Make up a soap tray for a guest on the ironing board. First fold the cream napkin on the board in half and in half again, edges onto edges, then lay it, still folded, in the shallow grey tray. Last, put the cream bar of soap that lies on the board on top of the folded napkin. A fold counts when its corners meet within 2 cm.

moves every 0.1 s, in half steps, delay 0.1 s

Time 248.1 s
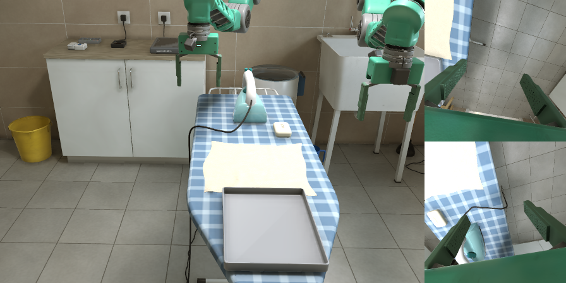C527 R492598536500600500400500501104e522563621 L608598477500600500600500499104e629562565

hold
B503497496
B510490487
B520480475
B530470464
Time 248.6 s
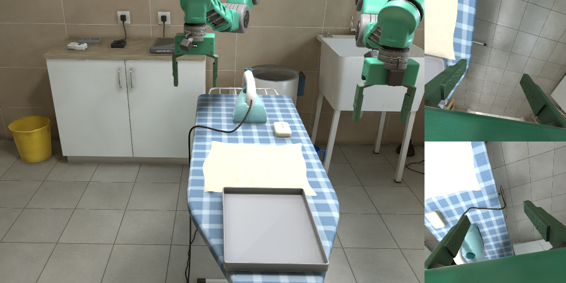C527 R488598536500600500400500503104e521563620 L602598474500600500600500497104e626562563

B538462454
B542457448
B543455445
B543456446
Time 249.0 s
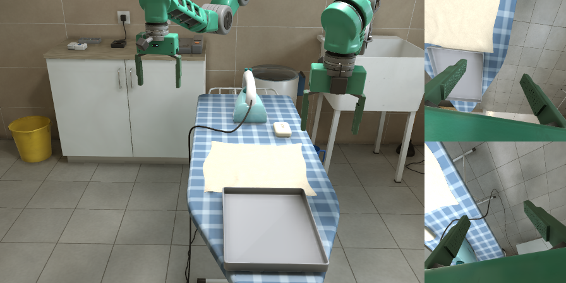C527 R459598534500600500401500517104e505563614 L564598457500600500599500483104e602562544

B540459450
B534465457
B526474467
B517484479
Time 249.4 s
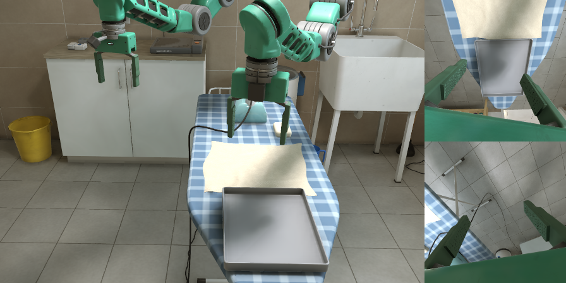C527 R428598538500600500405500531104e483563610 L520598446500600500595500469104e567562524

hold
hold
hold
hold
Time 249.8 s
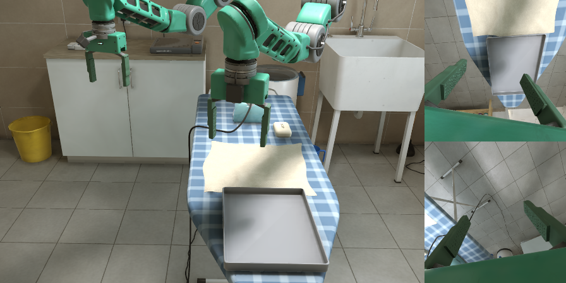C527 R426598538500600500405500533104e481563609 L517598445500600500595500467104e564562522

hold
hold
R504502498500498500493 L502502500500502500493
R517506481500486500500e498510494 L510506504500508500500
R534514464500474500485e497514488 L522514505500514500485
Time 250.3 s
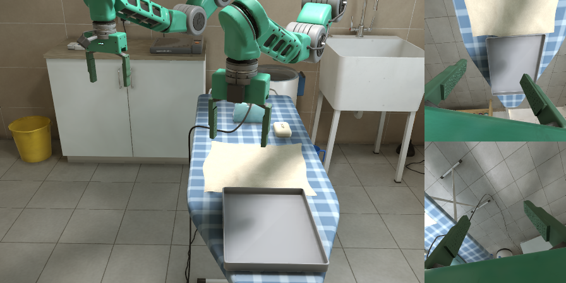C527 R427598537500600500404500529104e481564609 L517599445500600500594500465104e564563523

R546518450500464500500e497512486 L530518507500520500500
R550520448500462500479e499508484 L532520509500522500478
R552522446500460500500 L532520509500522500500
R554522444500460500487 L534524508500522500482
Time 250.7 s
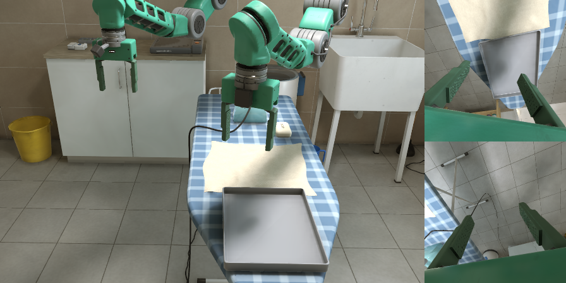C527 R437602527500600501400500504081e481566606 L523603447500600500588500452083e568568526

R554522444498460500500 L532522509500522500500
R554520444498460500489 L532522509500522500492
R554522446500460500500 L534520508500522500500
R554522446500458500489 L534520506500522500489
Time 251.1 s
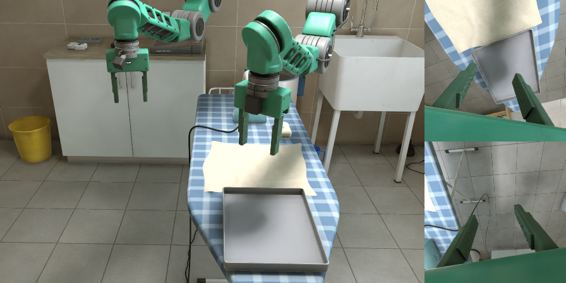C527 R448607515500600501403500476065e480567601 L530607449500600500579500439066e572572529

R552520444498458500500 L528518507500524500500
R554522444498460498489 L526518507500524498489
R552520444500460498500 L524516507500522498500
R552520446500460500489 L524516507500522500489
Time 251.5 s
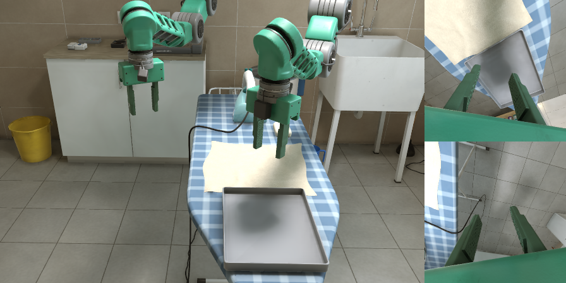C527 R457611506500600500412500452050e481567596 L535610450500600500570500428050e575575531

R550518448498460500500 L522516505502522500500
R544520454498460500488 L522516505502522500488
R536516460498460500500 L522514505500522500500
R534514464500460500488 L522514507500522500488
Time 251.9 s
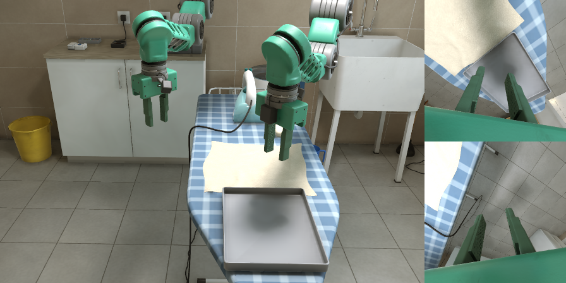C527 R467615495500600500432500427033e482567587 L540614451500600500556500417034e578578534

R533514467500460500500e505488476 L522516507500524500500
R534514462498460500500e507488472 L522516505500524500500
R550520448498462498500e510488458 L534524508500526500500
R569530429500464498500e515486439 L547532512500530500500
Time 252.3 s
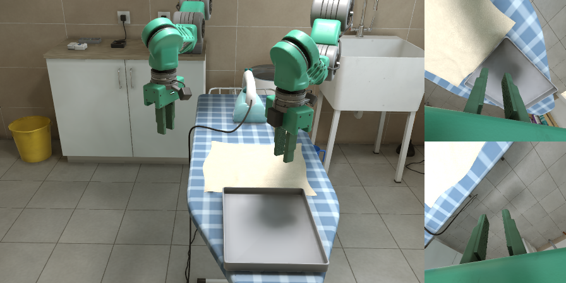C527 R473618488500600500452500412026e483565582 L544616452500600500543500410026e580579536

R578534418500466500500 L553538514500534500500
R580536416498466500500 L551536512500536500500
R576536419498464500500 L553540514500536500500
R571534423498464500500 L553540514500536500500
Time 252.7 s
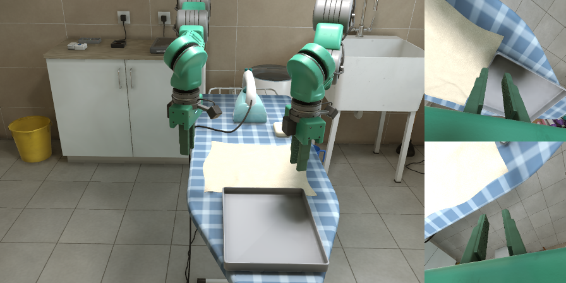C527 R491626470500600501478501402026e488559564 L556625455500600500517500402026e586584542

R563528433498466500500 L549538512500534498500
R550522448498472500500 L536528508500528500500
R529514469498482500500 L520516505500516500500
L506506502500506500500
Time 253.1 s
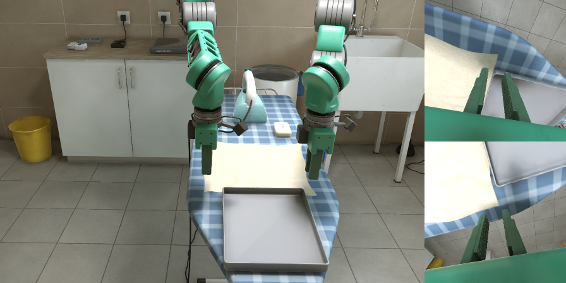C527 R500630460500600501497501400026e492553554 L563630457500600500499500400026e589586546

hold
hold
hold
hold
R498516500 L504516504502500500500
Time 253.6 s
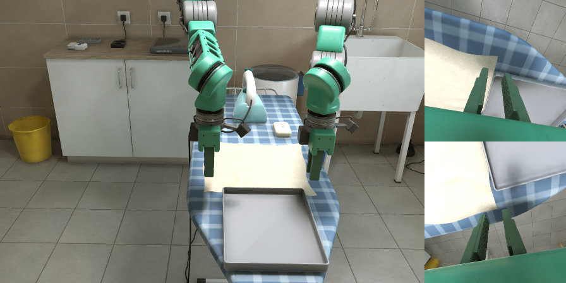C527 R501631460500600500498500400026e492552552 L564631457500600500498500400026e589587546

R498532502502502498500 L508532506504500500500
R500544504504502498500 L510544508
R500542502 L508542504502500500500
R500538500 L506540504502500500500
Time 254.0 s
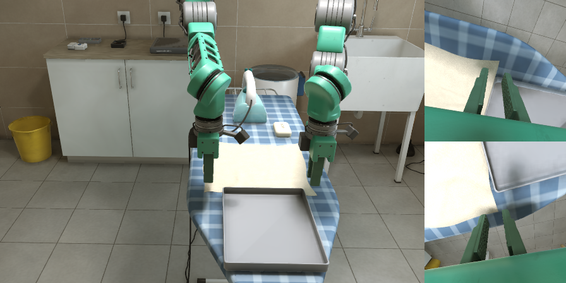C527 R501637460501600502497502400026e492552550 L565637458500600502498502400026e590587547

R500532502 L504532502
R500518500500500500500 L502518500
L500506500
hold
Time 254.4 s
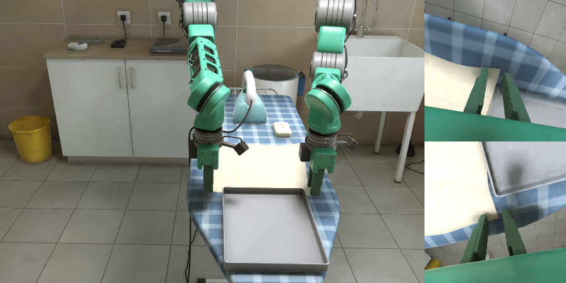C527 R501643460501600502497502400026e492553549 L566642458500600503498503400026e590588548

hold
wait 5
R502502500 L500502500
R502506500 L500506500
R500508500 L500510500
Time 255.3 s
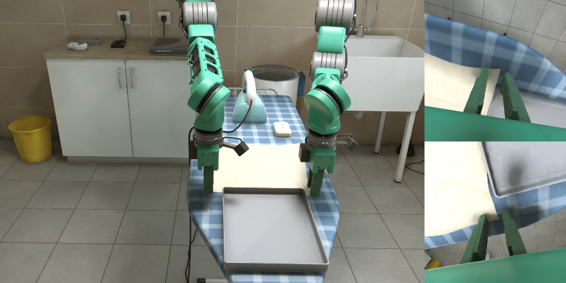C527 R501643460501600502497502400026e492553549 L566643459500600503498503400026e590588548

R500510500 L500510500
R500510500 L500510500
R500510500 L500508500
R500510500 L500508500
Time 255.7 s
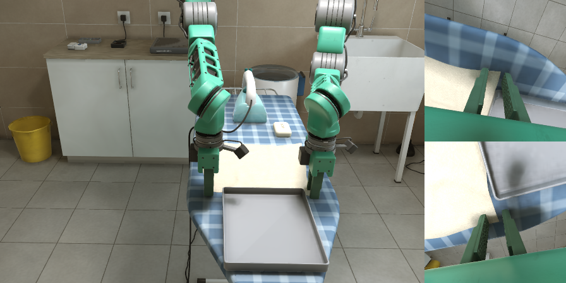C527 R501645460501600502497502400026e493552548 L566645459500600503498503400026e590588548

R500500500 L500500500
hold
hold
hold
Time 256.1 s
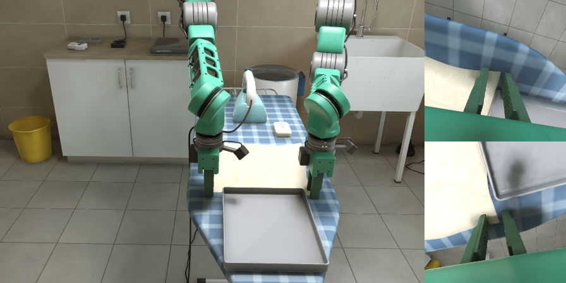C527 R501645460501600502497502400026e493553549 L566645459500600503498503400026e590588548

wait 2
R500500500 L502502500
R500504500500500500492 L502504502500500500492
R500504502
R500504504500500500484 L500506504500500500484
R500504508 L500506508
R501506512500500500475 L501508512500500498474
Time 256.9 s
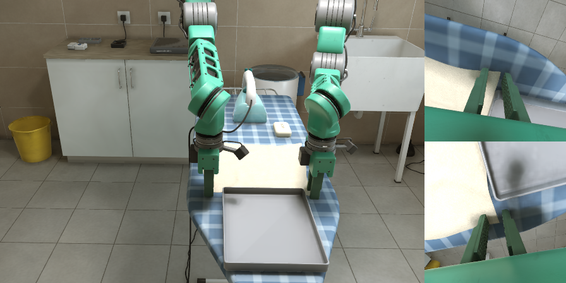C527 R501645460501600502497502400025e493553549 L566645459500600503498503400026e590588548

R501506512 L501508514
R500504510 L501506512
R500504510 L502504510
R501508512 L500504508
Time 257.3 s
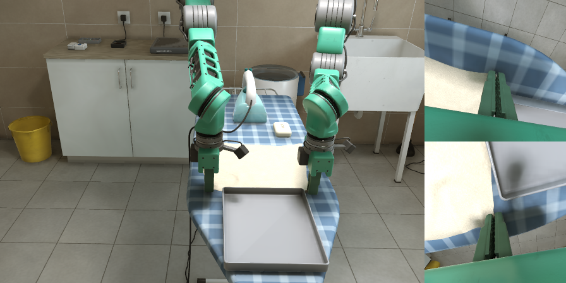C527 R501645462501600502497502400003e492555551 L566646461501600503498503400002e590589550

L500504506
hold
hold
R501488522 L501482520500500500500
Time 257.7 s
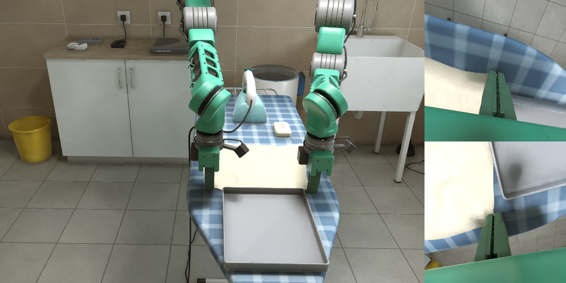C527 R501645463501600501497501400001e492556553 L566646461501600502498502400002e591589551

R502464538500498502500 L502462538498500500500
R504444556498498502500 L504446556496500500500
R505438562 L505444564
R505442572498500500500 L503446572
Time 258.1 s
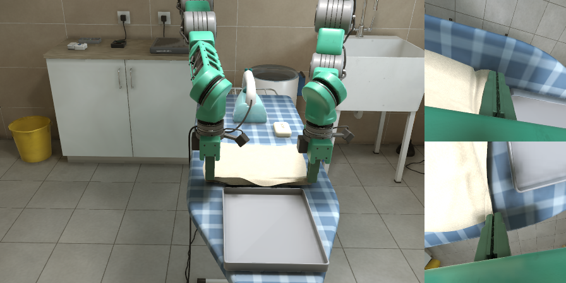C527 R502639469500600501498501400001e492562562 L566640468500600500498500400002e592591557

R504450582 L504452582500500500500
R504466590 L504466590
R504480592 L504480592
R504496594 L504496592
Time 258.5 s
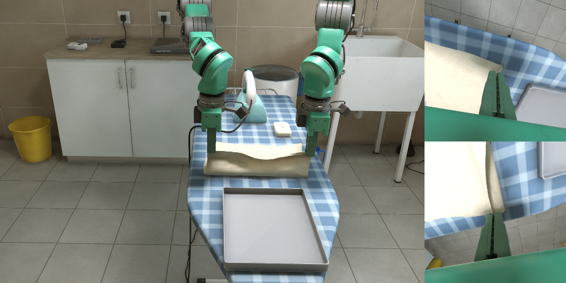C527 R502629487500600499498499400001e491569583 L567629486500600499498499400002e597593574

R504508592 L504510592
R506516584 L504516584
R505514568 L503516568
R502508540 L502508538
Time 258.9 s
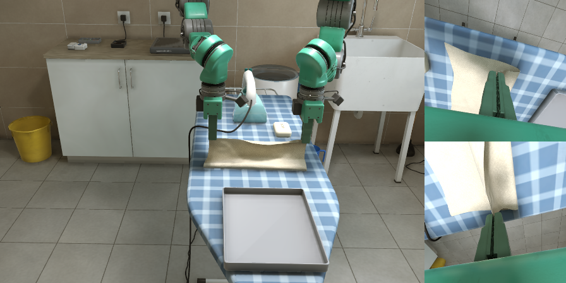C527 R503630503500600499498499400001e490573596 L568631502500600500498500400002e601593587

R501504516 L501504516
hold
R500500498502500500500
hold
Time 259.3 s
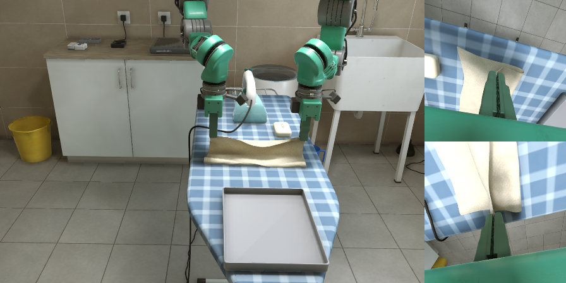C527 R504631508500600500498500400001e489574601 L568632507500600500498500400002e604592591

hold
hold
hold
hold
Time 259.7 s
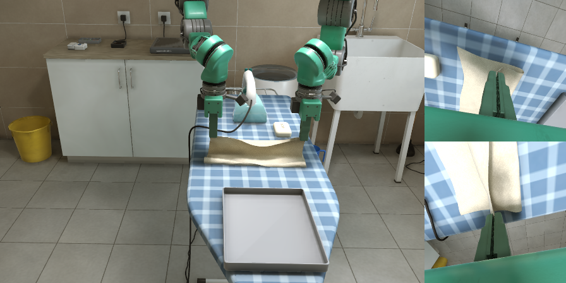C527 R503631508500600500498500400001e489573601 L568632507500600500498500400002e604592591

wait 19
R501516524e497498524 L503514526
R504530546 L504530554
R505546568 L508542580
R505544566 L507542578
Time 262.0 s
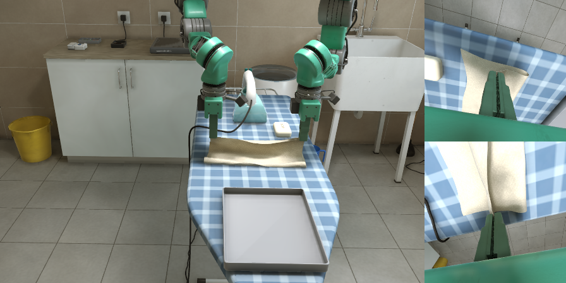C527 R504634512500600501498501400001e488574605 L568634511500600500498500400002e606591596

R503542560 L505538566
R502536548 L502534554
R501532532 L502530534
R501526518 L501526518
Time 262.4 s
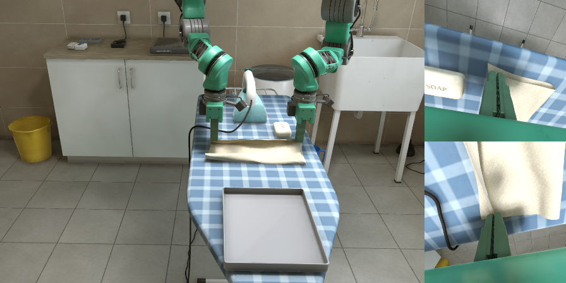C527 R504643525500600501498501400001e486576618 L570643526500600500498500400002e616586609

L500516506
L500506502
R498508504
hold
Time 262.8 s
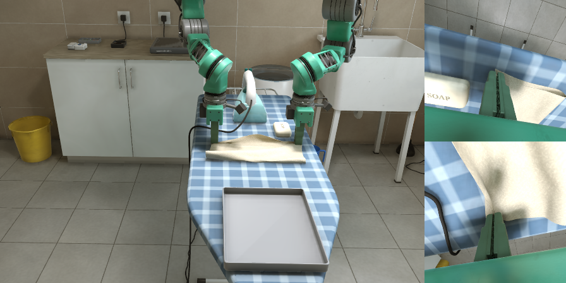C527 R505645526500600500498500400001e486576619 L570646528500600500498500400002e616585610

hold
R500506504500500500512 L500500502500500500511
R500506506500500500525 L500500506500500500524
R499504512 L500498510
R499502514 L501496512
R501498512 L501496512
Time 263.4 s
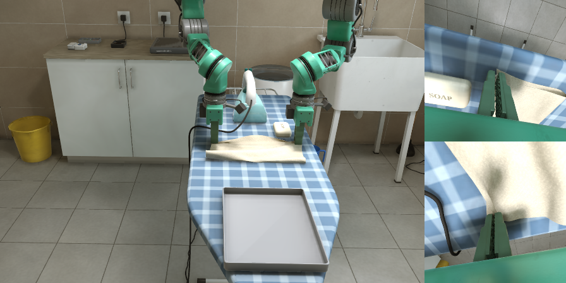C527 R505645527500600500498500400004e486577620 L570645528500600500498500400008e617585610

R500496510 L500498510
R500498508 L500500506
R500494506 L500496504
R500472500 L500474502
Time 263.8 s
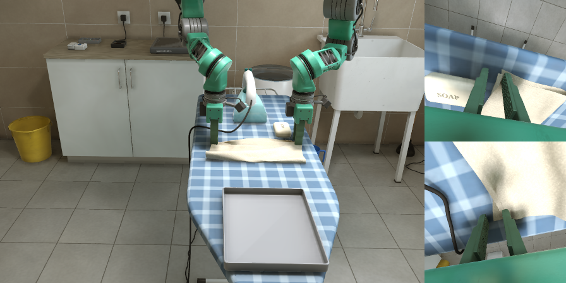C527 R505644529500600500498500400026e485576622 L570645530500600500498500400026e618584612

R500446496 L500448496
R499434488 L499434488
R499440486 L499440486
R500462490 L500462490
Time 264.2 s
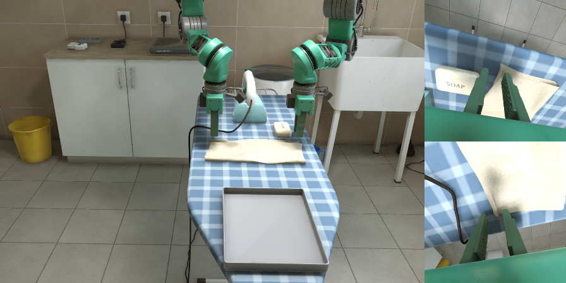C527 R505634528500600500498500400026e486574621 L570635530500600500498500400026e617585610

L500484496
hold
hold
hold
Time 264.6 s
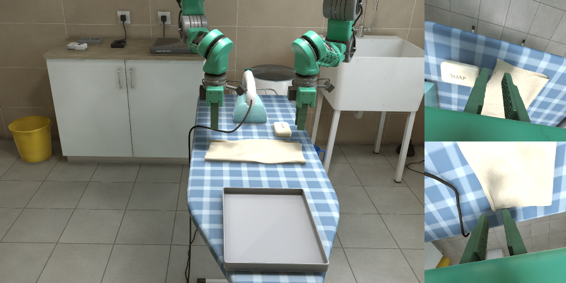C527 R505631528500600500498500400026e486574620 L570631529500600500498500400026e616585609

hold
R472496501500500498506 L500500498500520500500
R444494503500500494514 L500500494500542500500
R420490506500500490500 L500500492500558500500
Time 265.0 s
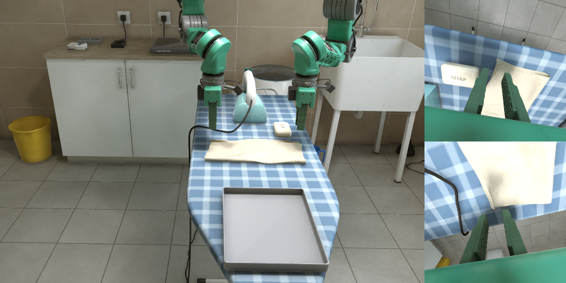C527 R499630528502600500498500400026e486573621 L570631528500600500485500401026e616585609

R412490506499500488523 L500500490500566500500
R408488506499500488500e508486504 L500500490500570500500e496502494
R408488506502500490531 L500500490500570500503e494496492
R408488506502500490500 L500500490500568500500e494496492
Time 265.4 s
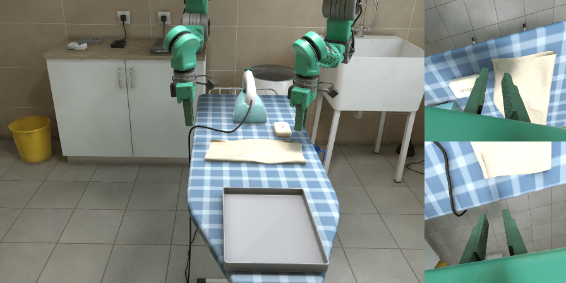C527 R484628529510600500498500400029e487572623 L569631527500600500447500415026e615586608

R408488504500500490533 L499500488500570500500
R408490504500500490500 L499500488500570500500
R410488506500500490524 L502500490500568500500
R408488506500500490500 L502500490500568500500
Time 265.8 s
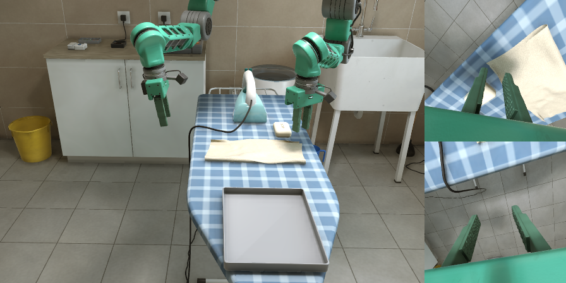C527 R465626530518598500498500400064e487570619 L570631524500600500413500450029e613585607

R408488506500500490512 L500500492500568500500
R418490504502500492500 L500500492500562500500
R430490503500500492500 L500500492500552498500
R460494502 L500500494500532498500
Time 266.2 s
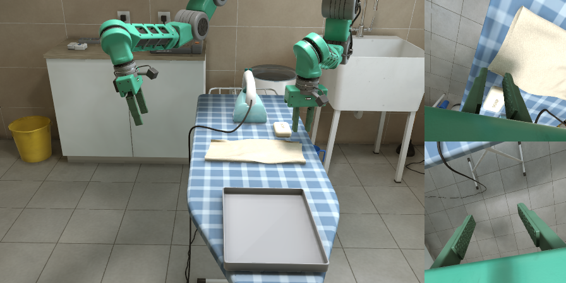C527 R447623531525597500498500400080e482568610 L570631522500600500400500497029e612586605

R484498503
hold
hold
hold
L500520500500500504500
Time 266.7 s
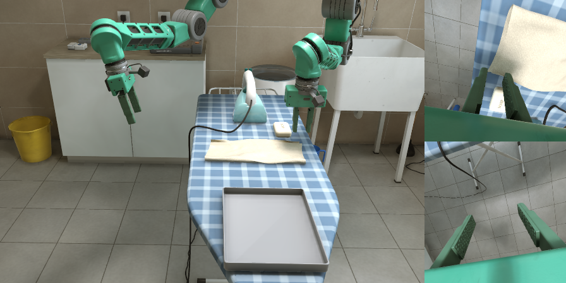C527 R444623531526597499498500400080e482567609 L569631522501600500400501503029e612586604

L502540500500500506500
L502550502500500506500
L502544500498500506500
L500534500
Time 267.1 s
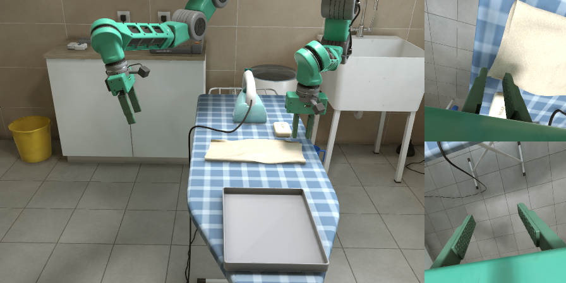C527 R445623531526597499498500400080e482567609 L570639522497600501400497503029e612586607

L502528500
L500522500
L500520500
L500514500
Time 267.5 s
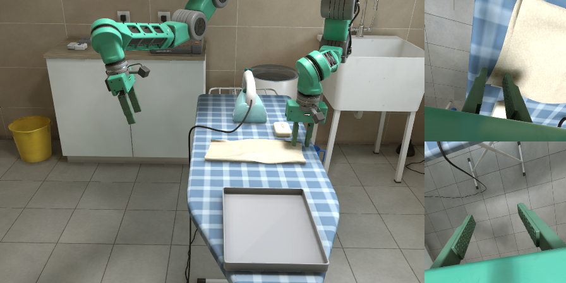C527 R445623531526597499498500400080e482567609 L570644522496600500400496503029e612585608

hold
hold
L498506500500500500491
R500500500 L496506500500500500481
L492506500
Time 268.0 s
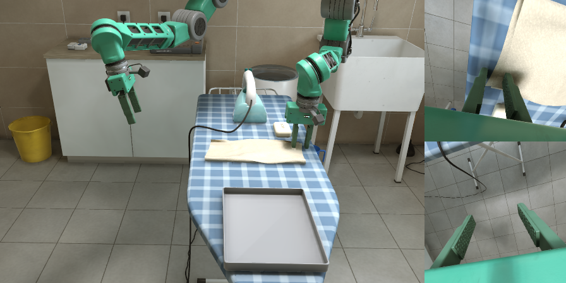C527 R445623531526597499498500400080e482567609 L570645522496600500400496503029e612585608

L488508501500500500471
L486510501
L488508501
L490508500
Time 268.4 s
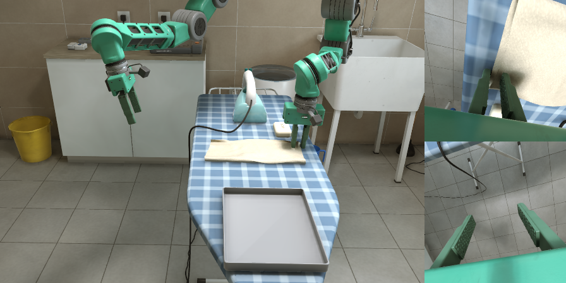C527 R445623531526597499498500400080e482567609 L568645522496600500400496502015e612586607

L494506500
hold
L496504502
hold
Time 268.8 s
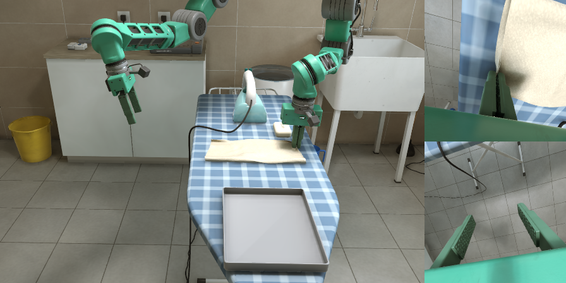C527 R445623531526597499498500400080e482567609 L567646522496600500400496502002e613586606

hold
hold
L482484501502500498500
L464462502502502496500
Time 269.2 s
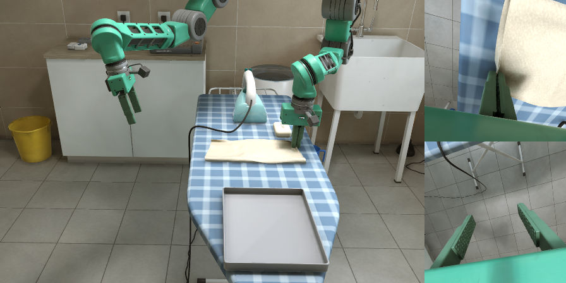C527 R445623531526597499498500400080e482567609 L566646522496600500400496502002e613586605

L446444500500502494500
L438442503500502494500
L426444503
L420452504
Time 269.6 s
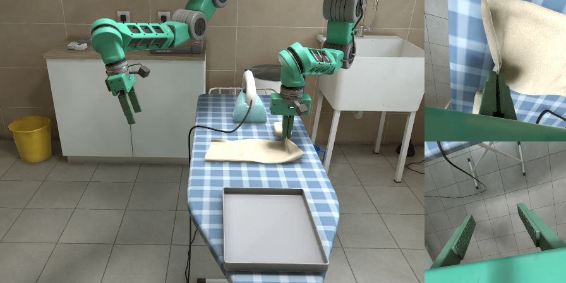C527 R445623531526597499498500400080e482567609 L557636523500600500400500503002e613588598

L414468504
L410482504
L408500504
L408512504
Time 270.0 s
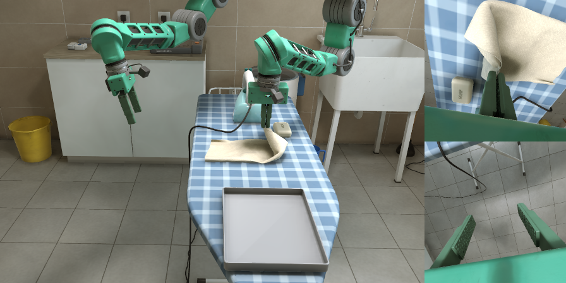C527 R445623531526597499498500400080e482567609 L540629523501600500400501504002e606591586

L408528504
L406536504
L414542504
L426542503
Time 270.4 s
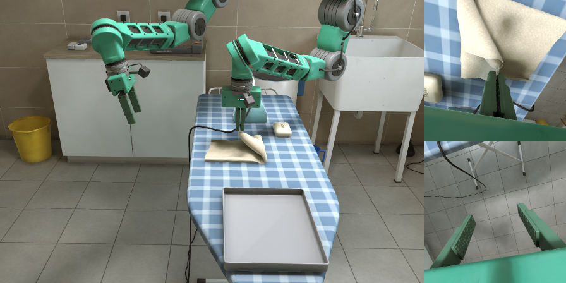C527 R445623531526597499498500400080e482567609 L521634524501600500400501504002e596592577

L442542503
L454538500
L472534499
L486528501
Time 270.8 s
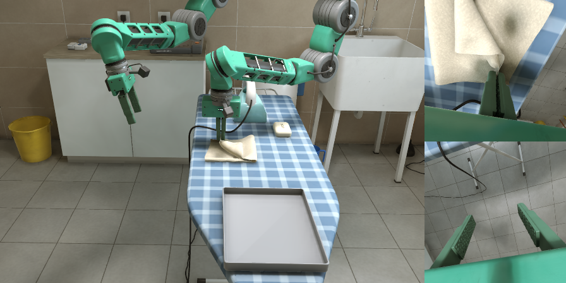C527 R445623531526597499498500400080e482567609 L508642525501600500400501504002e589591572

L496518500
hold
hold
hold
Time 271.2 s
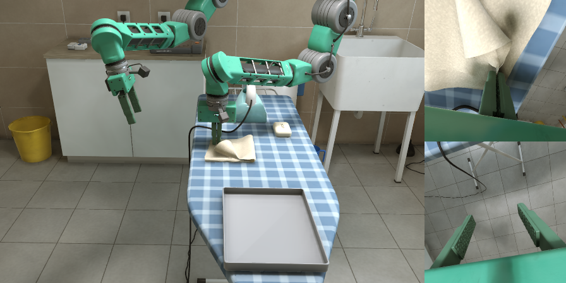C527 R445623531526597499498500400080e482567609 L506645525500600500400500504002e588591572

L500504502500500500511
L498504502500500500527
L492502502
L488500501
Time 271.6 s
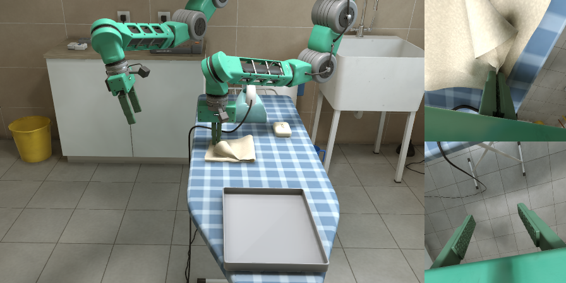C527 R445623531526597499498500400080e482567609 L506645525500600500400500503002e587591572

L486498501
L490498500
L494500500
L498500502
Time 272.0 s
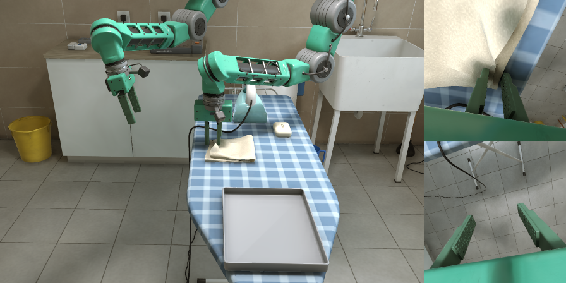C527 R444623531526597499498500400080e482567609 L503644525500600500400500504029e585591571

L494494508
L491488514
L483492515
L481502513
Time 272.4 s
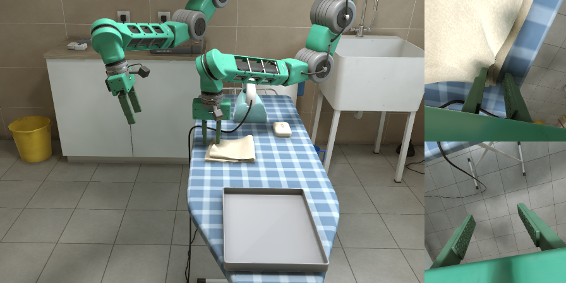C527 R445623531526597499498500400080e482567609 L502643527500600500400500504029e584591571

L484512507
L492514502
L496512500
hold
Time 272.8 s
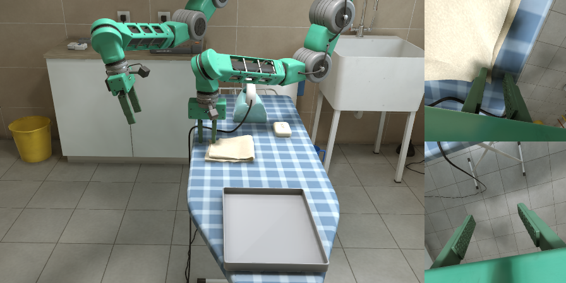C527 R445623531526597499498500400080e482567609 L499644528500600500400500504029e583590570

hold
hold
hold
L500478502
L502450500
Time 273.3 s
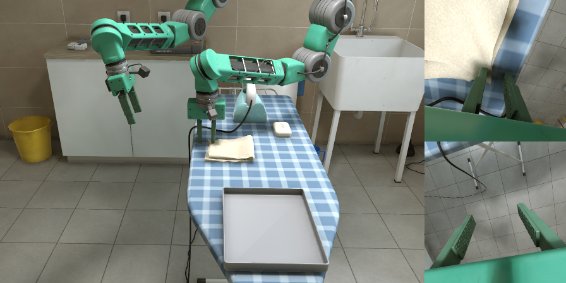C527 R445623531526597499498500400080e482567609 L499644528500600500400500503029e582590570

L507432488500488502500
L517440475500472500503
L523460467500452500503
L524484465500438500500
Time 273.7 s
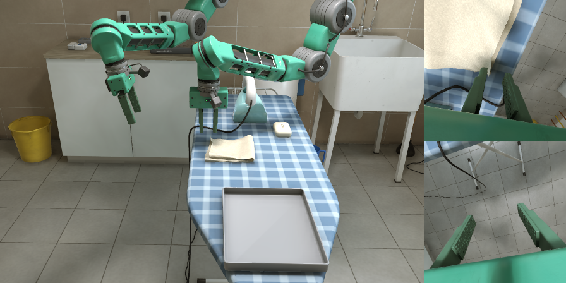C527 R445623531526597499498500400080e482567609 L500633526500600500400500495029e582590569

L530496461500430498500
L532498457500426498505
L532496455500426500500
L534498454500428500500
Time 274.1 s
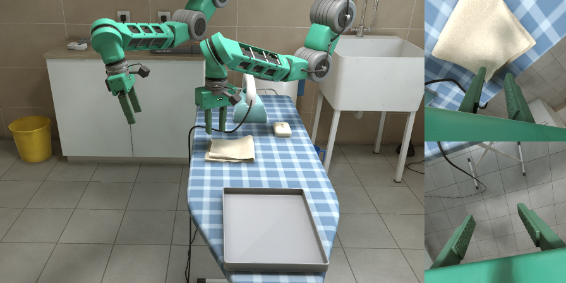C527 R445623531526597499498500400080e482567609 L506631518500600500413500450035e583590568

L534498454500428500500
L532496455500428498500
L532496455500428498500
L532496455500428500503
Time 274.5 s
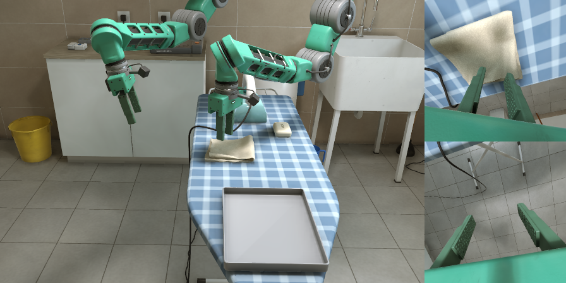C527 R445623531526597499498500400080e482567609 L513630509500600500448500414035e584590566

L530498459498434500500
L525498467498446500500
L515500481500468500500
L506500492500486500500
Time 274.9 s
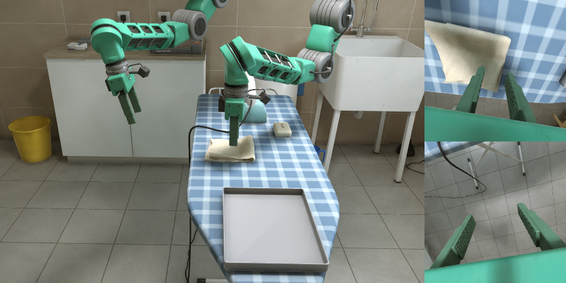C527 R445623531526597499498500400080e482567609 L519630500500600500495500400038e584590564

hold
hold
hold
hold
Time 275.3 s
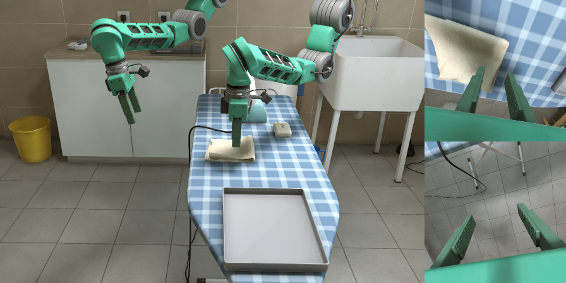C527 R445623531526597499498500400080e482567609 L519630499500600500498500400038e584590564

hold
L500522498502500500500
L500544496504500500500
L502554496506500500500
L502548496504500500500
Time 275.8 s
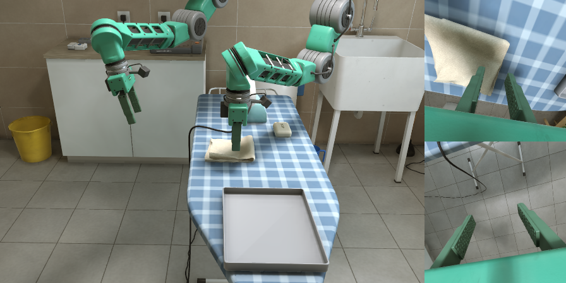C527 R445623531526597499498500400080e482567609 L519635499500600502498502400038e584590564

L502538498
L500530500
L498524498
L500522500
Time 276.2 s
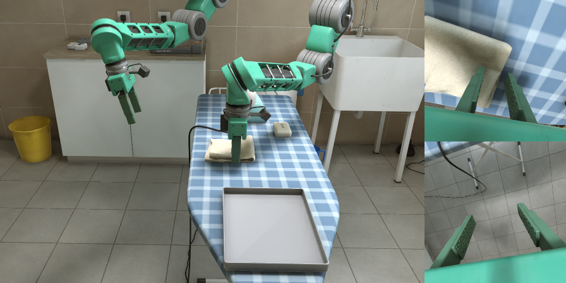C527 R445623531526597499498500400080e482567609 L519642499500600503498503400038e584590564

L500514500
hold
hold
L502506504500500500488
L502506506500500500475
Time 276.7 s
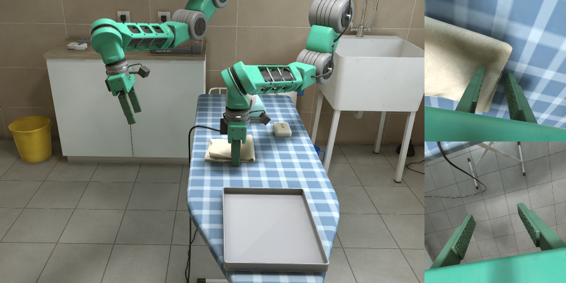C527 R445623531526597499498500400080e482567609 L519644499500600504498504400037e585590564

L500508510
L501510516500500500463
L501510518
L503510516
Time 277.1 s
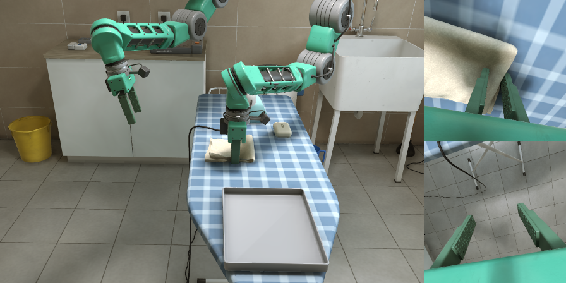C527 R445623531526597499498500400080e482567609 L519645501500600504498504400015e586591565

L503508514
L503506512
L500506510
hold
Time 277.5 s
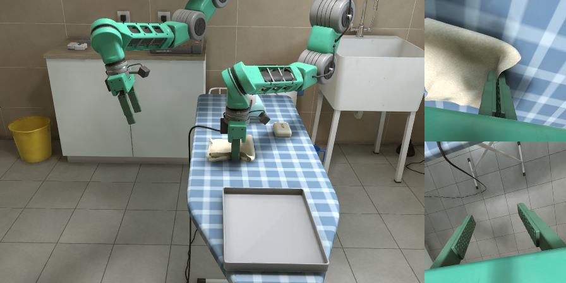C527 R445623531526597499498500400080e482567609 L519646502500600503498503400003e587591567

hold
hold
hold
L506482498
L513458487
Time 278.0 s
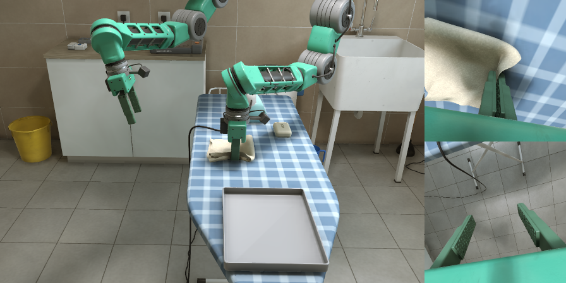C527 R445623531526597499498500400080e482567609 L519646502500600503498503400002e587591567

L519432469
L526424457500500498500
L533428440494500498500
L545444426488500499500
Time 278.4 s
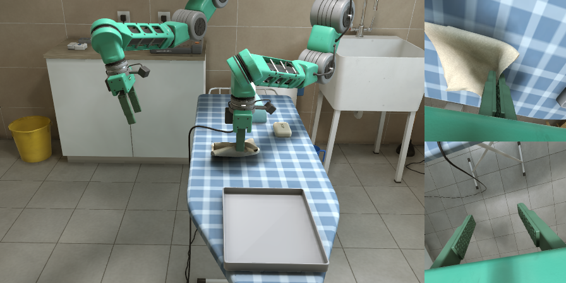C527 R445623531526597499498500400080e482567609 L523634498500600503498503400002e585590564

L552464418482498499500
L554476413480498501500
L547486426482498501500
L537488440486500501500
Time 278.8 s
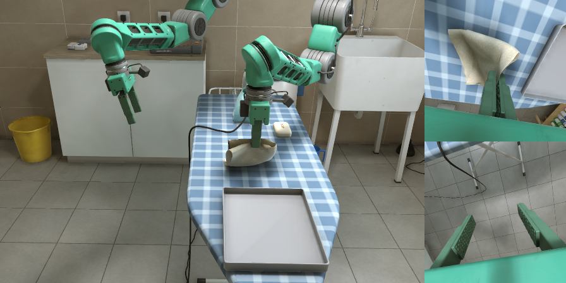C527 R445623531526597499498500400080e482567609 L533626482500600493499493400002e585589560

L521494467490500498500
L507498488
hold
hold
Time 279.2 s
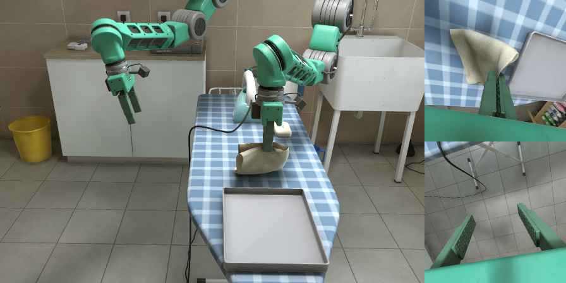C527 R445623531526597499498500400080e482567609 L538624474500599486499486401002e586589559

hold
hold
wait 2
L499504468496500500500
L499506432490500500500
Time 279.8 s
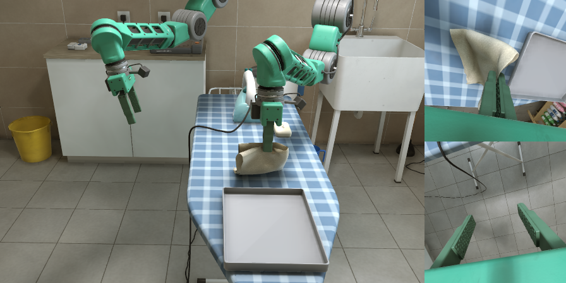C527 R445623531526597499498500400080e482567609 L538624474500599486499486401002e586589558

L498508400484500501500
L499510388480500501500
L499512382478500501500
L499512382478500501500
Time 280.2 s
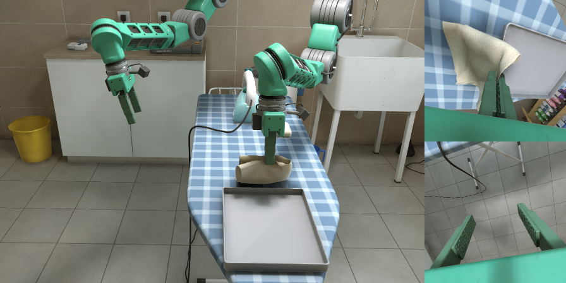C527 R445623531526597499498500400080e482567609 L537627454500597476499476403002e582585548

L497516398482500501500
L498520418488500501500
L499526434
L499530440496500502500
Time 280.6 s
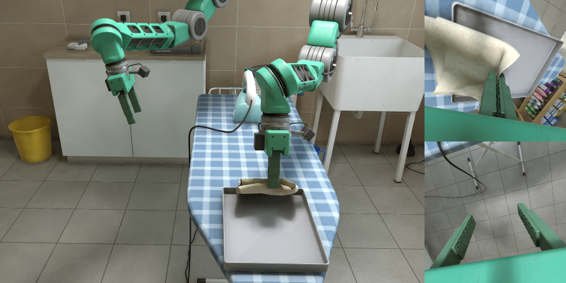C527 R445623531526597499498500400080e482567609 L537630435500594467499467406002e579580539

L499536444
L500540450
L500538452
L500534456
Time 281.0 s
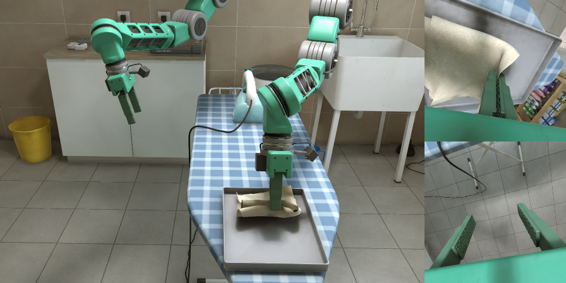C527 R445623531526597499498500400080e482567609 L537637425500594466499466406002e577576532

L499520472
hold
L500502500
hold
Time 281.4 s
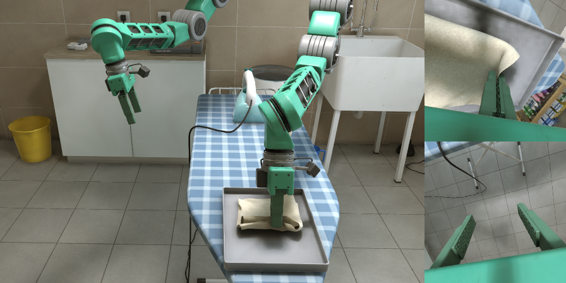C527 R445623531526597499498500400080e482567609 L537641419500594466499466406002e575571527

hold
hold
L500500500500500500528
hold
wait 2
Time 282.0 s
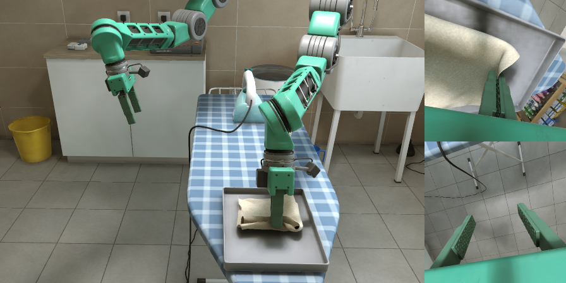C527 R445623531526597499498500400080e482567609 L537641419500594466499466406002e575571527

hold
hold
hold
hold
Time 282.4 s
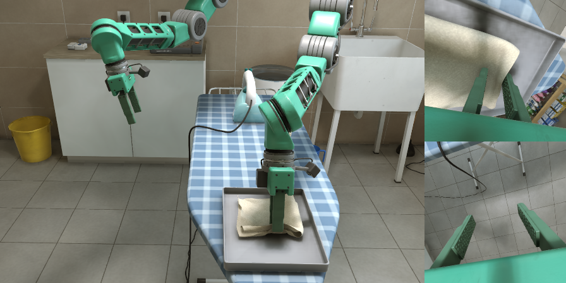C527 R445623531526597499498500400080e482567609 L537641419500594466499466406030e575571527

L500488506
L501460514
L501436532
L506426554502502498500
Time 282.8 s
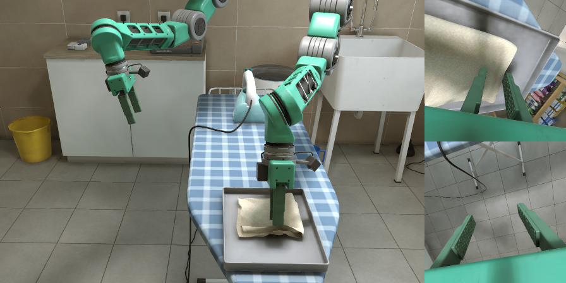C527 R445623531526597499498500400080e482567609 L537636421500594466499466406031e576572528

L509444566506510498509
L509468558512522495500
L511488560516532493517
L513492573518536493500
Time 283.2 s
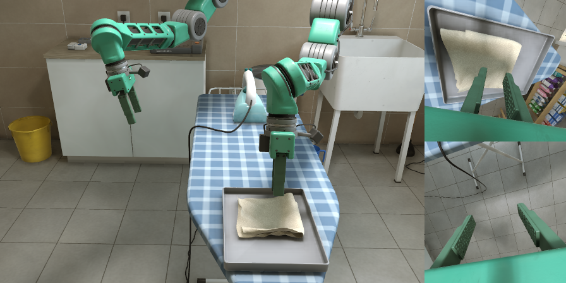C527 R445623531526597499498500400080e482567609 L539626433498596470489470405031e579578536

L516494591518536493525
L518496595518536493500
L518494597518536493521
L521494601518536493500
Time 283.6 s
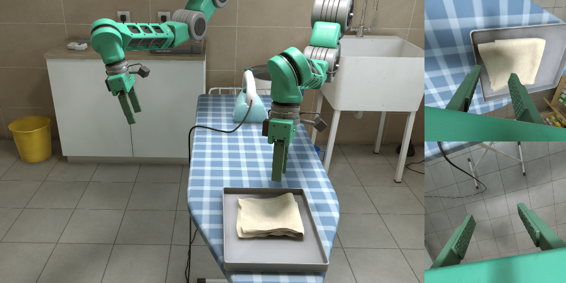C527 R445623531526597499498500400080e482567609 L542625450497598482464482408055e582583544

L521496605520536493512e520524551
L521498607520536493500e520522551
L521498607518536493508e520520555
L521498607514536493500e525516561
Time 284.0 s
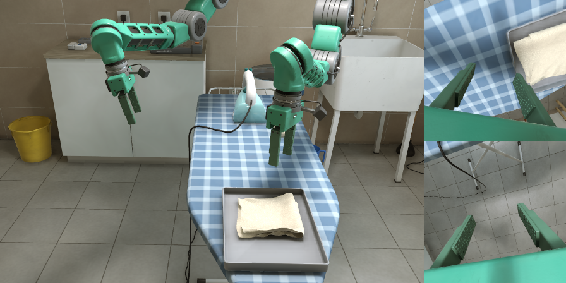C527 R445623531526597499498500400080e482568609 L546624471498600494442494419073e587588555

L521500601510538496500e529514567
L520502597506540498500e533510571
L518506599504540498500e539508576
L519508601502540498500e544506580
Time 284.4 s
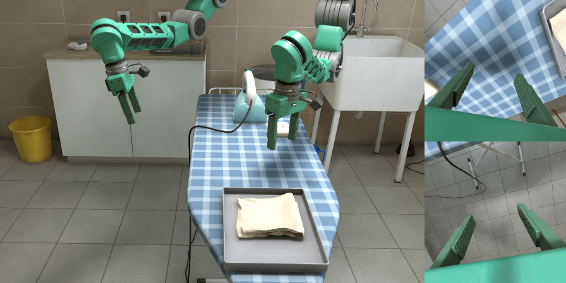C527 R445623531526597499498500400080e482567609 L550624494500600499421500439076e595591572

L521508605502540500500
L523508609502540500500
L521510609502540500500
L521510609500540498500
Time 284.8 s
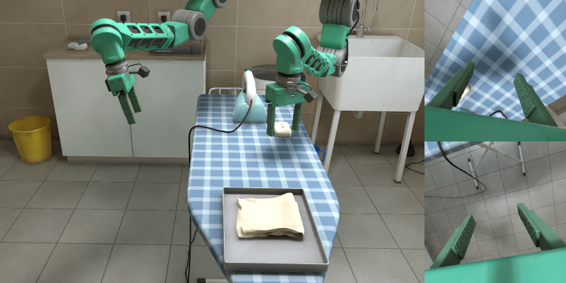C527 R445623531526597499498500400080e482567609 L554625513500600500408500460076e603591585

L521508609500540500500
L521508607502538500500
L519508603502536500500
L518508593502534500500e586450538
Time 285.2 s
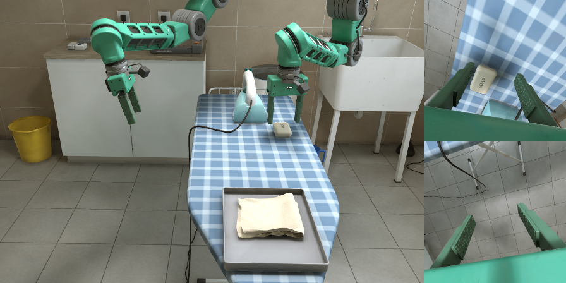C527 R445623531526597499498500400080e482567609 L558627537500600500401500490076e623584603

L513504565502524500500
L507502532502512500500
hold
hold
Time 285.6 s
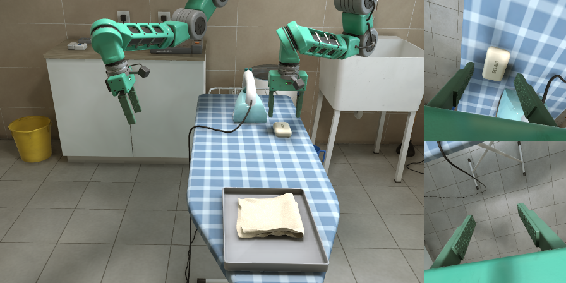C527 R445623531526597499498500400080e482567609 L560628546501600500400501501076e631578606

hold
Re500510498 L498518502e504514500
L496538504498500502500e510510502
L496550506e512502503
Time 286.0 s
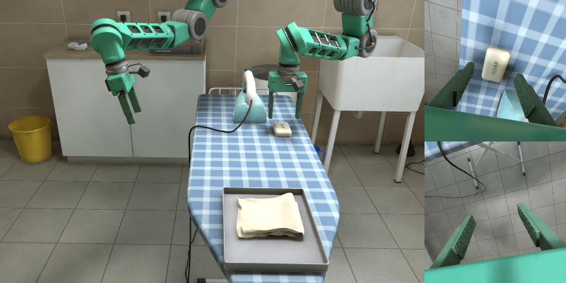C527 R445623531526597499498500400080e482567609 L560630546500600500400500501076e631579606

L498548504e508490504
L500546502e504492502
L500540500e502498502
L500524500e500500502
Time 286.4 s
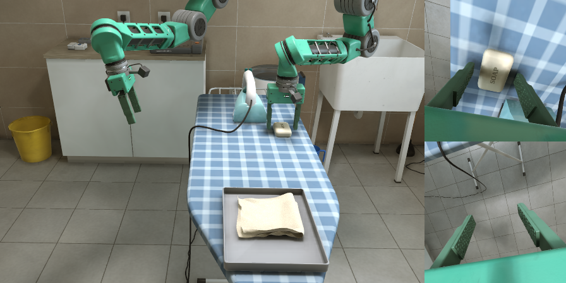C527 R445623531526597499498500400080e482568609 L560639547500600500400500501076e633579606

Le500500500
hold
L500500500500498500467
hold
L500500500500500500500
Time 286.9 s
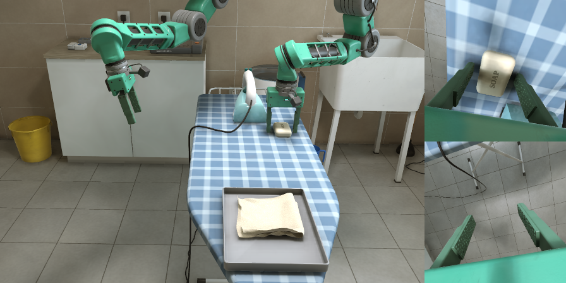C527 R445623531526597499498500400080e482568609 L560641547500600500400500501076e633579606

hold
hold
hold
hold
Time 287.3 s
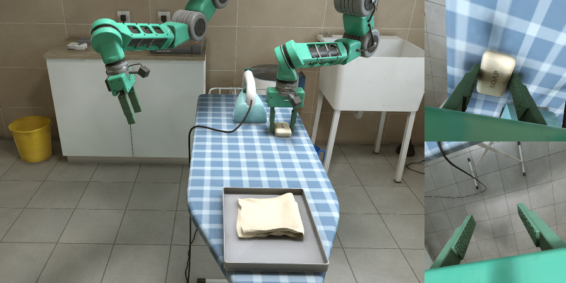C527 R445623531526597499498500400080e482568609 L560641547500600500400500501052e633579606

hold
hold
hold
hold
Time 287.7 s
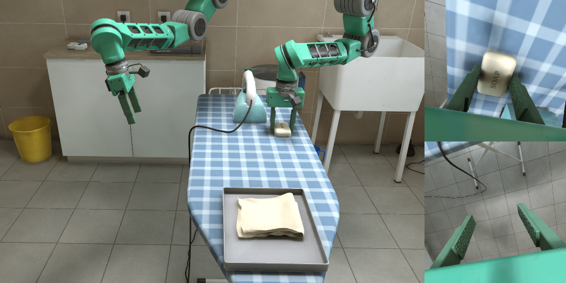C527 R445623531526597499498500400080e482568609 L560641547500600500400500501051e633579606

hold
L500472494
L499444484
L494426460
L489430436
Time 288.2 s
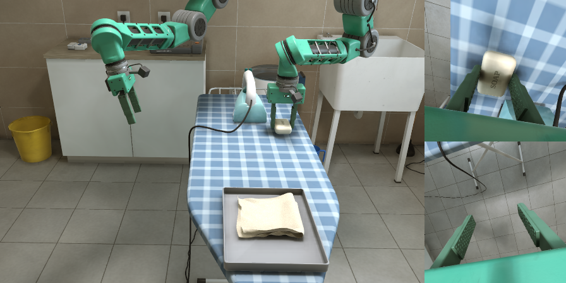C527 R445623531526597499498500400080e482568609 L560634545499600500400499501051e630580606

L480450413
L475478397
L473494389
L473498389
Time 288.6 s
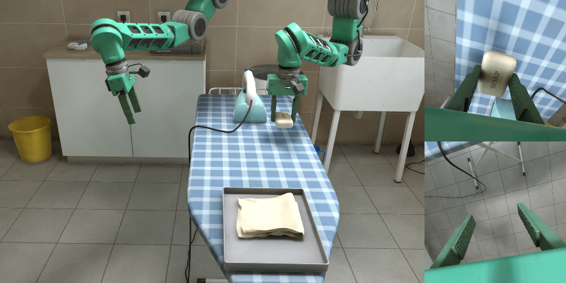C527 R445623531526597499498500400080e482568609 L556626530500600500400500501051e616586599

L473498391
L473498389
L473498389
L475498391
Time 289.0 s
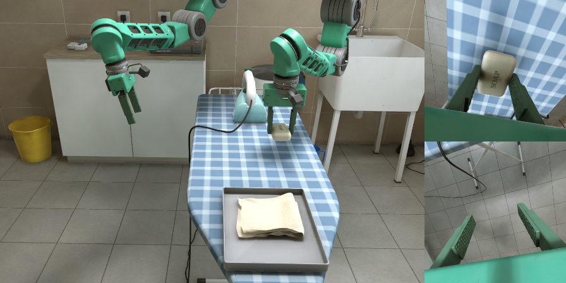C527 R445623531526597499498500400080e482568609 L551626508500600500400500501051e601590583

L475498391
L473498391
L473498391
L473500391
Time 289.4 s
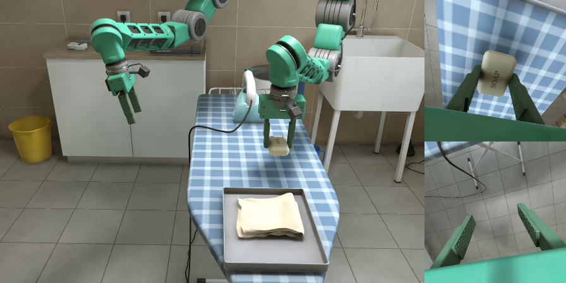C527 R445623531526597499498500400080e482568609 L546626485500600501400500501051e590589564

L473500391
L473500391
L471500391
L473504391498500500500
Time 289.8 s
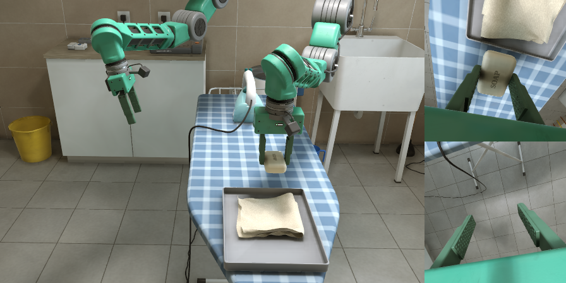C527 R445623531526597499498500400080e482568609 L540626464500600501400500501051e582583546

L479514391
L485522397
L492528412
L495528434
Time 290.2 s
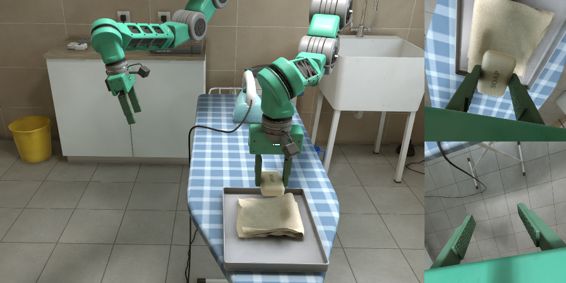C527 R445623531526597499498500400080e482568609 L536629439501600501400501501051e574567523

L496518464
hold
L498504500
hold
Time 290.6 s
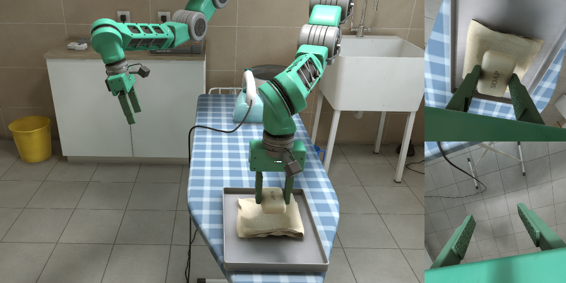C527 R445623531526597499498500400080e482568609 L536632433500600500400500501051e573563520

hold
hold
L498518500
L498534500
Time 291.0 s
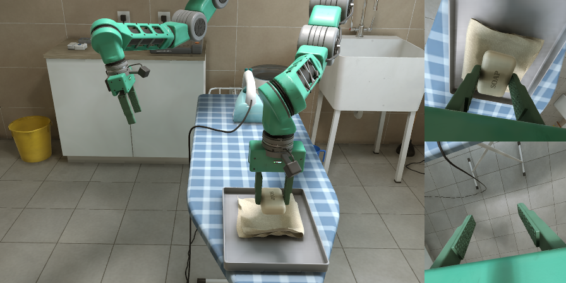C527 R445623531526597499498500400080e482568609 L536632433500600500400500501051e573563520

L498540502
L500530500
L500518500
hold
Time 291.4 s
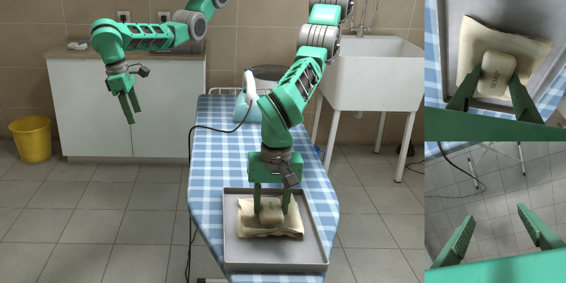C527 R445623531526597499498500400080e482568609 L536640433500600500400500501051e573562519

hold
hold
L500500500500500500515
hold
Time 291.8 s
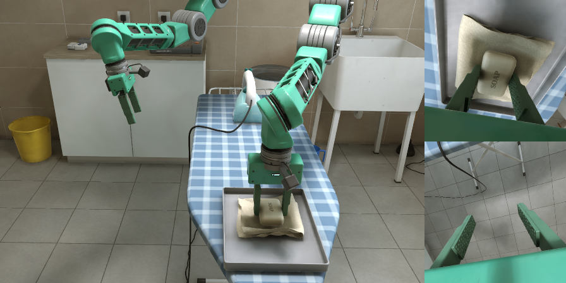C527 R445623531526597499498500400080e482568609 L536640433500600500400500501051e573562519

hold
hold
hold
hold
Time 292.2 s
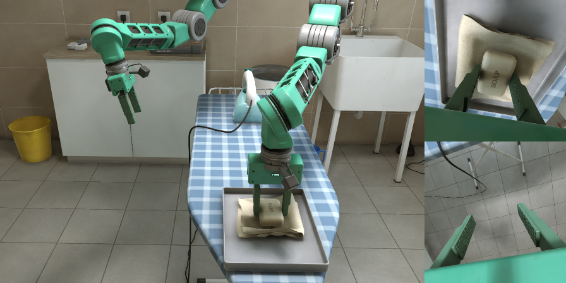C527 R445623531526597499498500400080e482568609 L536640433500600500400500501056e573562519

hold
hold
L500496500
L500470502
L504440506
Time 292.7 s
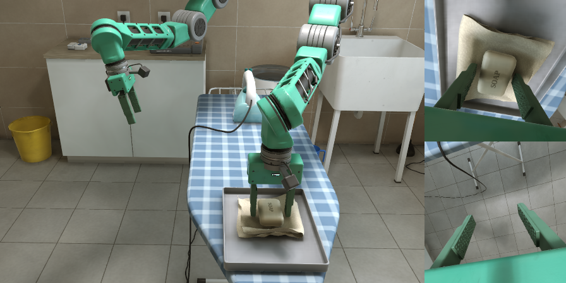C527 R445623531526597499498500400080e482568609 L536640433500600500400500501066e573562519

L517422523
L536424548502500500504
L557446572
L570466585502500500507
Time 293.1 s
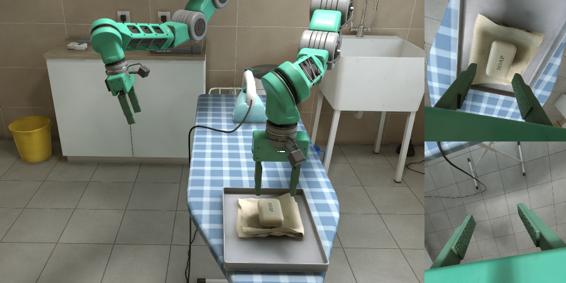C527 R445623531526597499498500400080e482568609 L539626438500600499400500501066e576569525

L576480593
L576484593502500500509
L576482591
L578484593502500498503
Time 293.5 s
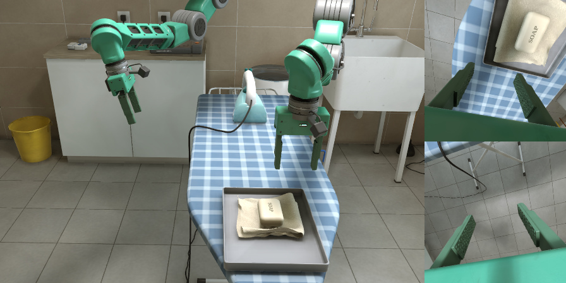C527 R445623531526597499498500400080e482568609 L553620455499600499400499501075e585580542

L578482593
L574484591
L568484581
L557488568
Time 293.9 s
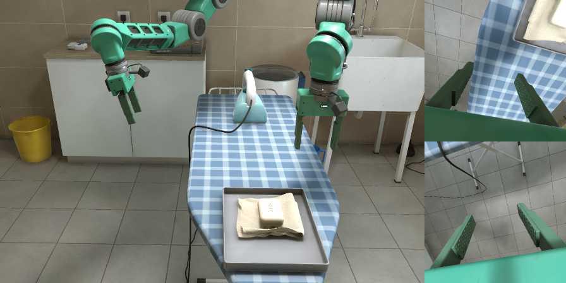C527 R445623531526597499498500400080e482568609 L570616475500600499400500501078e594586563

L534494541
L515498517502500500503
L502502502
hold
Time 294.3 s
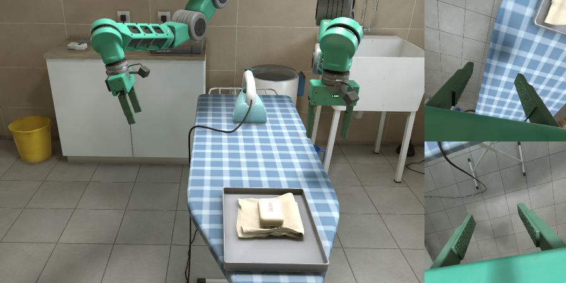C527 R445623531526597499498500400080e482568609 L576614483500600499400500501078e596586569

hold
L500500500500500500503
L500500500500500500503
L500500500500500500503
L500500500502500500503
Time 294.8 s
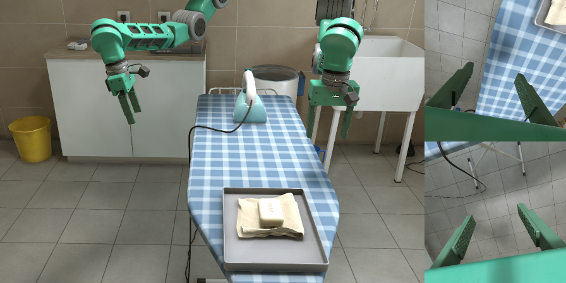C527 R445623531526597499498500400080e482568609 L576614482500600500400500501078e596586568

Le502482506
Le502482508
hold
L500500500
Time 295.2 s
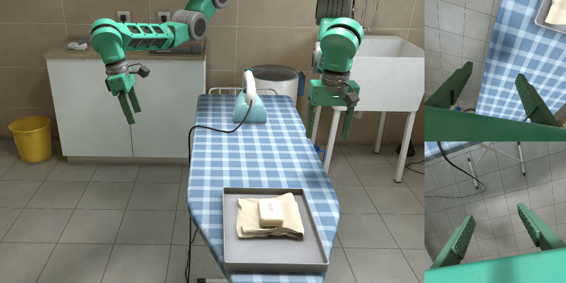C527 R445623531526597499498500400080e482568609 L576615482500600501400500501081e596584568

hold
hold
Le502494506
hold
hold
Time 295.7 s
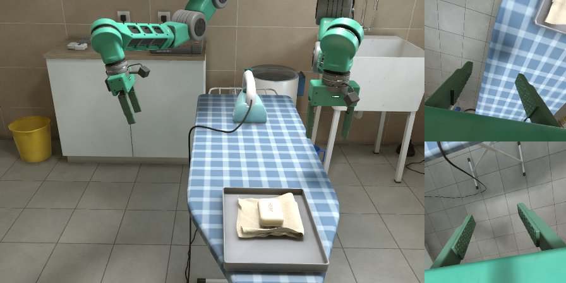C527 R445623531526597499498500400080e482568609 L576614482500600500400500501081e596584569

hold
hold
hold
hold
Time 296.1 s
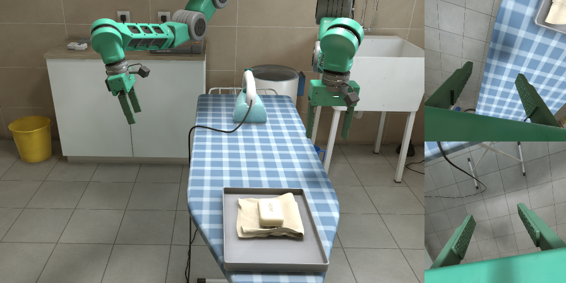C527 R445623531526597499498500400080e482568609 L576615482500600500400500501081e596584569

hold
hold
hold
hold
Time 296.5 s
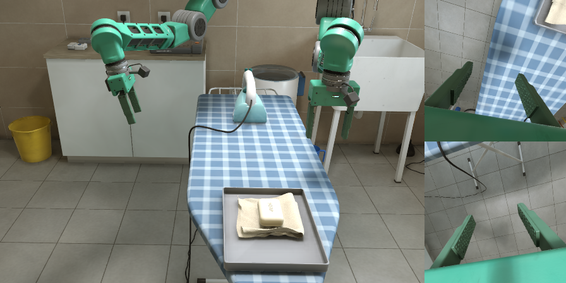C527 R445623531526597499498500400080e482568609 L576615482500600500400500501081e596584569

done
